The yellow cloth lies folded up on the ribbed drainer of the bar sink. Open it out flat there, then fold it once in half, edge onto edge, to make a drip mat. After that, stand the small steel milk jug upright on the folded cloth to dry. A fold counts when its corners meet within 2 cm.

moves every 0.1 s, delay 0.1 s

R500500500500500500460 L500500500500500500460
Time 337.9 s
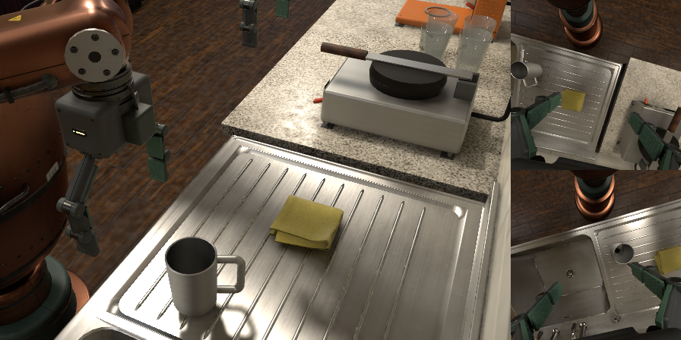C539 R464616372500600500541500591138e386566338 L510601481500600500541500591138e458565544

R498501500500505500460 L502508493500488500460
R497504500500514500460 L507522482500469500460
R495506500500522500460 L511535472500451500460
R494508499500526500460 L513542466500441500460e511501478
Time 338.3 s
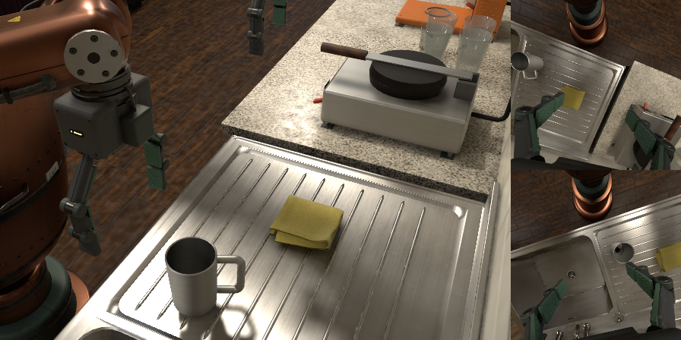C539 R463617372500600500548500588119e385566338 L511605478500600500525500597123e459565543

R493508499500527500460 L514545464500438500460e511501476
R493508500500528500460 L513545464500437500460e510501474
R493508500500528500460 L513545464499436499460e512503473
R493509499500528500460 L514545464499436499460e512504471
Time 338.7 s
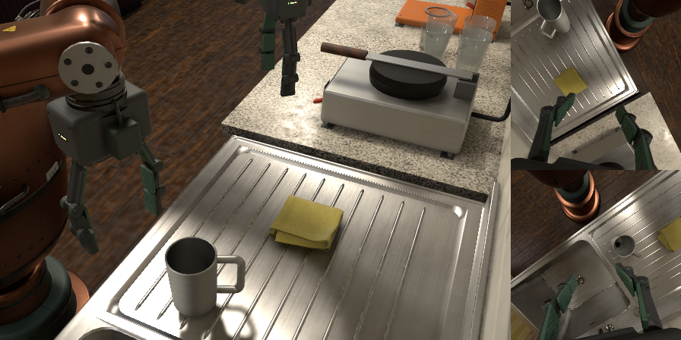C539 R462619372500600500572500569082e383566337 L515619467499600501459499591087e463566535

R493509499500528500467 L514545464499436499463e512505470
R493508499500528500500 L514545464499436499500e512506467
R493508500500528500500 L514545464499436499500e514511467
R494508500500528500500 L514545464499436499500e516516467
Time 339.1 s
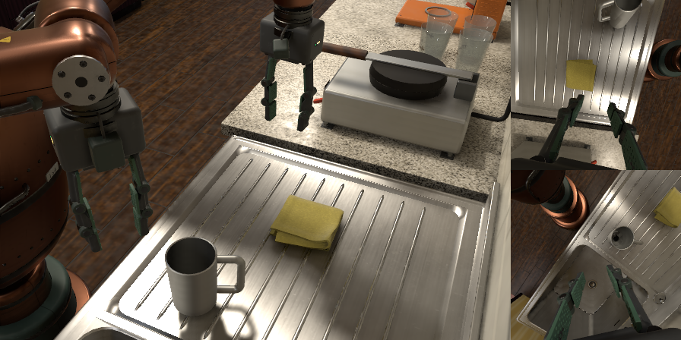C539 R460622372500600500590500544046e381565336 L520633455500600501410499543050e467567525

R494509500500528500500 L514545464499436500500
R494508499500528500500e492495500 L514545464499436500500
R493508499500528500500 L514545464500436499500e515523465
R493507500500528500500 L514545464500436499500
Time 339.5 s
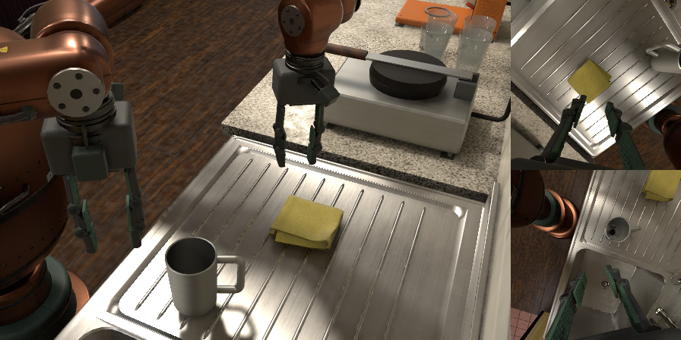C539 R458625371500600500599500515045e379564336 L525648444499600500403499474045e472572514

R493508500500528500500 L514545464500436499500
R494509500500528500500 L515545464500436499500e513532464
R495507500500523499500 L511536471500448499500e510527471
L507523481499467499500e506517482
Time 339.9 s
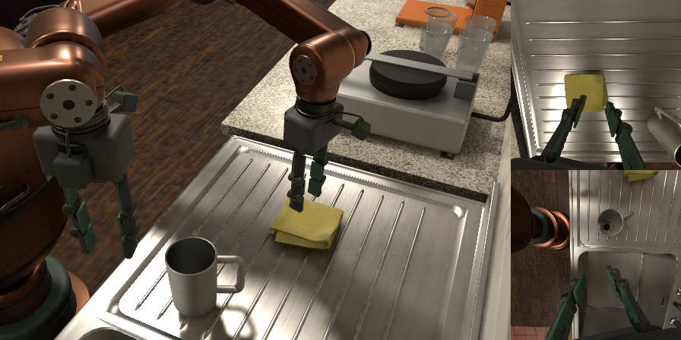C539 R456628371500600500599500484045e377563336 L529662433499600501443500418045e476581502

Le502506493
hold
hold
hold
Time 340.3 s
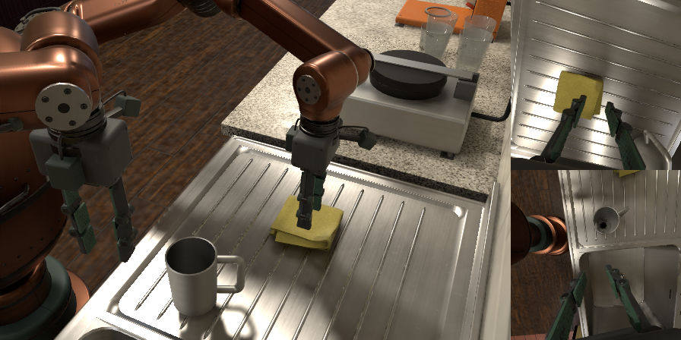C539 R455628371501600500597499475045e375562336 L531666429500600500460500408045e478585497

L501511500500499500500
L502521499500498500500
L502530499
L502530499500498500500
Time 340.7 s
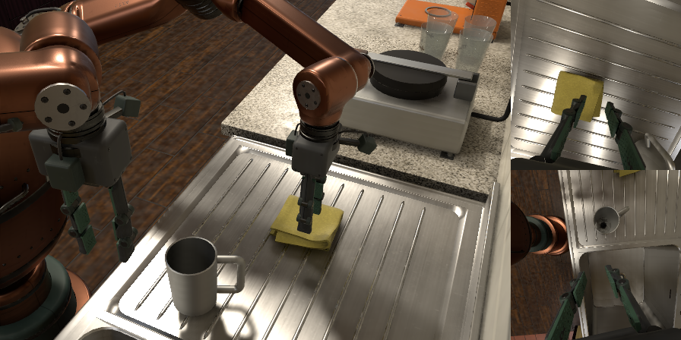C539 R455628371500600500597499475045e375562336 L531670429500600500462500408045e478586497

L501526499
L500521500
L499514500
hold
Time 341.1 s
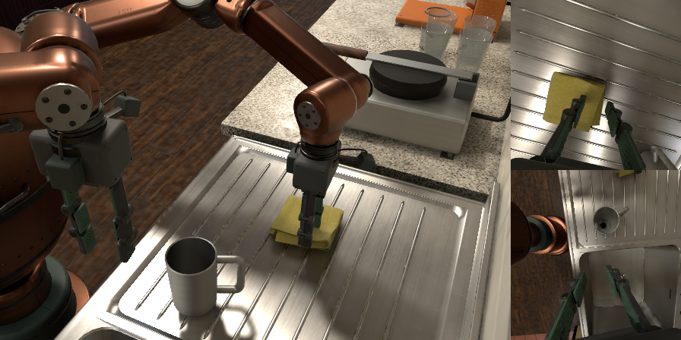C539 R455628371500600500597499475045e376562336 L532678429500600500463500407045e480591496

L500503500
hold
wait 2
L500500500500500500460
L499499500500500500460
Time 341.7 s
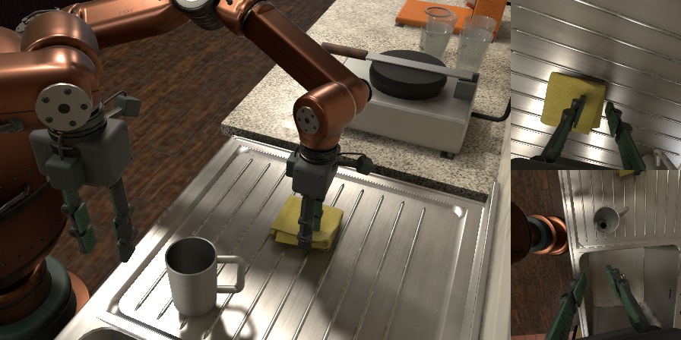C539 R455628371500600500597499475045e376562336 L532679429500600500463500407045e480592496

L499499500500500500460
L499499500500500500460
hold
hold
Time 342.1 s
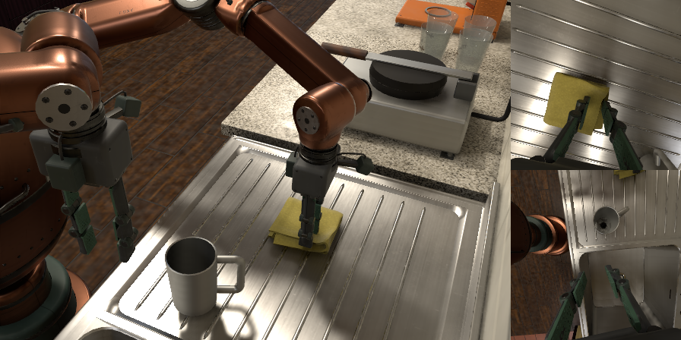C539 R455628371500600500597500475045e376562336 L531679429500600500463500407025e480591496

hold
hold
hold
hold
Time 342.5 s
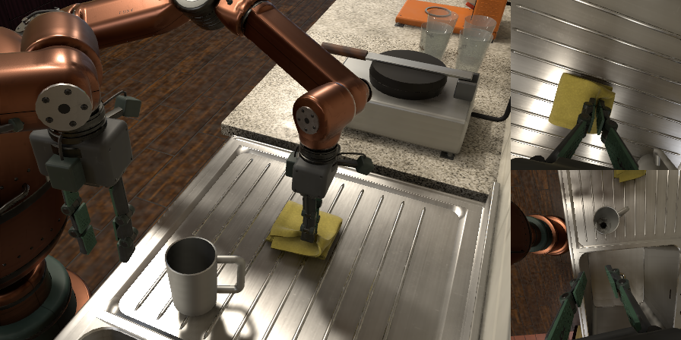C539 R455628371500600500597500475045e376562336 L531679429500600500463500407005e480591496

hold
L500500500
hold
hold
L499481499
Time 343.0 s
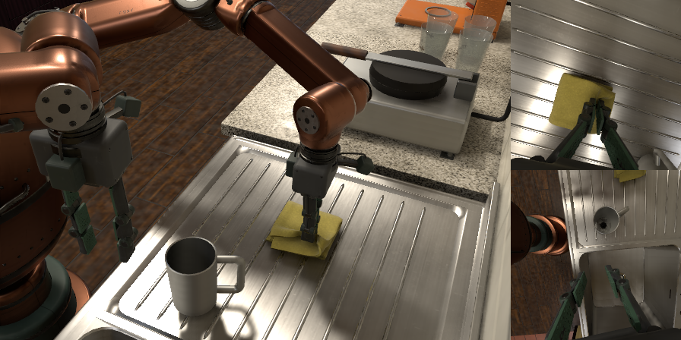C539 R455628371500600500597499475045e376562336 L531679429500600500463500407004e480592496

L499461498
L498441494500499500500
L495434490500498500500
L493432484
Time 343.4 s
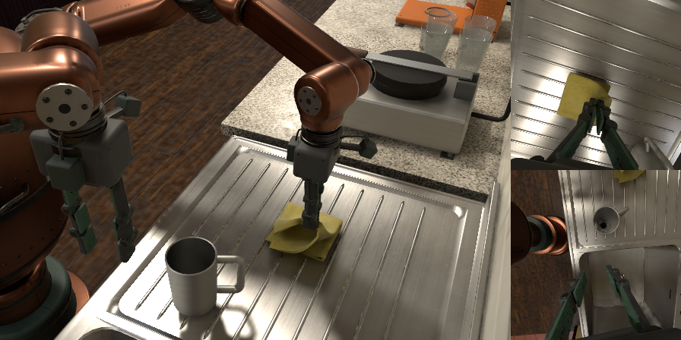C539 R455628371500600500597500475045e376562336 L531668428500600500463500407004e479588496

L492431480501498500500e484477477
L490430475
L489429472500498500500
L488431470500498500500
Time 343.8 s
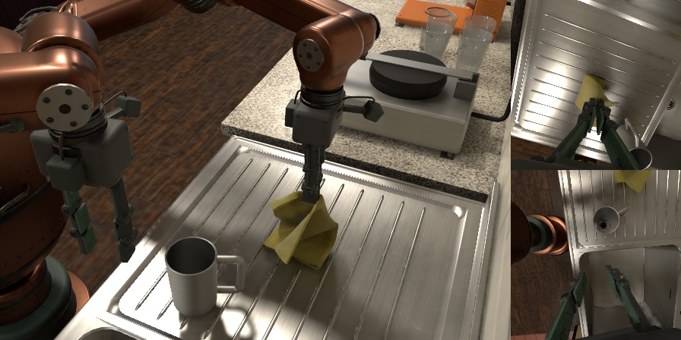C539 R455629371500600500597500475045e376562336 L529646421500600500465500406004e475581491

L488435470500498500500
L490448477500498500500
L493464487
L499489505501498500500
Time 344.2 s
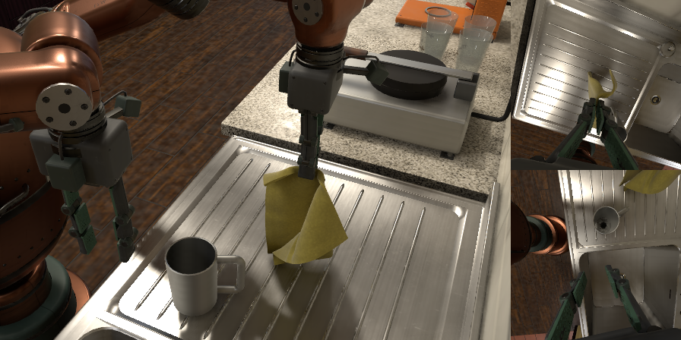C539 R455628371500600500597499475045e376562336 L526626413500600500467500406004e469579478

L504511522500498500500
L509531537500498500500
L511544545499498500500
L511551547500498500500e513497554
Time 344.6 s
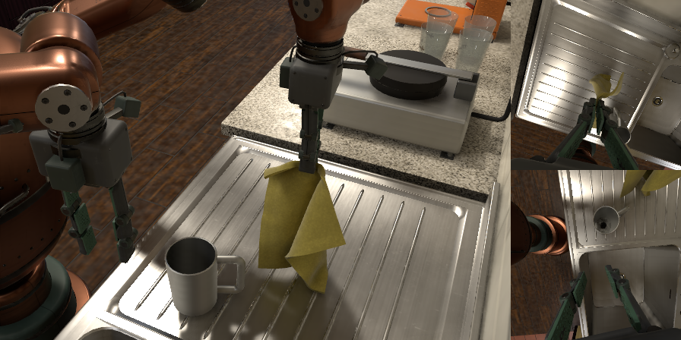C539 R455629371500600500597500475045e376562336 L527630419500600500469500405004e470577482

L511555547500498500500e512502550
L511556546500498500500e511506545
L511556546500498500500e511510542
L511554545e510513540
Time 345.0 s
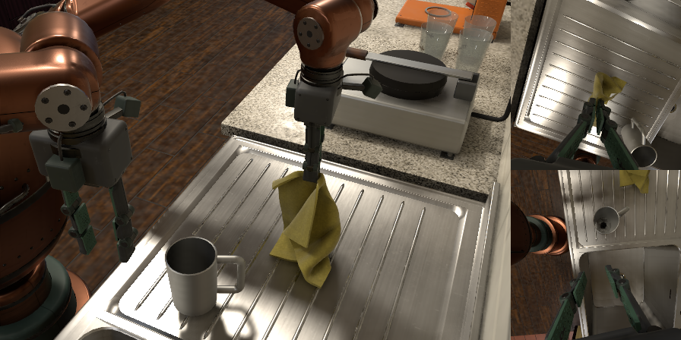C539 R455628371500600500597500475045e375562336 L531647433500600500471500404004e474577499

L511551545500498500500
L511547544e510520537
L511544543500498500500e509521535
L510540541500498500500e507520533
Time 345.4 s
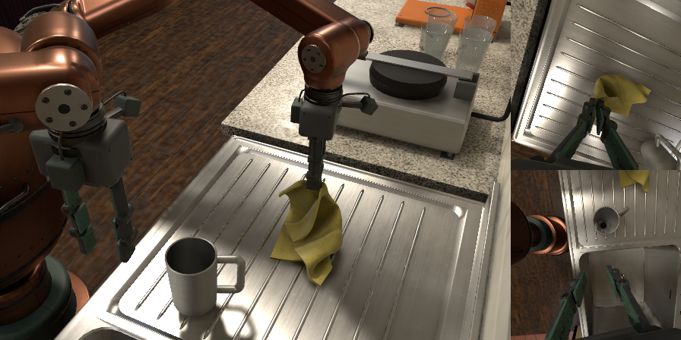C539 R455629371500600500597500475045e376562336 L534663448500600500472500404004e477581511

L510535540500498500500
L509529538500498500500
L509524536
L509520534
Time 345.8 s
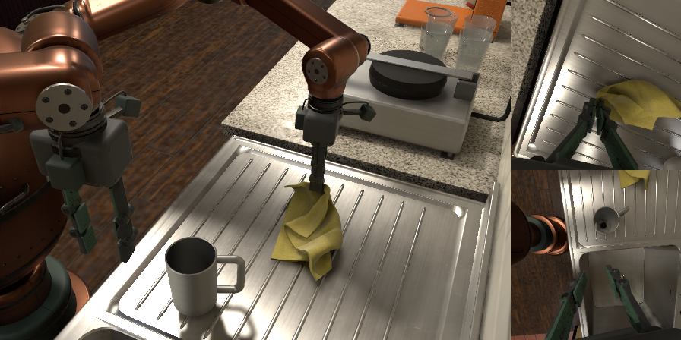C539 R455628371500600500597499475045e375562336 L537674460500600500474500403004e479587521

L508517532500499500500
L506511523
hold
L501502505
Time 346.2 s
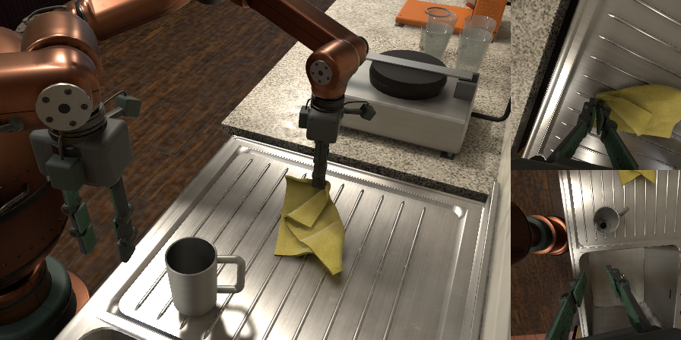C539 R455628371500600500597499475045e375562336 L540680470500600500475500403004e479590527

hold
hold
L499499500500499500500
hold
hold
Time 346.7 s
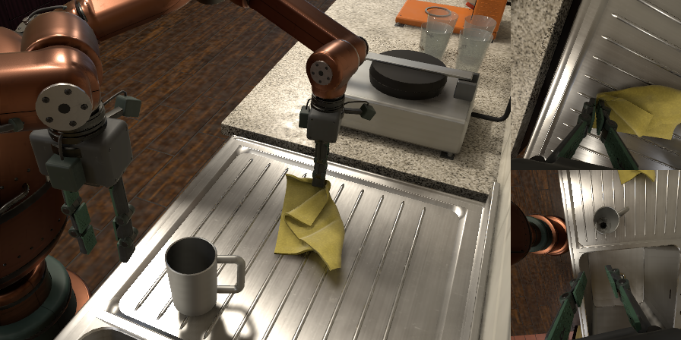C539 R455628371500600500597500475045e376562336 L540680470500600500475500403004e479590528

hold
L500500500
R501500502 L500500501499500500540
R511503511 L501499502496500501540
R523507523 L501498505491500502540
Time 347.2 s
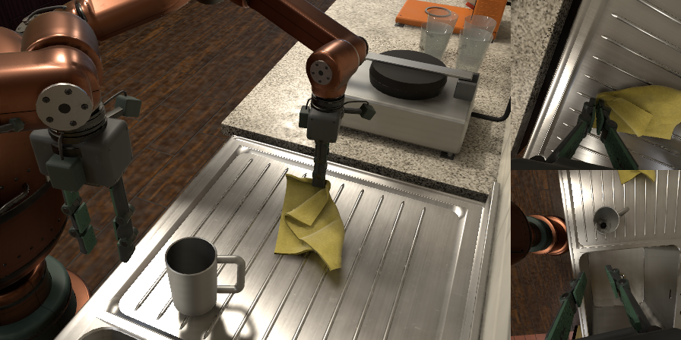C539 R455628372500600500597499475045e376562336 L540680470500600500475500403008e479590528

R533510533e538499524 L502497507488500503535
R538512539e543500529 L503498510486500504500
R539512539500500500500e543501531 L502498510486500504500
R538512538 L502498510487500504500
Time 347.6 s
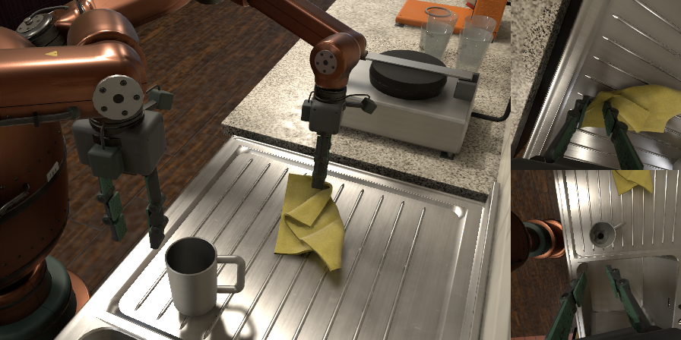C539 R465631381500600499597500475045e385562342 L540679472497599487475487404038e478593535

R538512538 L502498511488500503500
R538512539 L503498512489500503500
R538512539 L504493514489500503500
R538512539 L503487513490500503500
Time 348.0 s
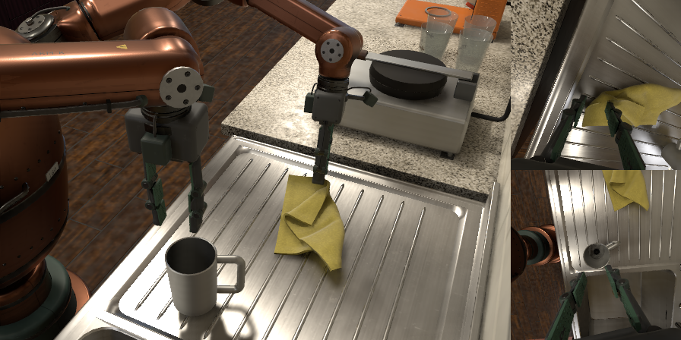C539 R477635394499600500597501475045e399564352 L541679476493596474476474407045e477596542

R538511538e537513539 L501481510493499502500
R538512538e535515540 L497478507497496501500
R538513537e534517542 L492478504506483501500
R537515536 L488481500515467502500
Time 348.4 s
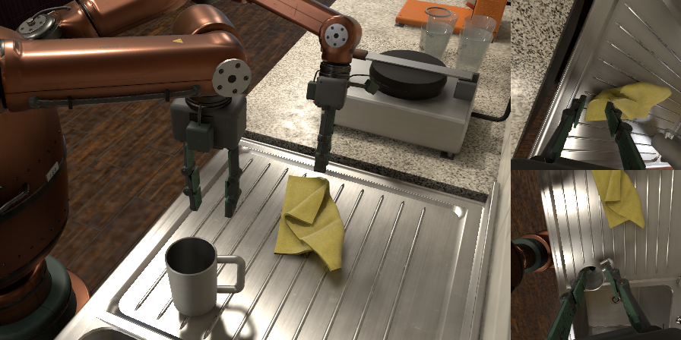C539 R490639406499600500597501475045e411569364 L541673479492594467479466408045e475597547

R534519534 L483486497521455503500
R532524531 L479492494524448504500
R528532528 L478496494522446504500
R526538525 L477498494519444504500e502483475
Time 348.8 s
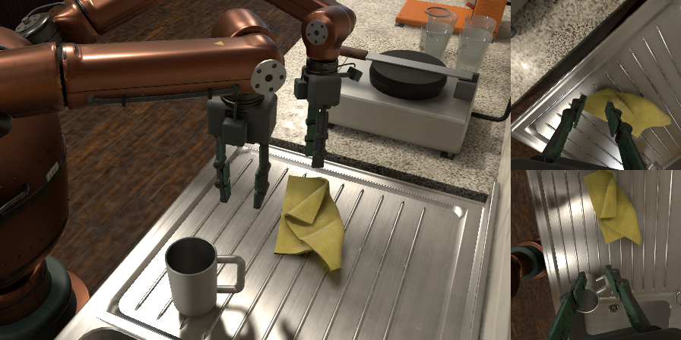C539 R501645417499600500597501475045e422576377 L536669478500599486524487404045e472588545

R523543523 L477498495512443503500
R522545521 L476499494507442502500
R521546521 L476499495503441501500e496496505
R519545520 L477499495501443501500
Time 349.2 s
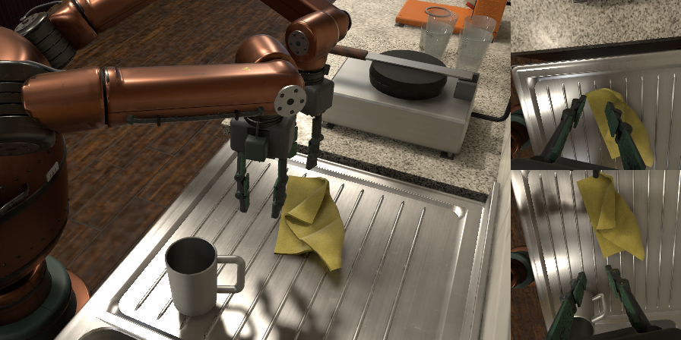C539 R508659424499600500597501475045e429587386 L529669476500600500576499436045e472583539

R514533514 L483499497500458501500
hold
hold
hold
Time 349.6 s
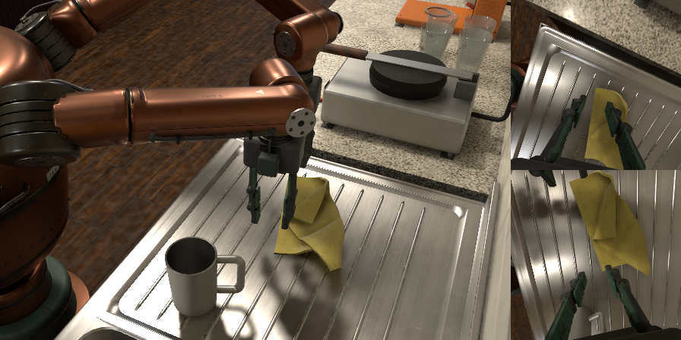C539 R513669429500600500597500475045e433597392 L524669475500600500597500474045e471582541

hold
L500500500500500500500
hold
R502506499500499499491 L499506500500498500491
R505518498501496496500 L500518500500495500500
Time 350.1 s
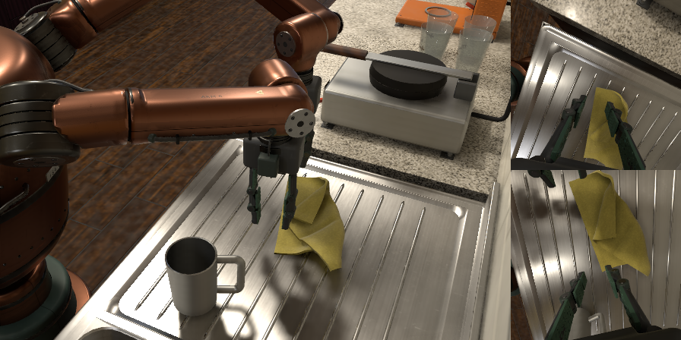C539 R513669429500600500597500475045e433597392 L524669475500600500597500475045e471582541

R508529497501494495500 L501528501500493500500
R509533497501493494500 L502533501500494500500
R507530497 L502530500500495500500
R504526498500497497500 L500527501
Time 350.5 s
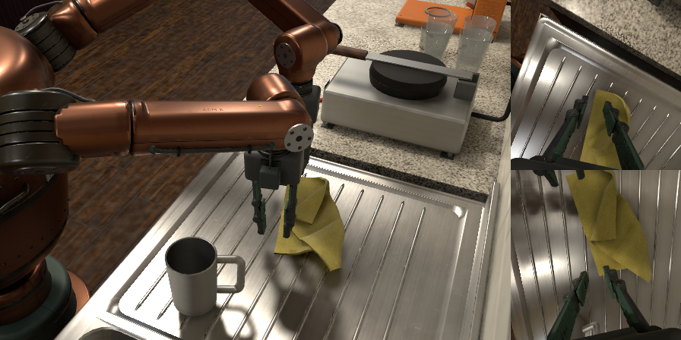C539 R515676428504600501598496480036e434600390 L524676476500600500598501481036e472584540

R502520499 L500520500
R501512499500499499500
R500506500
hold
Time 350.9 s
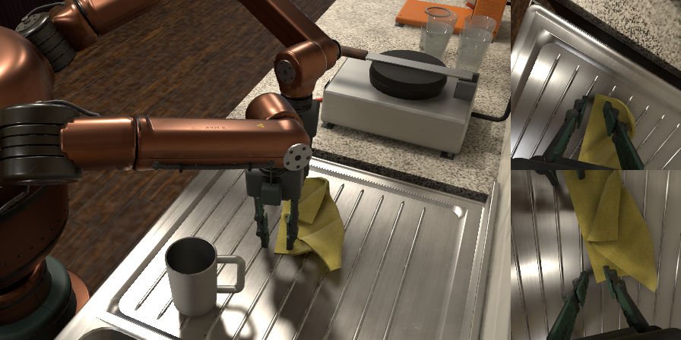C539 R516683427507600501598494483036e434603389 L525683476499600500599501483036e474587539

hold
R500501500
R500500500500500500464 L499501500500500500464
hold
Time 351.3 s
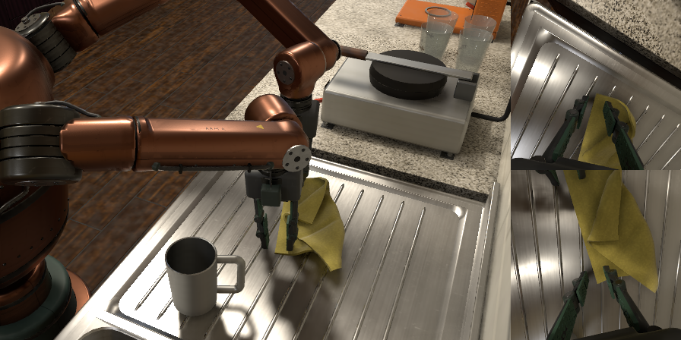C539 R516683427507600501598493483036e434603389 L525683476500600500599500483036e474587540

hold
hold
hold
hold
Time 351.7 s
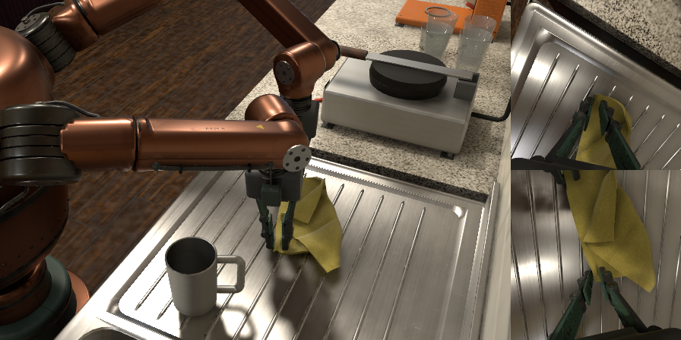C539 R516683427507600501598493483013e434603389 L525683476500600500599500483013e474587540

hold
L500500500
hold
hold
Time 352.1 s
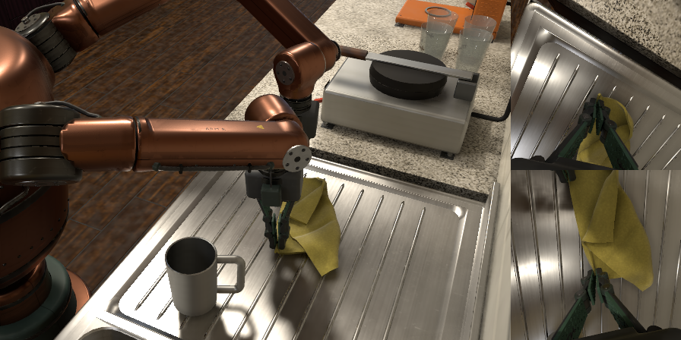C539 R516684428507600501598493483004e434603389 L525684476500600500599500483002e474587540

hold
hold
hold
R501482497500502500500 L503482497500502500500
R502463495500503501500 L507463493500503500500
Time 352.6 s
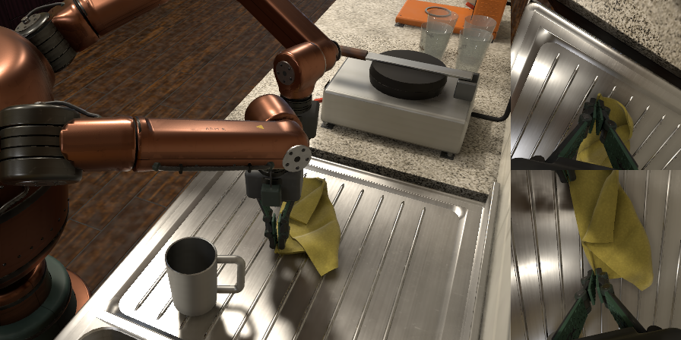C539 R516684428507600501598493483003e434603389 L525684476500600500599500483002e474587540

R504446492500505501500 L511446488500504500500
R504439490500505501500e495477508 L513438486500505500500e496481485
R505438487501505498500 L517438483500505500500
R507437485501505495500 L521437480500506500500
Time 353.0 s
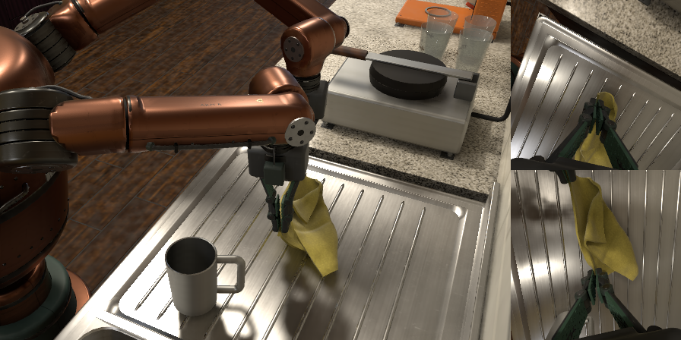C539 R517668425506600501597494479003e433598390 L528668472500600500598500479002e473583538

R508435483501506492500 L524436477500506500500
R508435482501506491500 L526435474500506499500
R508436480501506490500 L528436471500506498500
R509439479501506490500 L529438470499506495500
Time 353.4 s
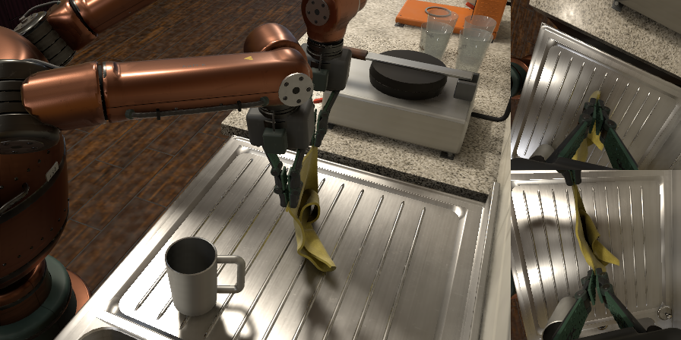C539 R520648420515599501595486473003e430588388 L536648465499600500596501473002e474579528

R510442478501506489500 L530442468498506491500
R511446477501506488500 L531447468497506487500
R510454477501505488500 L531454469495506485500
R509463479501504487500 L529463471495505484500
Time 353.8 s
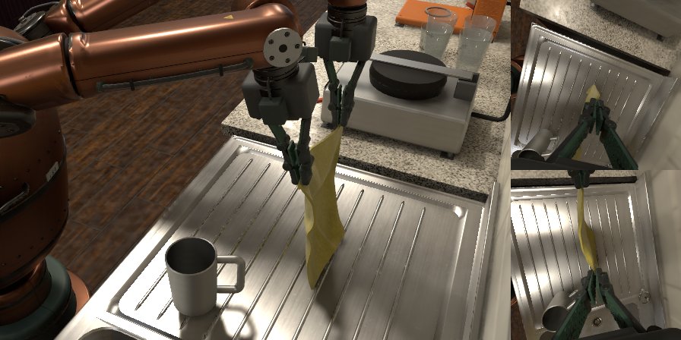C539 R523630413526597501591476467003e425579384 L546630456508600497594492467002e474577514

R506477482501504487500 L524477477495504485500
R502490489501503488500e478478475 L516490484496503488500
R495504497501503495500 L506504493500503499500
R490514504501502504500 L497513501505503512500
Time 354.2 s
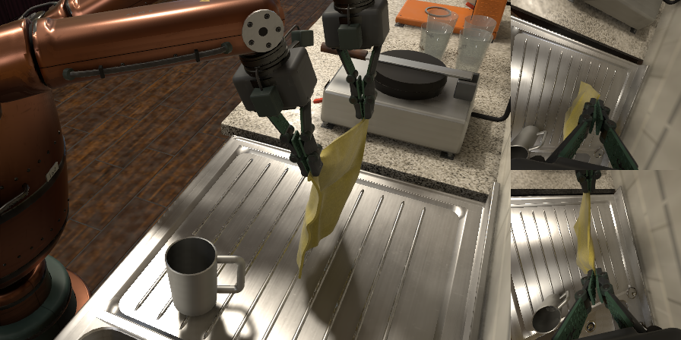C539 R525623408539592501586464463003e419573377 L553623449522597492590477463001e473575509

R485523510501503513500 L489523507508503520500
R480532515501504518500 L481533513508504519500
R474540520501505521500 L473540518506504514500e504507515
R469543525500505522500 L467544524503505507500
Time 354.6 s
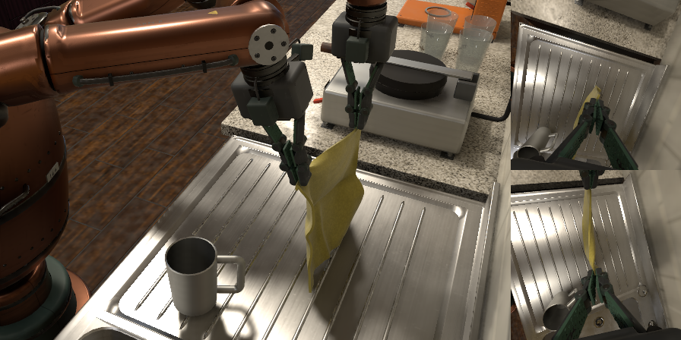C539 R521630410527596501588476460003e420574378 L550630450504600498591495459001e477582501

R466546527500505520500 L464546527501505503500
R465549527500506517500 L462549527500506501500
R464550527500506513500 L461550526500506501500
R463548527500506508500 L461547526500505501500
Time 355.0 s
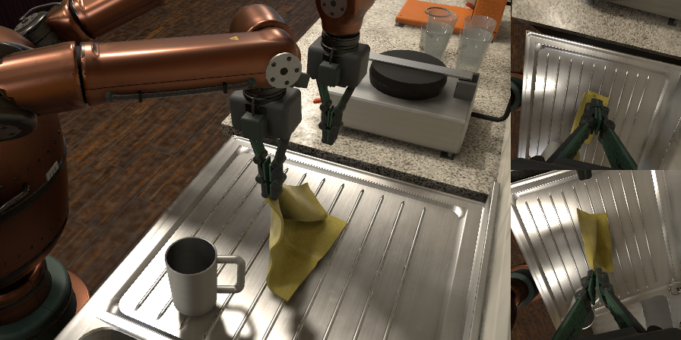C539 R510645419507600500589494454003e425580384 L539645459501600500589499454000e476580516

R471534521 L469534520500504501500
R482520512 L482520513
hold
hold
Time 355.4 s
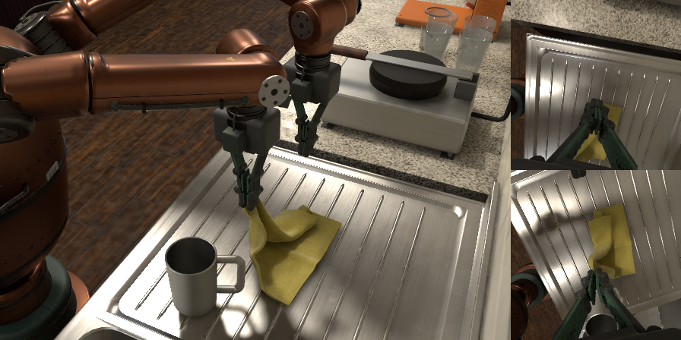C539 R502656425502600499587498451003e425580382 L530656465501600500587499450000e474580530

hold
L499499500
hold
hold
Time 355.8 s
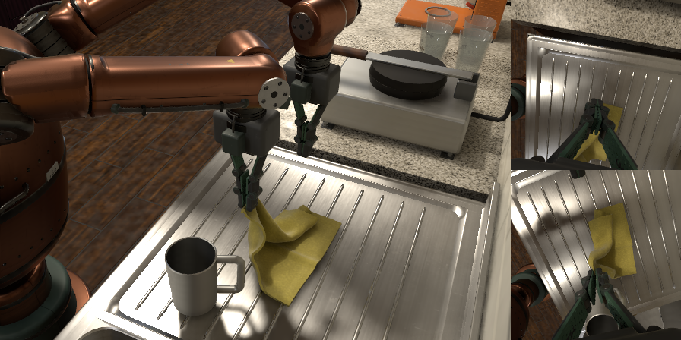C539 R502656425502600500587498451003e425581382 L530656465500600500587500450000e474580531

R494504503500502500500 L501505488500502500540
R489508506500503501500 L502510477500505500540
R485512509500504501500 L502514467500507500540
R483514509501504501500 L502515463500508500540
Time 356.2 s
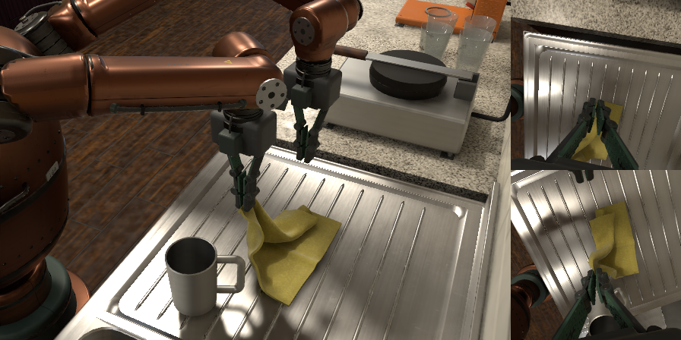C539 R500657426502600499586498449003e425580382 L530658461500600500585500447009e475581528

R483514510501505501500 L502516463500508500500
R482514511501505501500 L502516463500508499500
R483513511501505501500 L503516463500508499500
R484513510501505501500 L503515465500508499500
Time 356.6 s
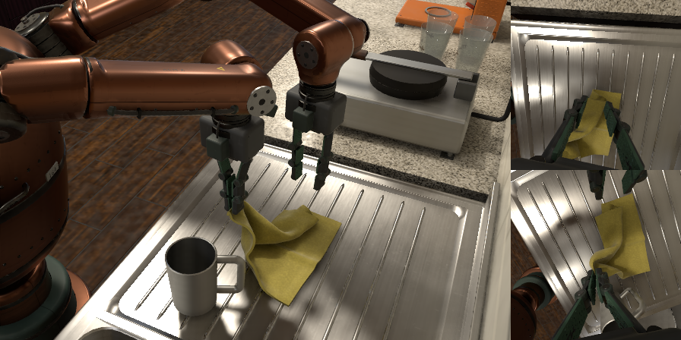C539 R495662429501600500583499445003e424579380 L531663449500600500580501440044e478584518

R488509507 L502511474
R492505504500502501500
L500502495499501500500
hold
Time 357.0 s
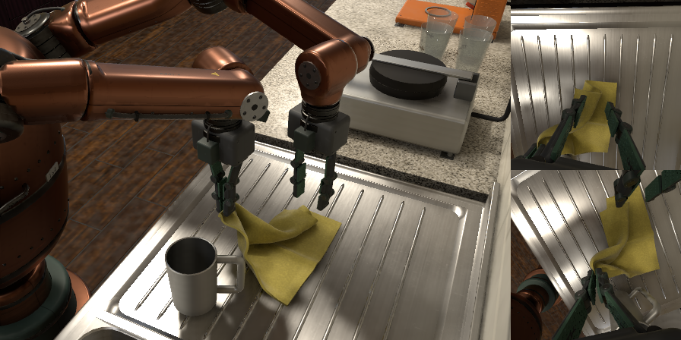C539 R491665431500600500582500442003e424579380 L532666441500600501576501436045e480588510

hold
R500500500
hold
R499500500501500498500 L497501502500508500493
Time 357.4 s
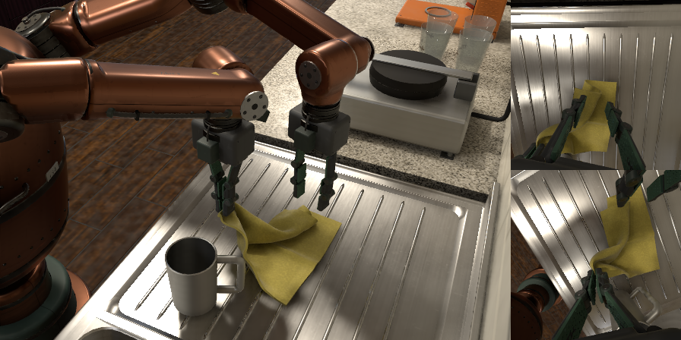C539 R491665431500600500582500442003e424579380 L532666441500600500576500435045e480588510

R499500500502500495500 L493503505500523500500
R498500499503500492500 L490506507500538500500
R498499499503501490500 L487507509500547500500
R497499499503501489500 L487508510500550500500e499501518
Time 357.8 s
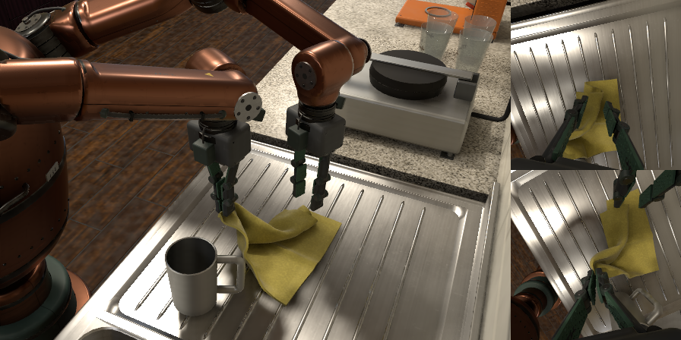C539 R491665431505600502582497442003e422577378 L530668443500600500558500418038e480588512

R497500500503501489500 L487509510500550500500
R498500499504500489500 L487509510500550500500
R498500499504500489500 L487508509500551500500
R498499499504500489500 L487509509500551500500
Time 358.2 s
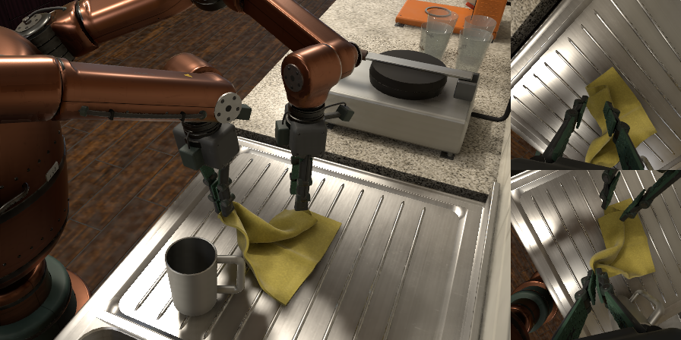C539 R490665431517598505580489441003e418573372 L526671446500600500507500400038e480589517

R498499500503500489500e486486490 L487509509500551500500
R497499500503500490500 L488512508500547500500
R497500500503500492500 L490514507500540500500
R498500500502500494500 L492517505500529500500
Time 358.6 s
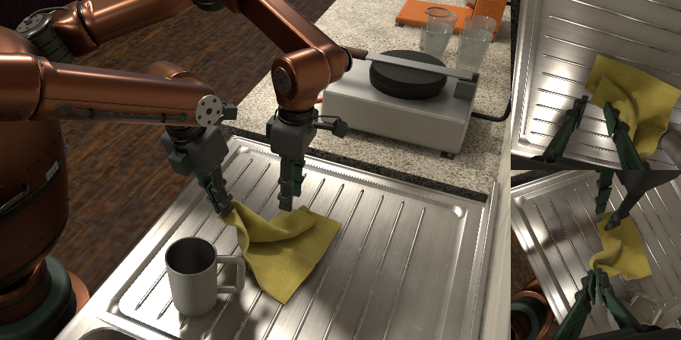C539 R490665431528595509579482441003e414570368 L522674449500600500454500411038e480591522

L495521504
L497522502
L499522501500502500500
L499518500
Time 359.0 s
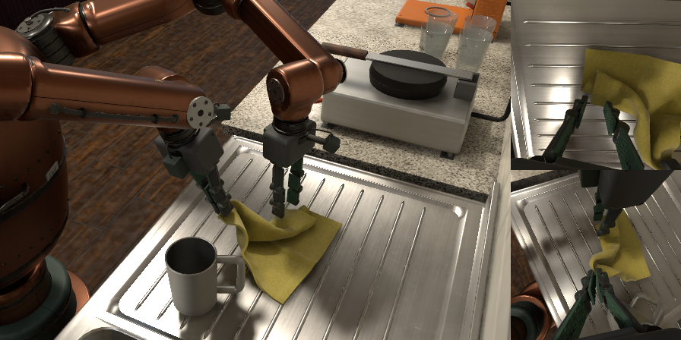C539 R490665431532594510578480441003e412568367 L521680450500600500438500422038e481594525

hold
hold
hold
hold
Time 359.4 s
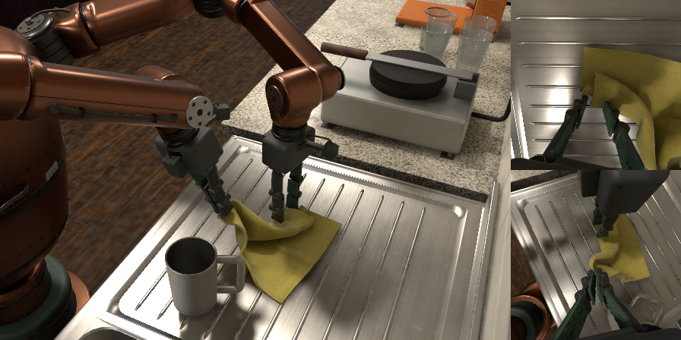C539 R489665431532594510578480441003e412568367 L521683449500600500437500422038e482596524

hold
R500500500500500499500 L500504501501500500490
L500504501501500500490
L500504501501500500490
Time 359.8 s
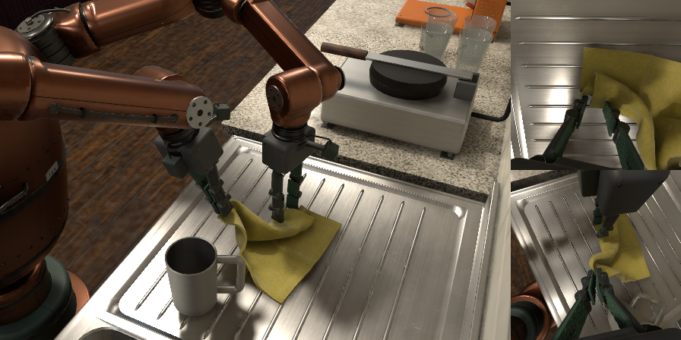C539 R489665431532594510578480441003e412568367 L521683449500600499437500422036e482596525

L500504502501500500490
R500499500 L500504502501500500490
L500504502501499500490
L500504502501499500491
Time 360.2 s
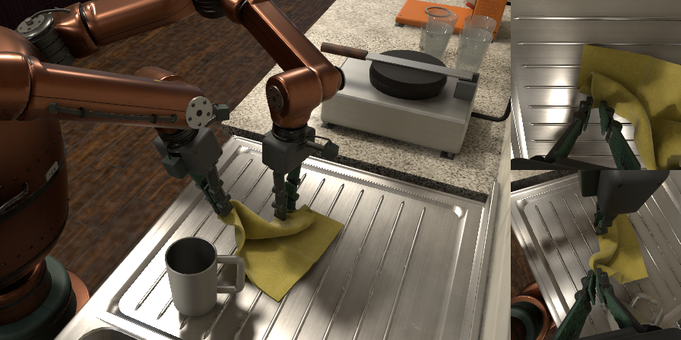C539 R489665431533594511578479441003e412568367 L521683449500600499437500423016e482596525

L500503502501499500493
L500503502501500500494
hold
hold
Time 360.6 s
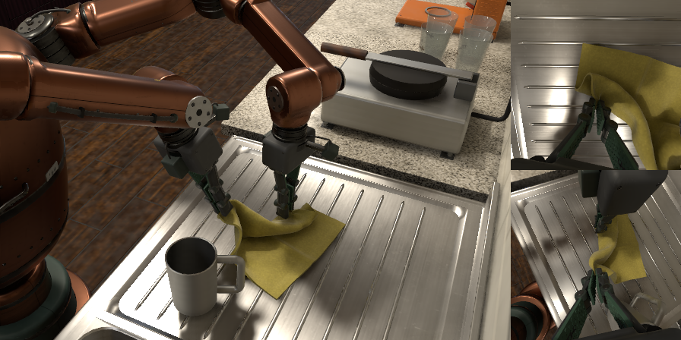C539 R489665431533594511578479441003e412568367 L521683449500600499437500422005e482596525

hold
hold
L500503501501500501490
hold
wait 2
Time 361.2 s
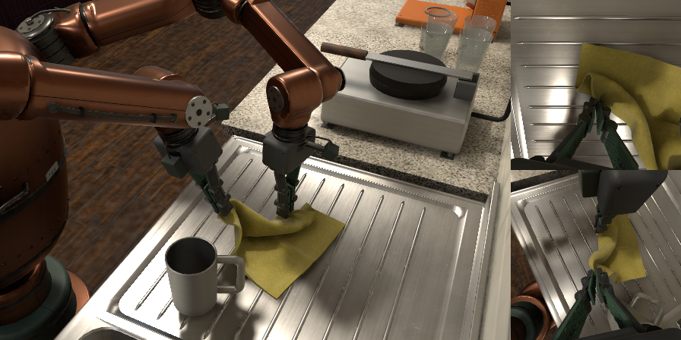C539 R489665431533594511578479441003e412568367 L521683449500600500437500423004e482596524

L499502501500499500500
Le499497500
hold
hold
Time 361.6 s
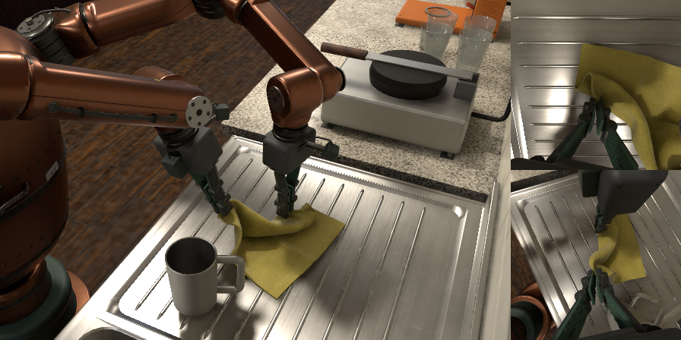C539 R489665431533594511578479441003e412568367 L521683449500600499437499422004e482596525

L500502501501500500500
hold
R502495498 L502494501
R506488496499500501500 L507479500
R510479493 L512463499
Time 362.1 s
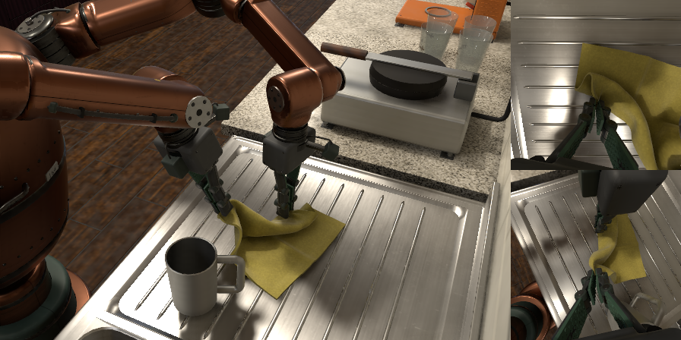C539 R489665431533594511578479441003e412568367 L521683449500600499437500422004e481596524

R513474492499500502500 L516451497500499500500
R515470490499500502500 L517447497
R518468488 L519445496
R523465485499500502500 L521444496501499500500
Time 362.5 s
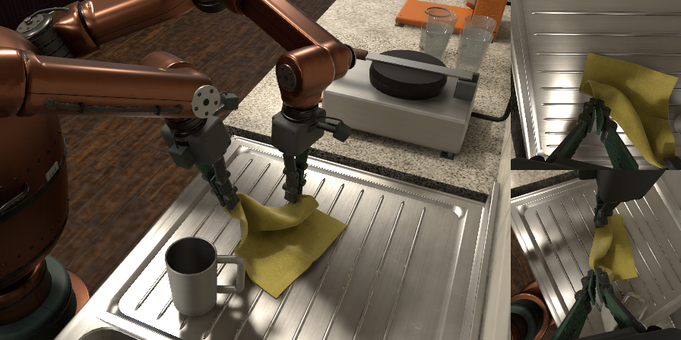C539 R493658429531595510579481441003e412568366 L525670449500600499437499422004e480592523

R526461483499500503500 L523443496
R530458481499501504500 L524442496
R532456480499501504500e510504516 L526441496500499499500
R534456479498501502500 L527442496499499497500e495484470
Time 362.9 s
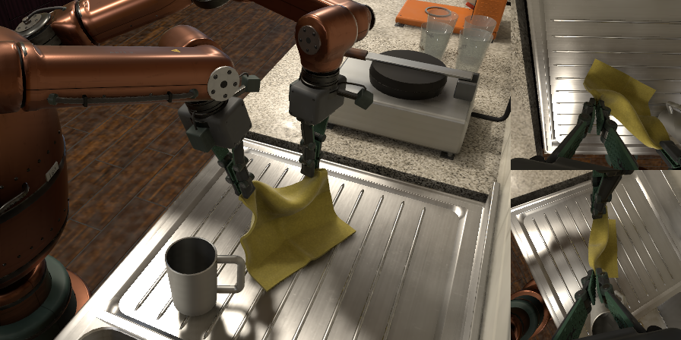C539 R501646423527596509579483441003e413569367 L533653448499600500438500422004e480588517

R535456477497500499500 L528444496498499494500e493482473
R536458477496500496500 L528446496497499491500
R536460475495501494500 L528449496496499488500
R535466476495501492500 L528456496495499486500
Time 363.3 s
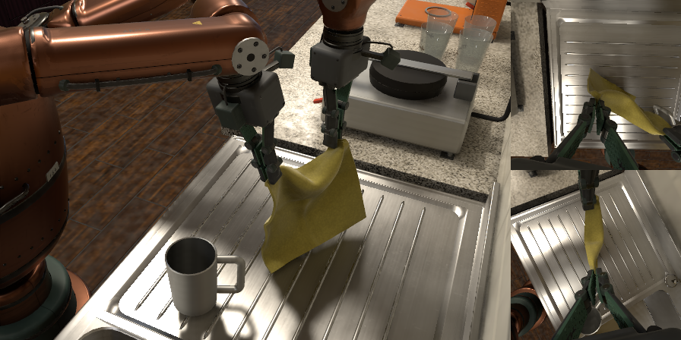C539 R512633417526596507579483442003e417571373 L541635447503600498439500421004e478583508

R532473478495501490500 L526465497494499485500
R525484483496501490500 L521478499495499488500
R516496490498501492500 L512492502498499494500
R504508498499501498500 L503508506502499504500
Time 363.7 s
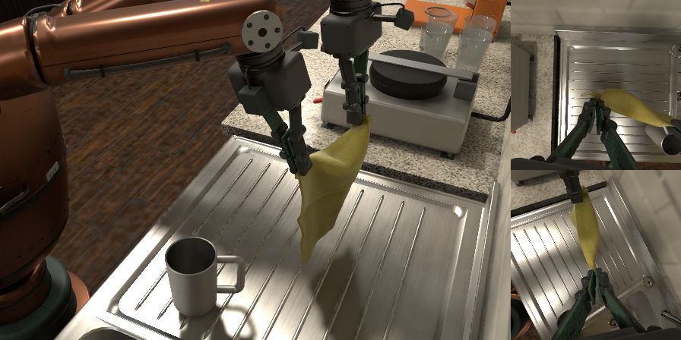C539 R522623410534594502577474442003e419572377 L550623446518598493440505420004e476579508

R493519506500500507500 L494522511507499516500
R484529513500500513500 L485532514509499520500
R479535517501500515500 L478537517507499516500
R474538520501500514500 L472540520
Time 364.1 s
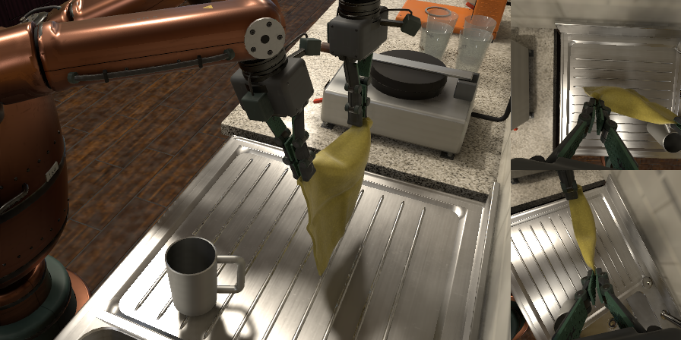C539 R522627410531595502578475442003e421574378 L549627448508600496440502420004e478583502

R470539522501500513500 L468541523
R468541524501500512500 L466542524
R468544524501500511500e503506499 L466543524
R468545524501500509500e502504498 L466544523
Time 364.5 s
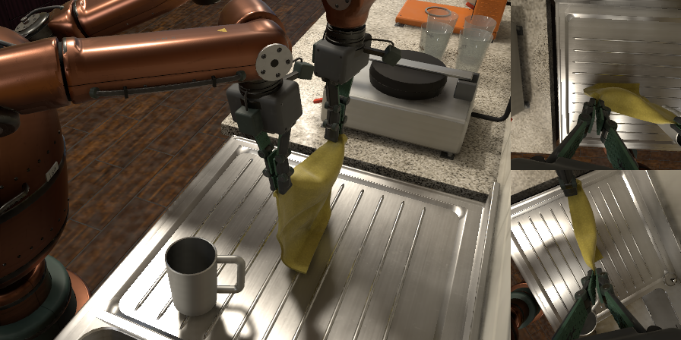C539 R514640417517598502580487442003e423578379 L540640455501600501440501420004e478584515

R467543524500500507500e500501498 L465543524500499501500
R466541525500500505500e500501497 L465542525
R467539524499500504500e500501498 L466540525
R468537522500500504500e502502500 L467538524500499501500
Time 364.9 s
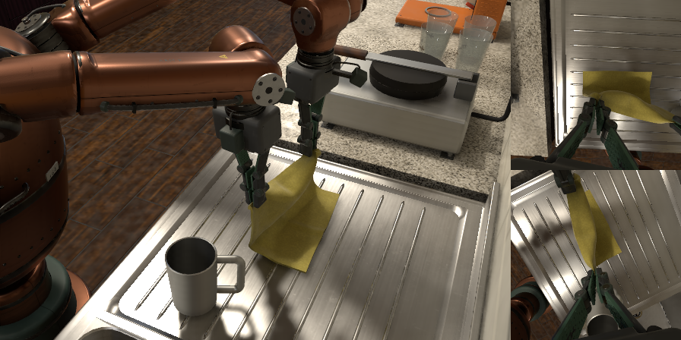C539 R504654424509600502581494442003e423578379 L530654462501600501441501419004e476586531

R470534521500500504500e502502502 L469535523
R472531519500500504500 L470532521
R474528518 L472529520
R475526517499500503500 L472527519500499501500
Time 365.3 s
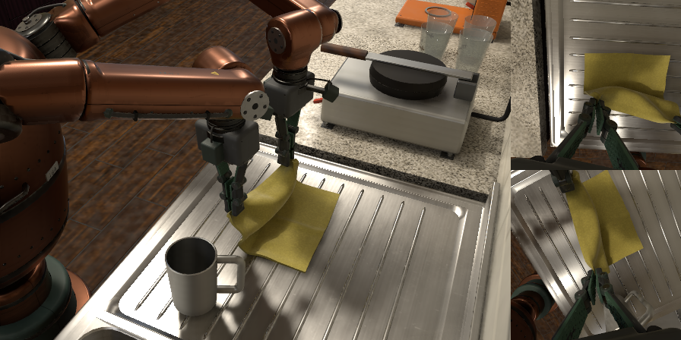C539 R494665431505600501581496442003e423578379 L520666470501600500441501419004e474588542

R476525517499500503500 L473527519
R476524517 L473526519
R476524516500500503500 L473527520e490504522
R479520514 L477523517500499500500
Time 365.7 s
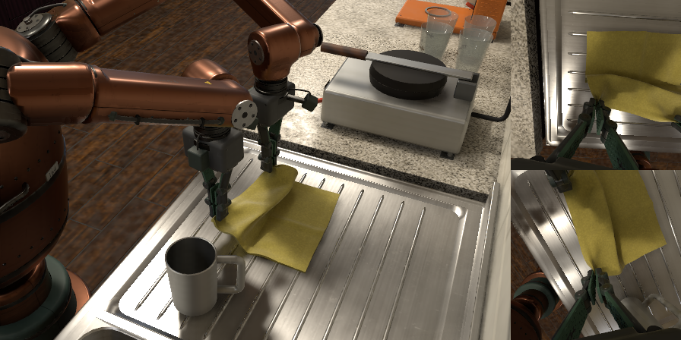C539 R487674437502600500581498442003e424579381 L511675476500600500442501419004e471590550

R486514509 L485515511
hold
R498502501500500501500
L499500500
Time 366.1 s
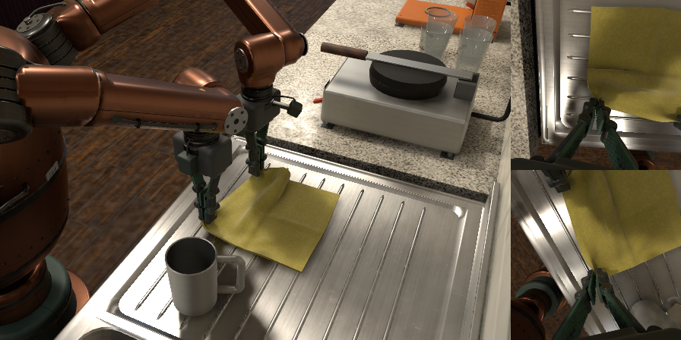C539 R481679440501600500581499442003e425580382 L506681480500600500442500418004e468591555

hold
R499499500500500501540 L499499500500500500540
R497499501500499500540 L500497501500500500540
R495498503500499500540 L501495502500500500538
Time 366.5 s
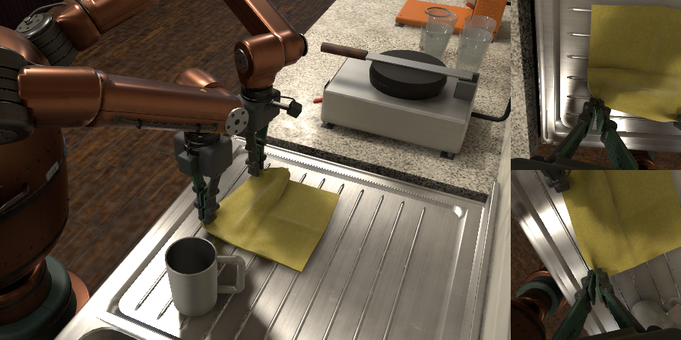C539 R481679440500600500581500442003e425580382 L506681480500600500442500418007e468591555

R493495504500500500537 L503493504
R492491506 L504491506
R490483507 L505488507
R489477507 L505485508500499500500
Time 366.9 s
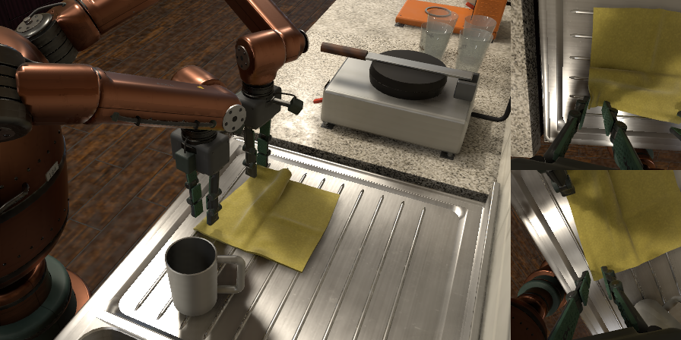C539 R480678441500600500581500442032e425579382 L506679481500600500442500418035e468591556

R491479506 L504482507500490500500
L502482506500478500500
L500485503500462500500
L499489500500450500500e496492500
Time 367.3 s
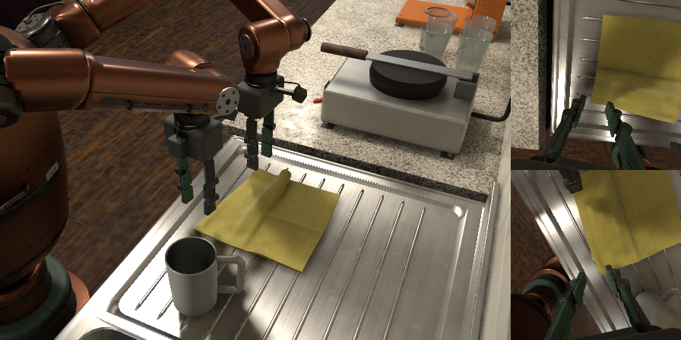C539 R477672444500600500581500442046e423575382 L508674484500600500449500414045e466590558

R500499500e499498501 L497493499500443500500e497491498
Re499497501 L495495498500439500500e497491497
L494497497500438500500e498493498
L494498496500438500500e498493498
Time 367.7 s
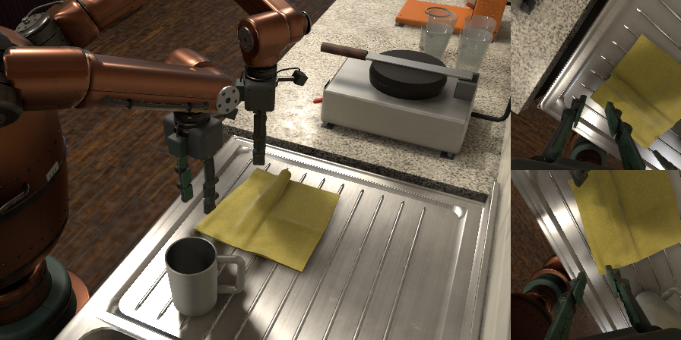C539 R477672444500600500581500442046e422575383 L507671484500600500504500400045e465587558

L494498496500438500500e499495497
L494498496500440500500e498493497
L495498498500454500500
L497499499
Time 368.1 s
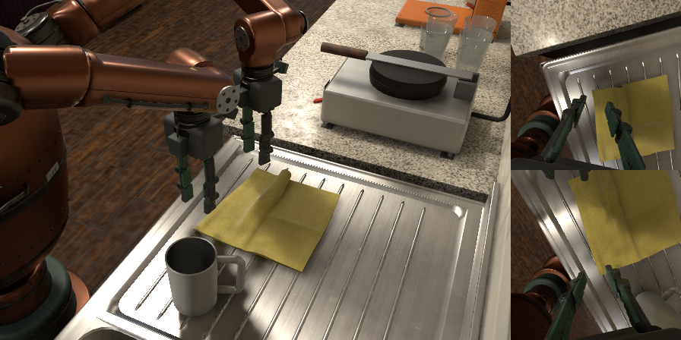C539 R477672444500600500581500442046e422575383 L505671482500600500566500425045e465586557

hold
hold
hold
hold
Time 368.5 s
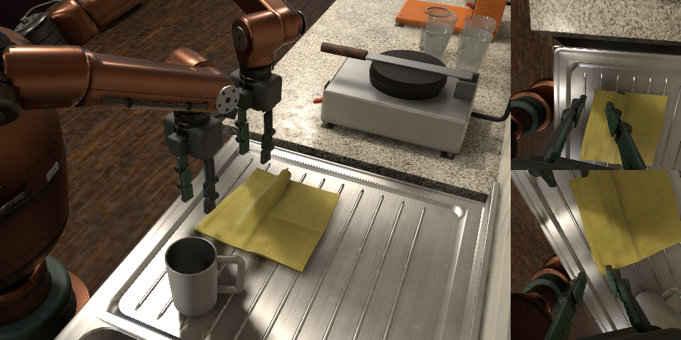C539 R477672444500600500581500442046e422575383 L505670482500600500582500442045e464585557

L502508496500499500473
L504516493500498500500
L506523491500497500500
L506525491500497500500
L504523493
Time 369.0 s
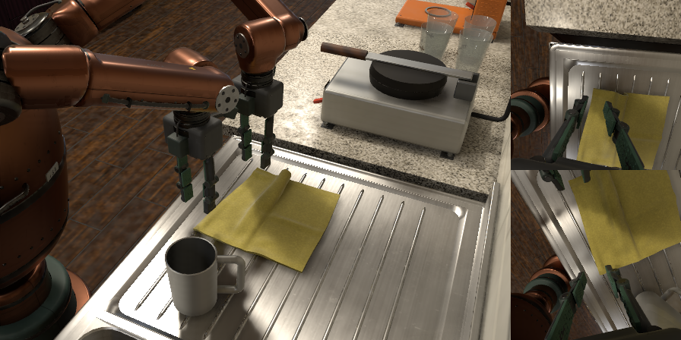C539 R477672444500600500581500442046e422575383 L506674481500600500583500444033e466586555

L502521496
L500516498
L498513500500499500500
L495508501500498500500
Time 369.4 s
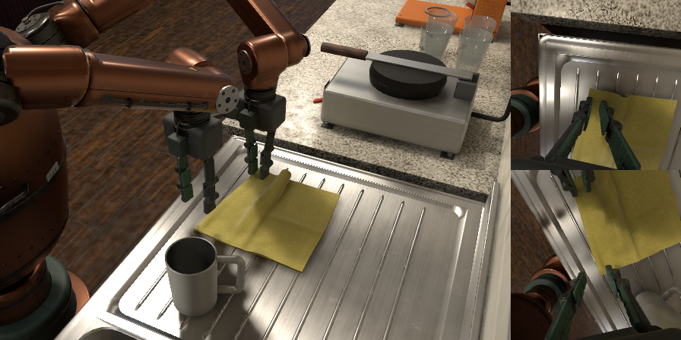C539 R477672444500600500581500442046e422575383 L507681479500600500584500445018e469588552

L492505503500496500500
L488502504500494500500
L486501505500493500500
L485501505500492500500
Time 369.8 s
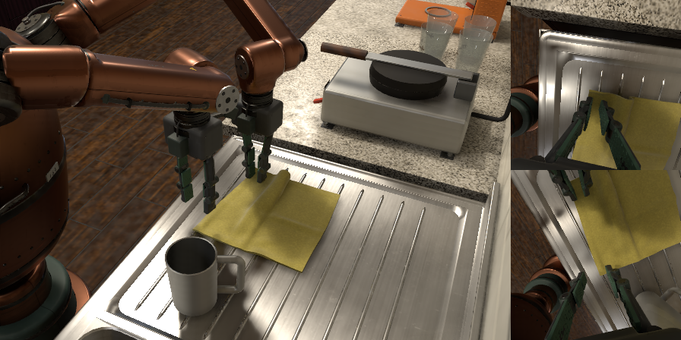C539 R477672444500600500581500442046e422575383 L505683480500600500585500448018e468588553

L485500505500492500500
L486499505500493500500
L487496505500495500500
L490487505
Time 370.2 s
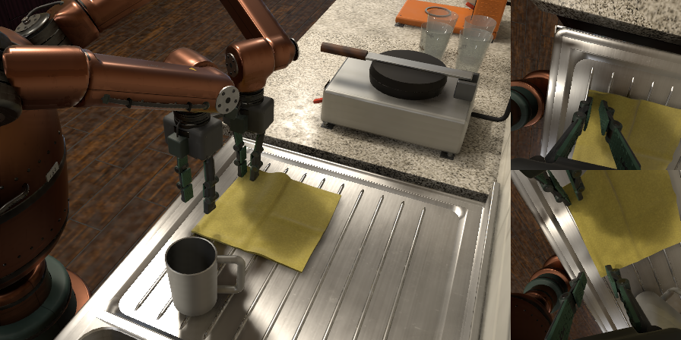C539 R477672444500600500581500442046e422575383 L501683481501600500590500455018e467588556

L491477504500498501500e491492508
L492466504e488488509
L491462503
R499500499 L493471503
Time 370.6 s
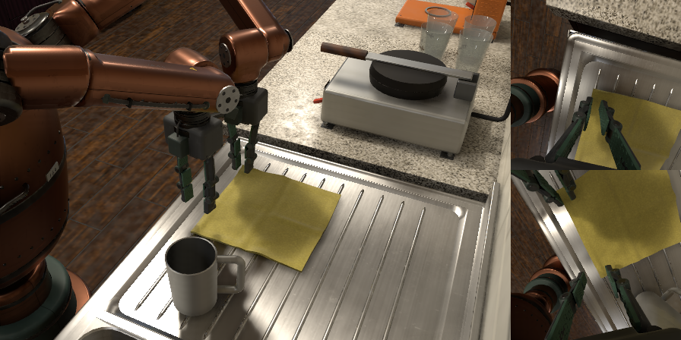C539 R477672444500600500581500442046e422575383 L498678482500600500591500458018e464586558

hold
L498494500
hold
hold
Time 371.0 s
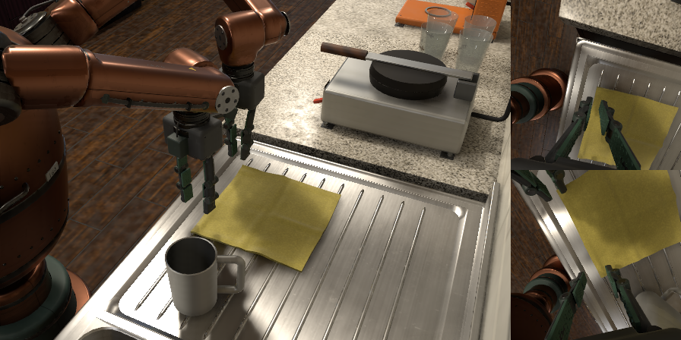C539 R477672444500600500581500442046e422575383 L496671483500600500591500458018e461584560

hold
hold
R501509495500492500500 L503511500500500500527
R503519490500485500500 L506522500
R503526487501482500500 L507530500
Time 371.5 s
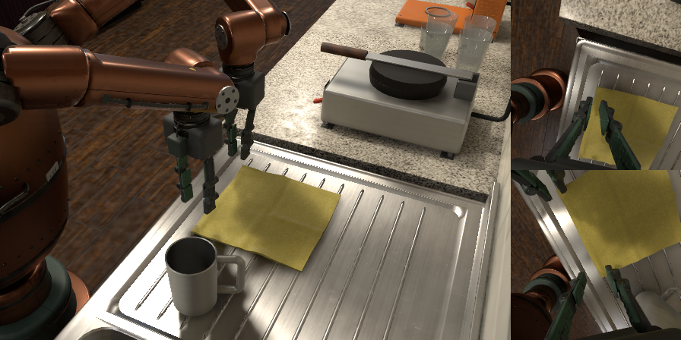C539 R477672443500600500582500443046e422575383 L496671483500600500591500458019e462584560

R504527488501486500500 L507530499
R502524492500491500500 L505526499500499499500
R500520495 L502522500
R499514498 L500515500
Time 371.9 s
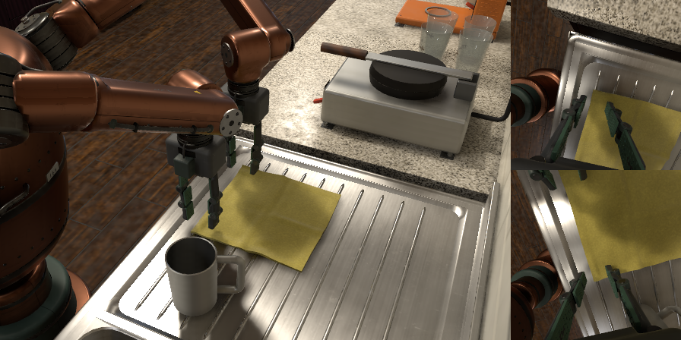C539 R478680440500600500590500457046e425581379 L499680483499600500591501458045e464587558

L500508500500500500500
hold
hold
hold
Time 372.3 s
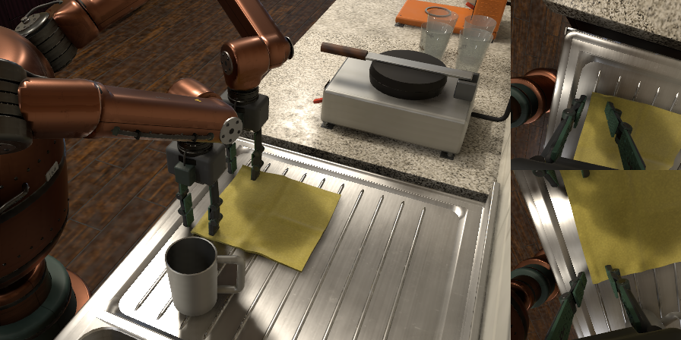C539 R478683439500600500591500459046e426582379 L499683483500600500591500459045e465588557

R500502500500500500460 L499502500500500500460
R500502500501500500460 L499501500500500500460
R500502500501500500460 L499501500500500500460
R499502500500500501460 L499501501500500501460
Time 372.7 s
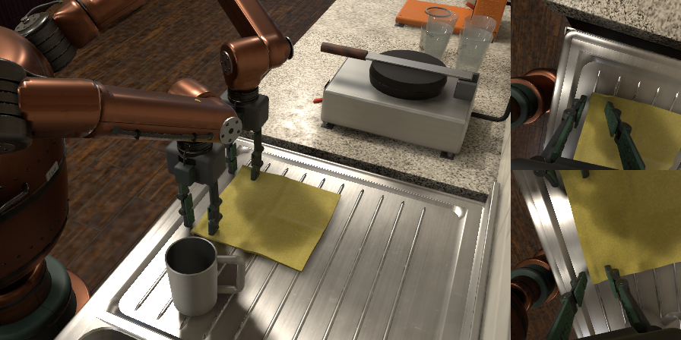C539 R478683439501600500591499459040e425582379 L499683483501600500591499459040e465588558

hold
L499501501
hold
hold
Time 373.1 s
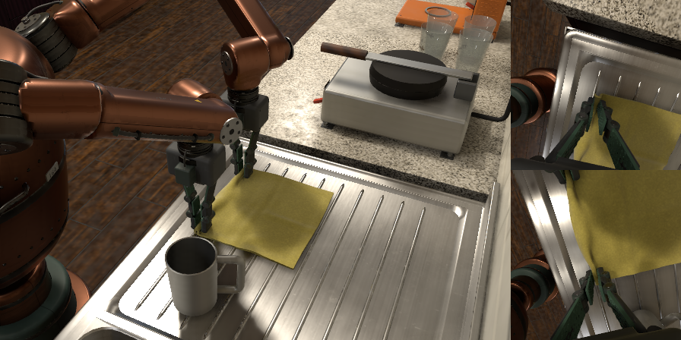C539 R478684439500600500591500459009e426583379 L499684483500600500591500459009e465588558

hold
hold
hold
hold
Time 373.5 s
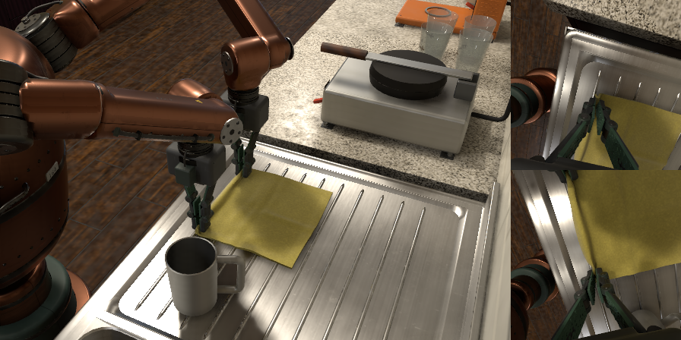C539 R478684439500600500591500459005e426583379 L499684483500600500591500459005e465588558

hold
hold
R506490496 L507490497
R513479493 L513479494
R520470490e496492500 L520470490
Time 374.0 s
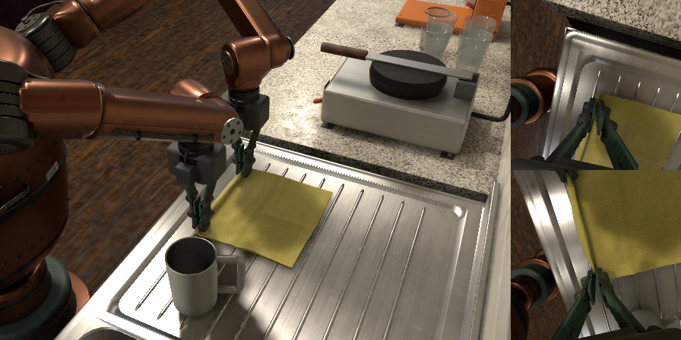C539 R479683439500600500591500459004e426583379 L499683483500600500591500459004e465588558

R523467489 L522467489
R524468488 L524468488
R526470488 L526470488e505490483
R528473487 L528474487
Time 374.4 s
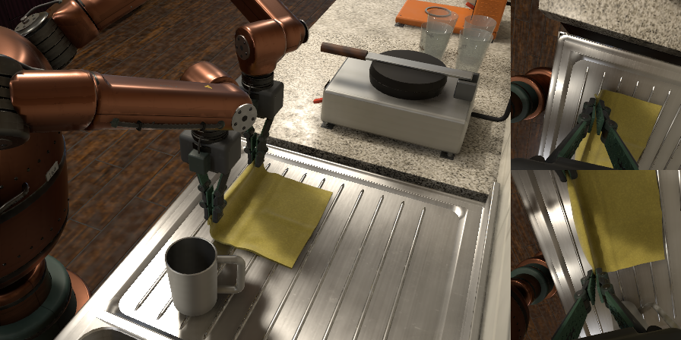C539 R486673436499600500591500459004e425581379 L507673479500600500591500459004e466586554

R530476486 L530476485
R532480484 L532479484
R532483485 L532483485
R523489489 L524489489
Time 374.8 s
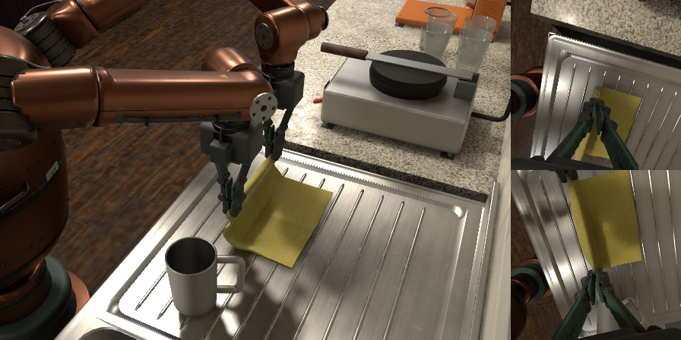C539 R496665431499600500591501459004e426582381 L516665475499600500591501459004e469584548

R513494493
R504498498500500499500
hold
hold
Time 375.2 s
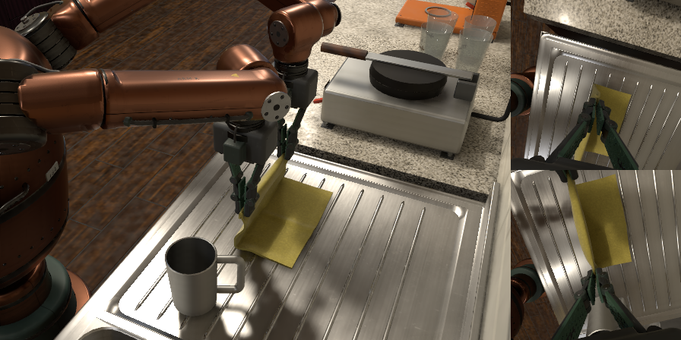C539 R500663429500600500591500459004e428585383 L521663473500600500591500459004e471584543

hold
R507507496500500499500 L507506496
R514514493500501498500 L515513493
R520520490500501497500 L521520490500501500500
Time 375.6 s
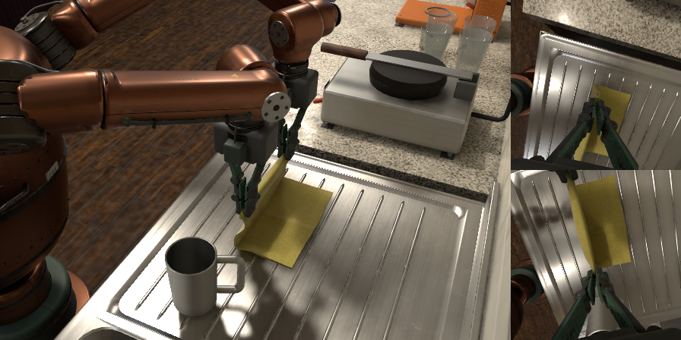C539 R501664429500600500591500459004e428585383 L522664472500600500591500459004e471584543

R523522489500501497500 L524523489
R522522489500500497500 L522521490500501499500
R520520491500500497500 L520520490
R518520491500500497500 L519519491
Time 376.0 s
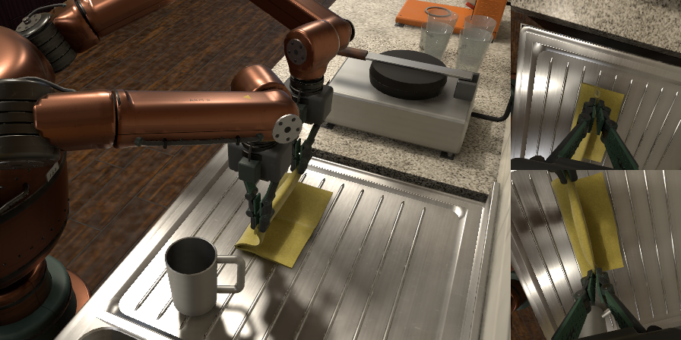C539 R508671425502600500591498458004e430591384 L529671469499600500591501458004e476588537

R518520491500501497500 L519520491
R517520491500501497500 L518519492
R516518492500501497500 L516518493
R511513494 L511513495
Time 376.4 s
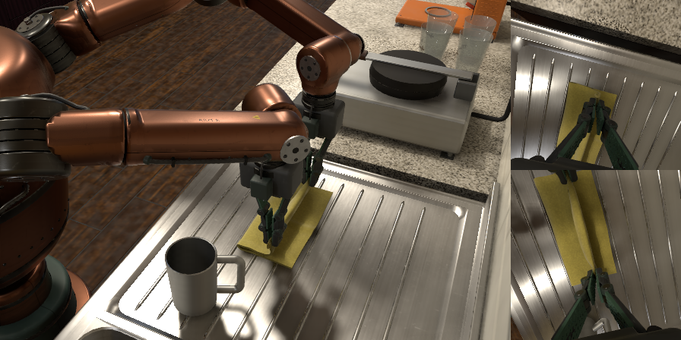C539 R514677423505600501590496457004e433598385 L535677467500600500591500458004e479592531

R506507497500500498500
hold
hold
L499499499500501500500
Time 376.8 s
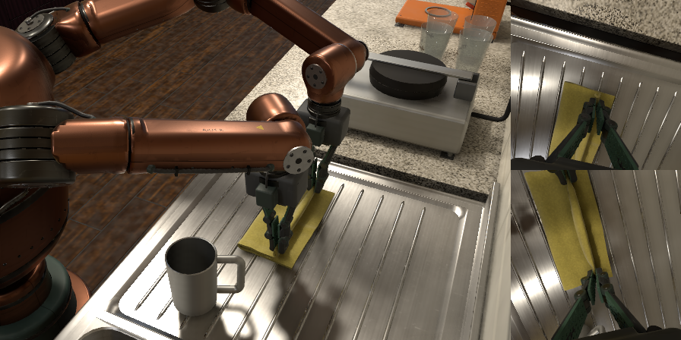C539 R516680422507600501590494457004e433601385 L537680466500600500591500458004e480594529

L500500500
hold
hold
hold
hold
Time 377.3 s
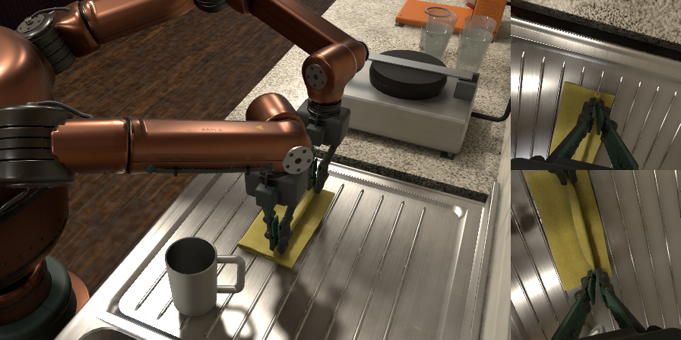C539 R516680422507600501590494457004e433601385 L537680466500600500590500457004e480595528

R502499498500500500540 L502498498500500500540
R505498497500500499500 L505497497
R507496496500500498500 L508496495
R509495495500500496500 L509495495
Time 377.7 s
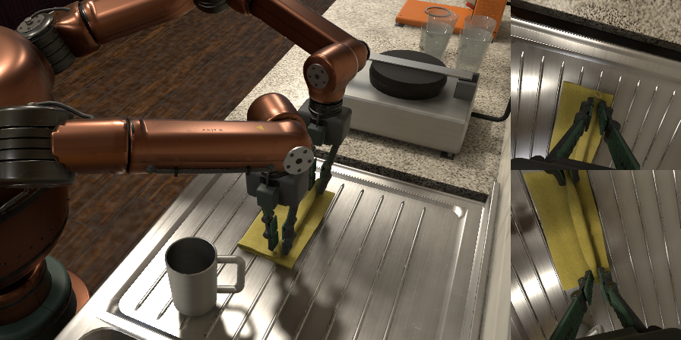C539 R517679421507600501590494457018e433601385 L538679465500600500590500457016e480595528

R509490495501500495500 L510490495
R510484495501500494500 L510484495
R510471494 L511471494e499490486
R510462495 L511462494
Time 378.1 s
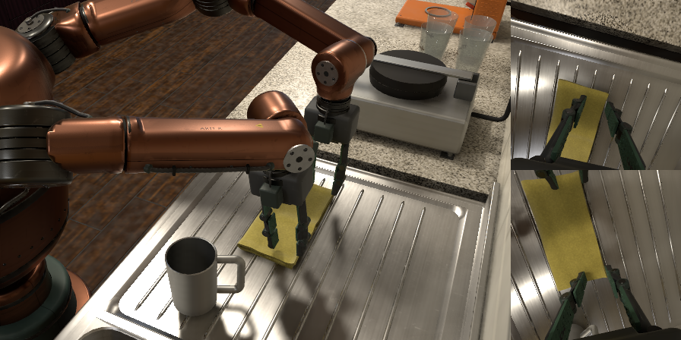C539 R520676420512599502590490457045e433600384 L542676464500600500590500457045e481595525

R508466496 L508467496
L504479497
hold
L500498500
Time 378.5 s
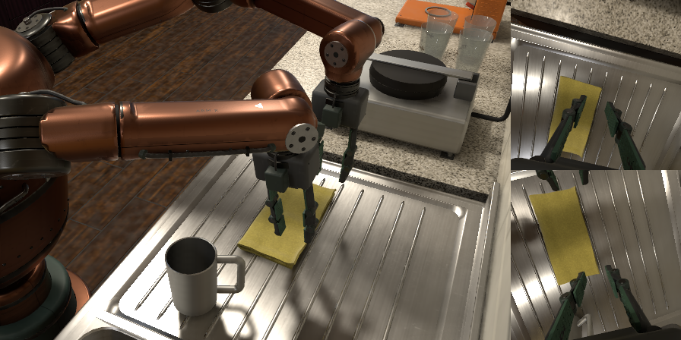C539 R523667418514599502590489457045e432597385 L544667462500600500590500457045e481592521

hold
hold
R499499500
R498498500500502500540 L499496502
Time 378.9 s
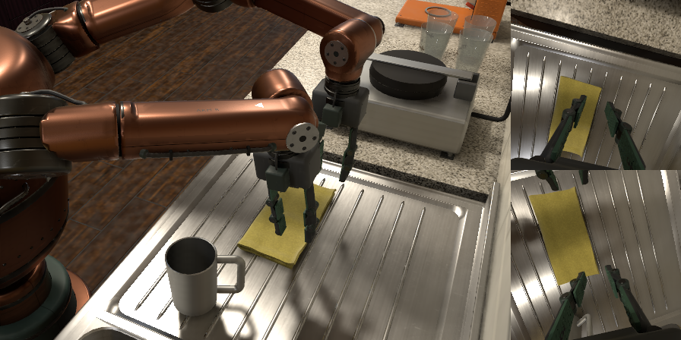C539 R523667418514599502590489457045e433597386 L544667462500600500590500457045e481592521

R493489497501510499540e492482491 L497481515
R486477494503520498540e487470483 L493462529
R481467492505528497540e480460476 L490447541
R477464491506531497540e477458475 L488440547
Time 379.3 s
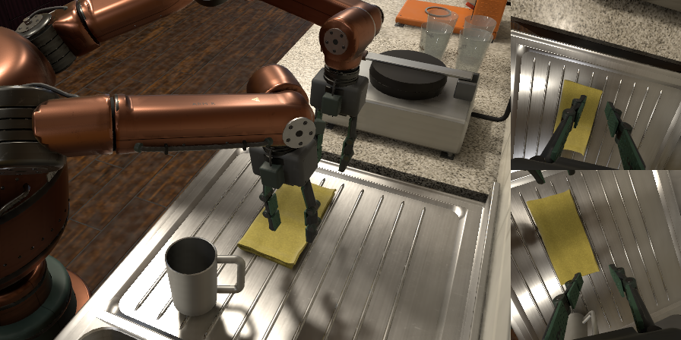C539 R521663417515599501584488446066e431594384 L543660467500600500590500457045e479589524

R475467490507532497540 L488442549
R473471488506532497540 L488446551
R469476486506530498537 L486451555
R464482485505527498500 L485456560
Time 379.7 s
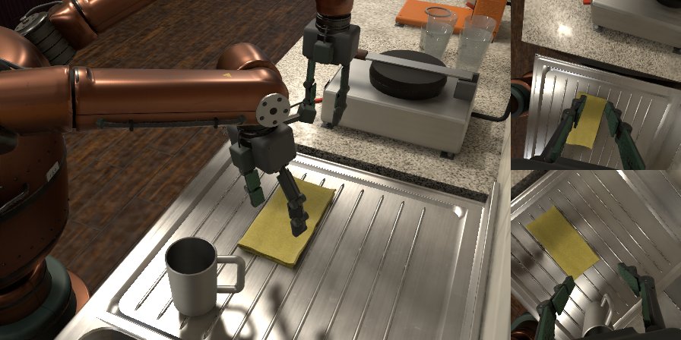C539 R513653414520598502559490420101e423580375 L540642483500600499590499457045e473582536

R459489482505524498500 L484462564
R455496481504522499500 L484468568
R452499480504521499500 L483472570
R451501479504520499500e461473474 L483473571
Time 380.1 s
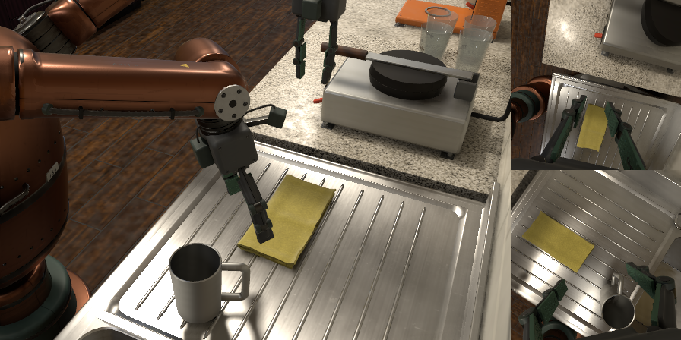C539 R501650409523597501535493407125e413569366 L535630503500600499590499457045e465579550

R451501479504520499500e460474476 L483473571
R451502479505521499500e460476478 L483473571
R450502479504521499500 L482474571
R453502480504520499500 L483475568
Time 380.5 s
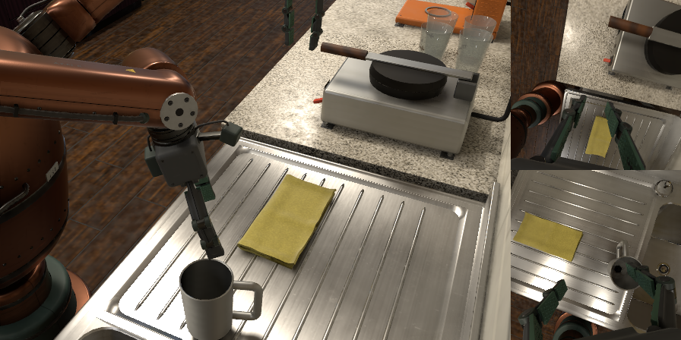C539 R485650402525597500513497401125e400561358 L529622525500600499590499457045e456579563

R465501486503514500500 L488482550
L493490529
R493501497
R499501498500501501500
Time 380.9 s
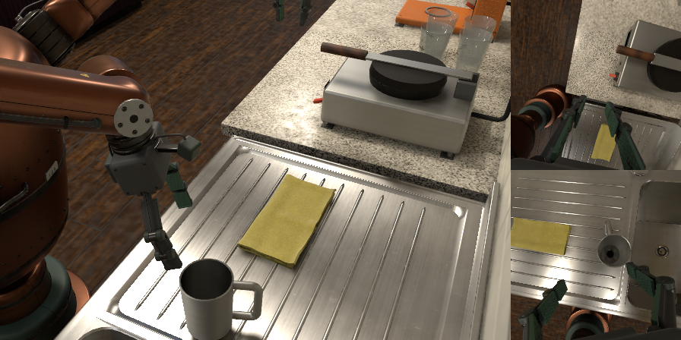C539 R475650398526596500498500400125e390556353 L525616541500600499590499457045e450581571

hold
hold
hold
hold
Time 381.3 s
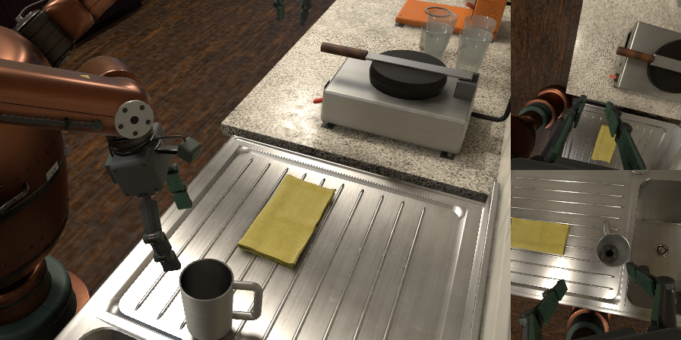C539 R475651397526597500497500400125e390556353 L525616541500600500590500457045e450581571

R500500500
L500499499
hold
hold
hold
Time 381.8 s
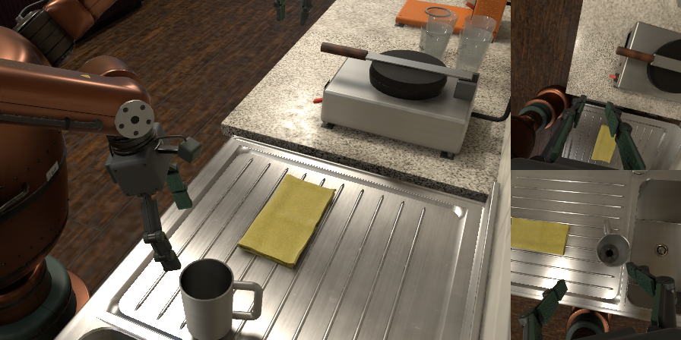C539 R475651397526597499498500400125e390556353 L525616541500600500590500457045e450581571

hold
R507502486
R514504472
R519510463
R519515465
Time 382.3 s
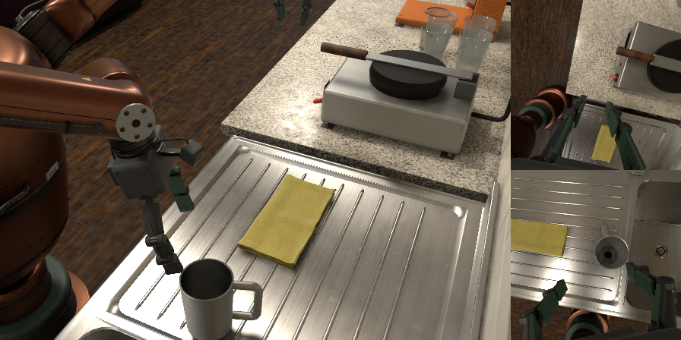C539 R476651395526597499498500400125e390557351 L525616541500600500590500457045e450581571

R517521474
R515525484
R512529492
R509530496e515511503
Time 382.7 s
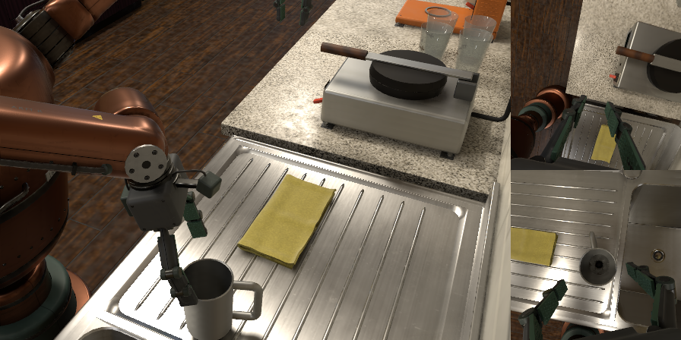C539 R482657385525597500498500400125e393563347 L525616541500600500590500457045e450581571

R508529498
R506526499
R505518500
hold
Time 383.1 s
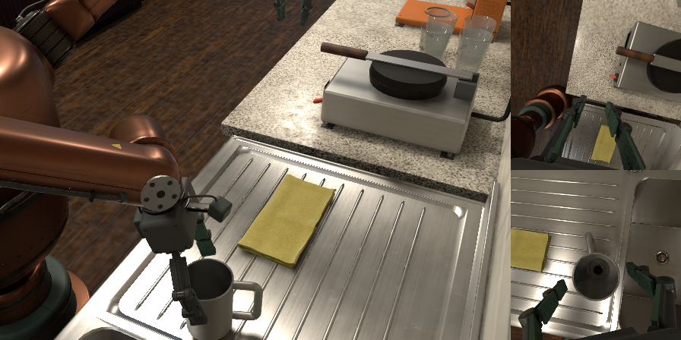C539 R485666384525597500498500400125e398567348 L526616541500600500590500457045e450581571

hold
hold
R499500500
hold
R499500500500500500460
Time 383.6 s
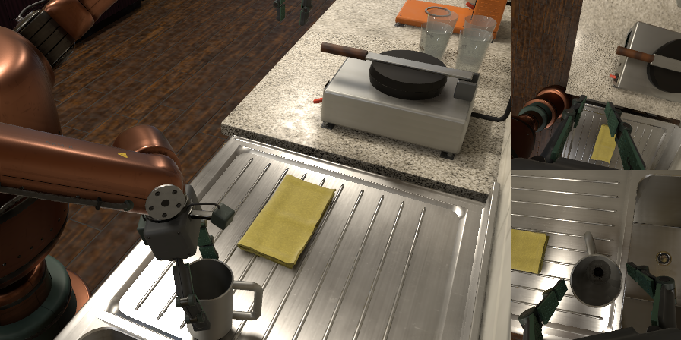C539 R486669384526597499498500400125e399568348 L526616541500600500590500457045e450581571

R499500500500500500460
R500499500500500500460
R500500500500500500460
R500500500500500500460
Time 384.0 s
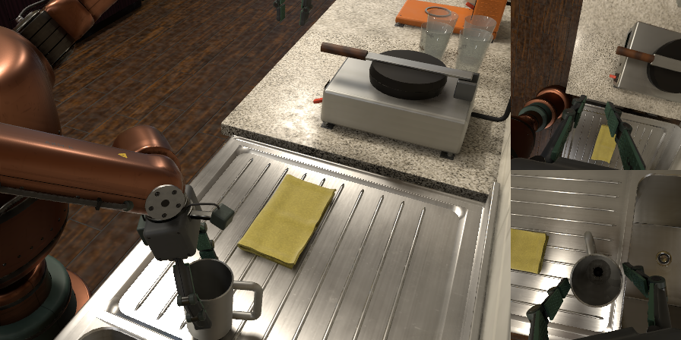C539 R486669384526597499498500400109e399568348 L525616541500600500590500457045e450581571

R499500500500500500460
R499499500500500500464
hold
hold
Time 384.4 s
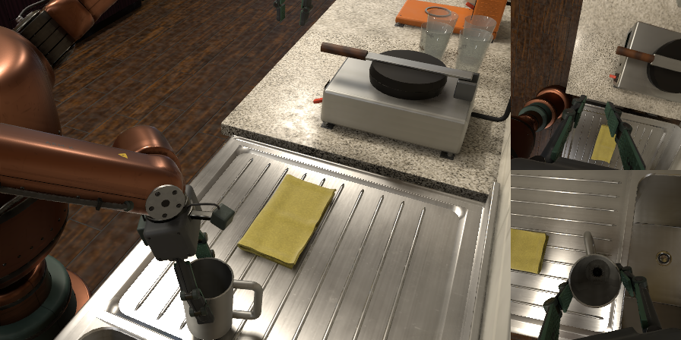C539 R486669384525597499498500400083e399568348 L526616541500600500590500457045e450581571

hold
hold
hold
hold
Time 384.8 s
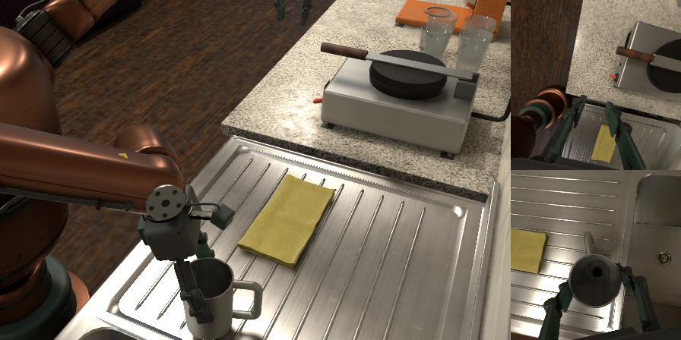C539 R486669384525597499498500400083e399568348 L526616541500600500590500457045e450581571

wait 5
R501488502
R503478505
R508471513
R512472521
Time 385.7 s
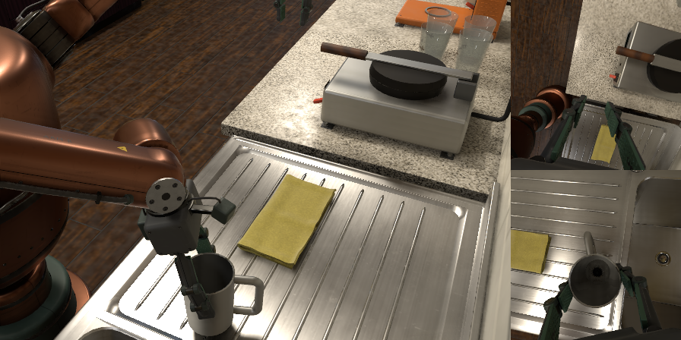C539 R487665385525597500497500400083e399567348 L526616541500600500590500457045e450581571

R519479532
R525485541
R530491549e530501540
R532495554
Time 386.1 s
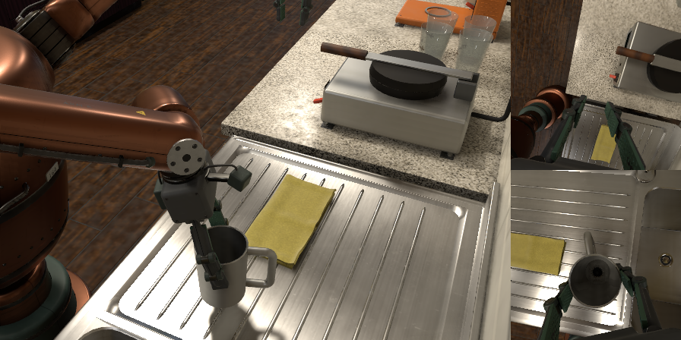C539 R492659395525597499497500400083e402565355 L526616541500600500590500457045e450581571

R534496557
R535497558
R535497558
R535497558
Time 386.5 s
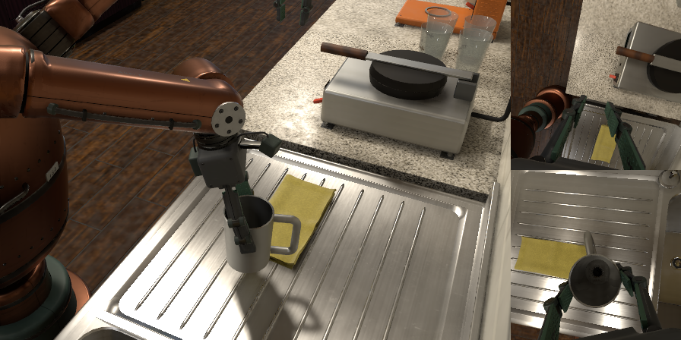C539 R503658413525597499497500400083e413568369 L526616541500600500590500457045e450581571

R535498558
R534498557
R532501553
R528504548
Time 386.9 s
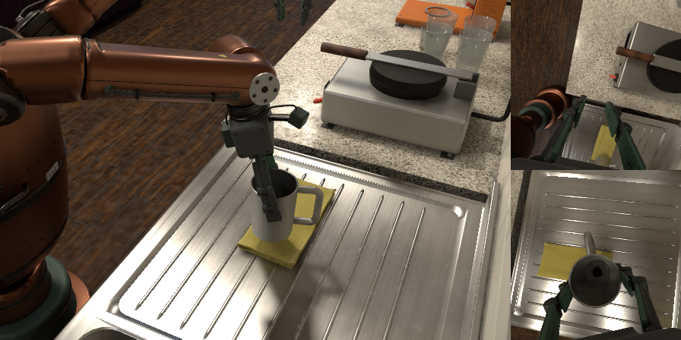C539 R514657431524597499497500400083e423575385 L526616541500600500590500457045e450581571

R523510538
R517514529 L499499499
R512517519
R507518512
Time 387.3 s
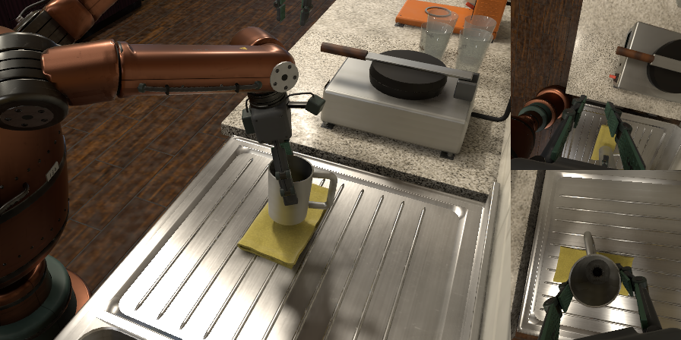C539 R522660443525597499497500400083e429585399 L526616541500600500590500457045e450581571

R504517506
R502514503
R500509501
hold
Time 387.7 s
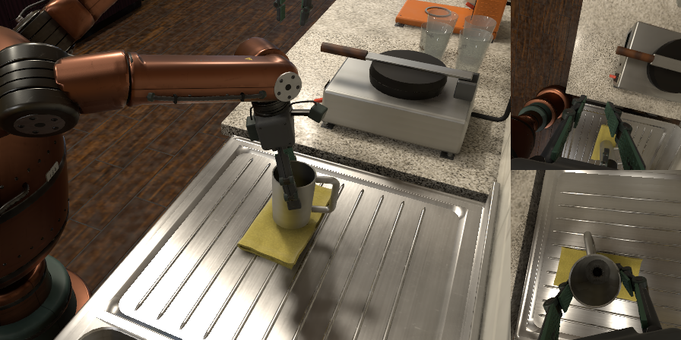C539 R523666446525597499498500400083e431590402 L526616541500600500590500457045e450581571

R499501500
hold
hold
hold
R499500500500500500532
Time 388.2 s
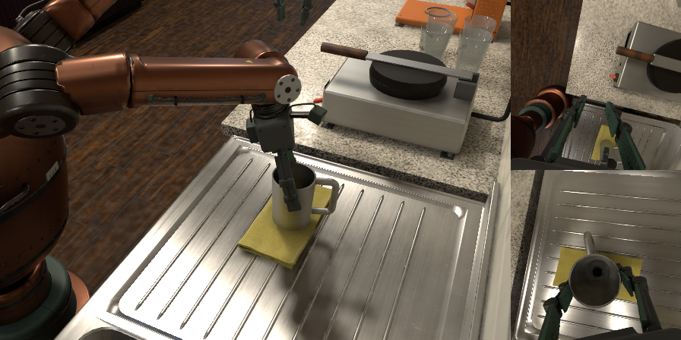C539 R523667446526597499498500400083e432591402 L526616541500600500590500457045e450581571

hold
hold
hold
hold
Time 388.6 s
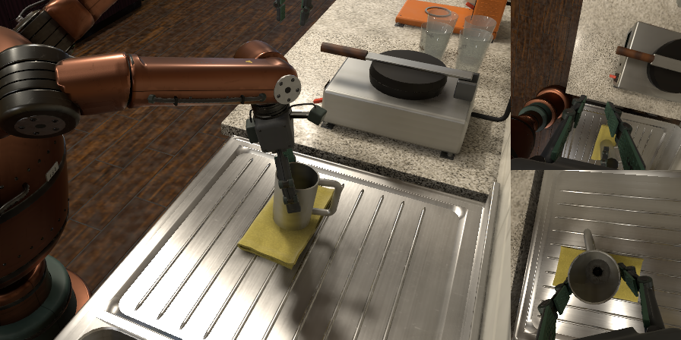C539 R523667446525597499498500400098e432591402 L526616541500600500590500457045e450581571

hold
hold
hold
R499497499
R497487500e495489500
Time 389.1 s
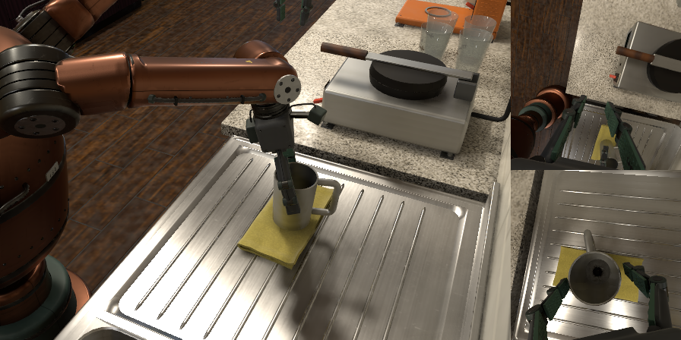C539 R523667446525597499498500400115e432591402 L526616541500600500590500457045e450581571

R493475500
R490464500
R488460500
R485457500
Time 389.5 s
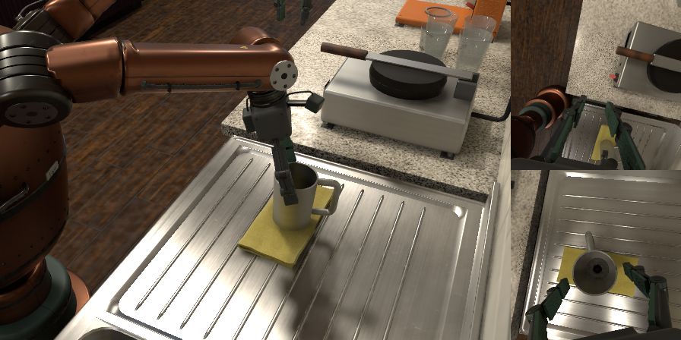C539 R521659446526597499498500400115e430586402 L525616541500600500590500457045e450581571

R482454500
R478449502
R474445502
R471442503
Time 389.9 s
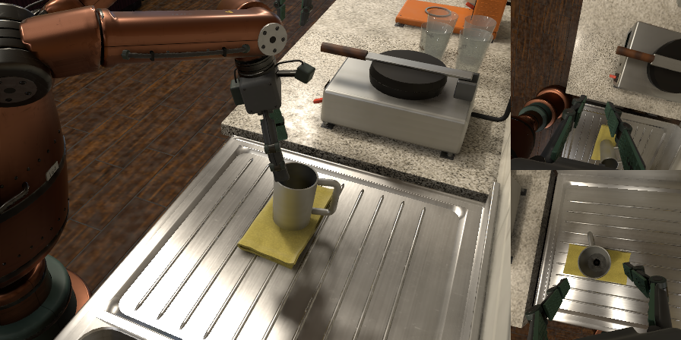C539 R516645446526597499497500400115e425576400 L526616541500600500590500457045e450581571

R470444502
R477458501
hold
hold
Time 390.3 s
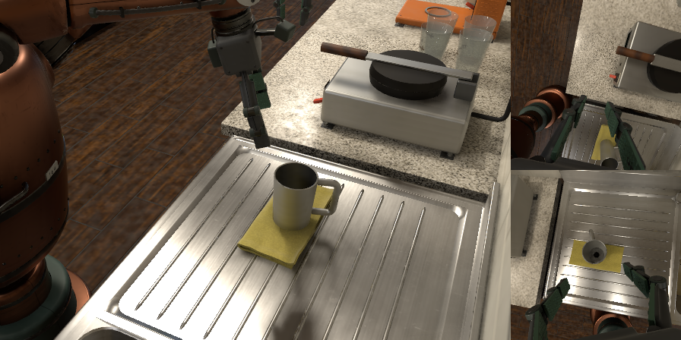C539 R507628447526596499498500400115e418565398 L525616541500600500590500457045e450581571

hold
hold
hold
hold
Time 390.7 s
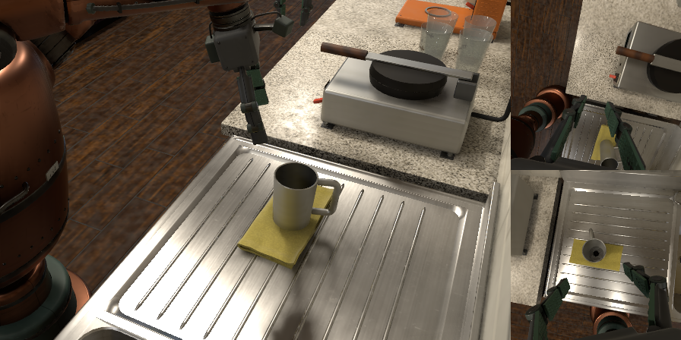C539 R507628447525597499498500400115e418564398 L526616541500600500590500457045e450581571

hold
R500500500
hold
hold
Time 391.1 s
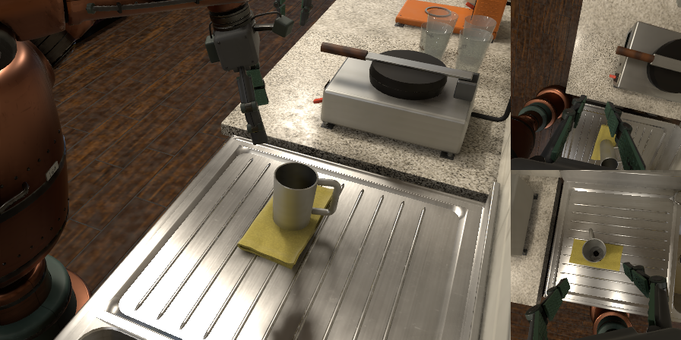C539 R507628447525597499498500400115e418564398 L526616541500600500590500457045e450581571

hold
hold
hold
hold
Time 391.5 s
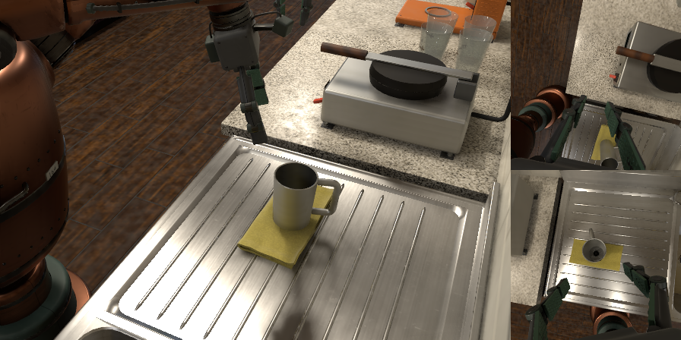C539 R507628447525597499498500400115e418564398 L526616541500600500590500457045e450581571

hold
hold
hold
hold
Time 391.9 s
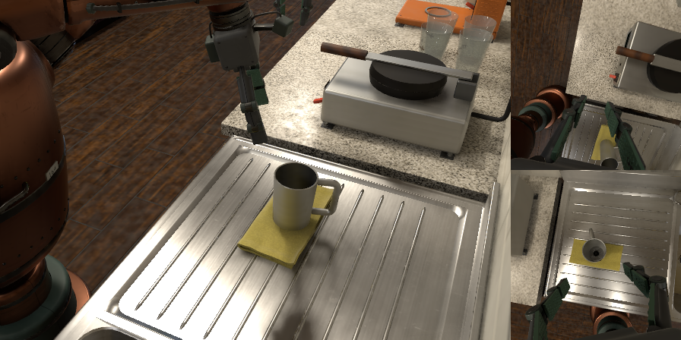C539 R507628447525597499498500400115e418564398 L526616541500600500590500457045e450581571

done
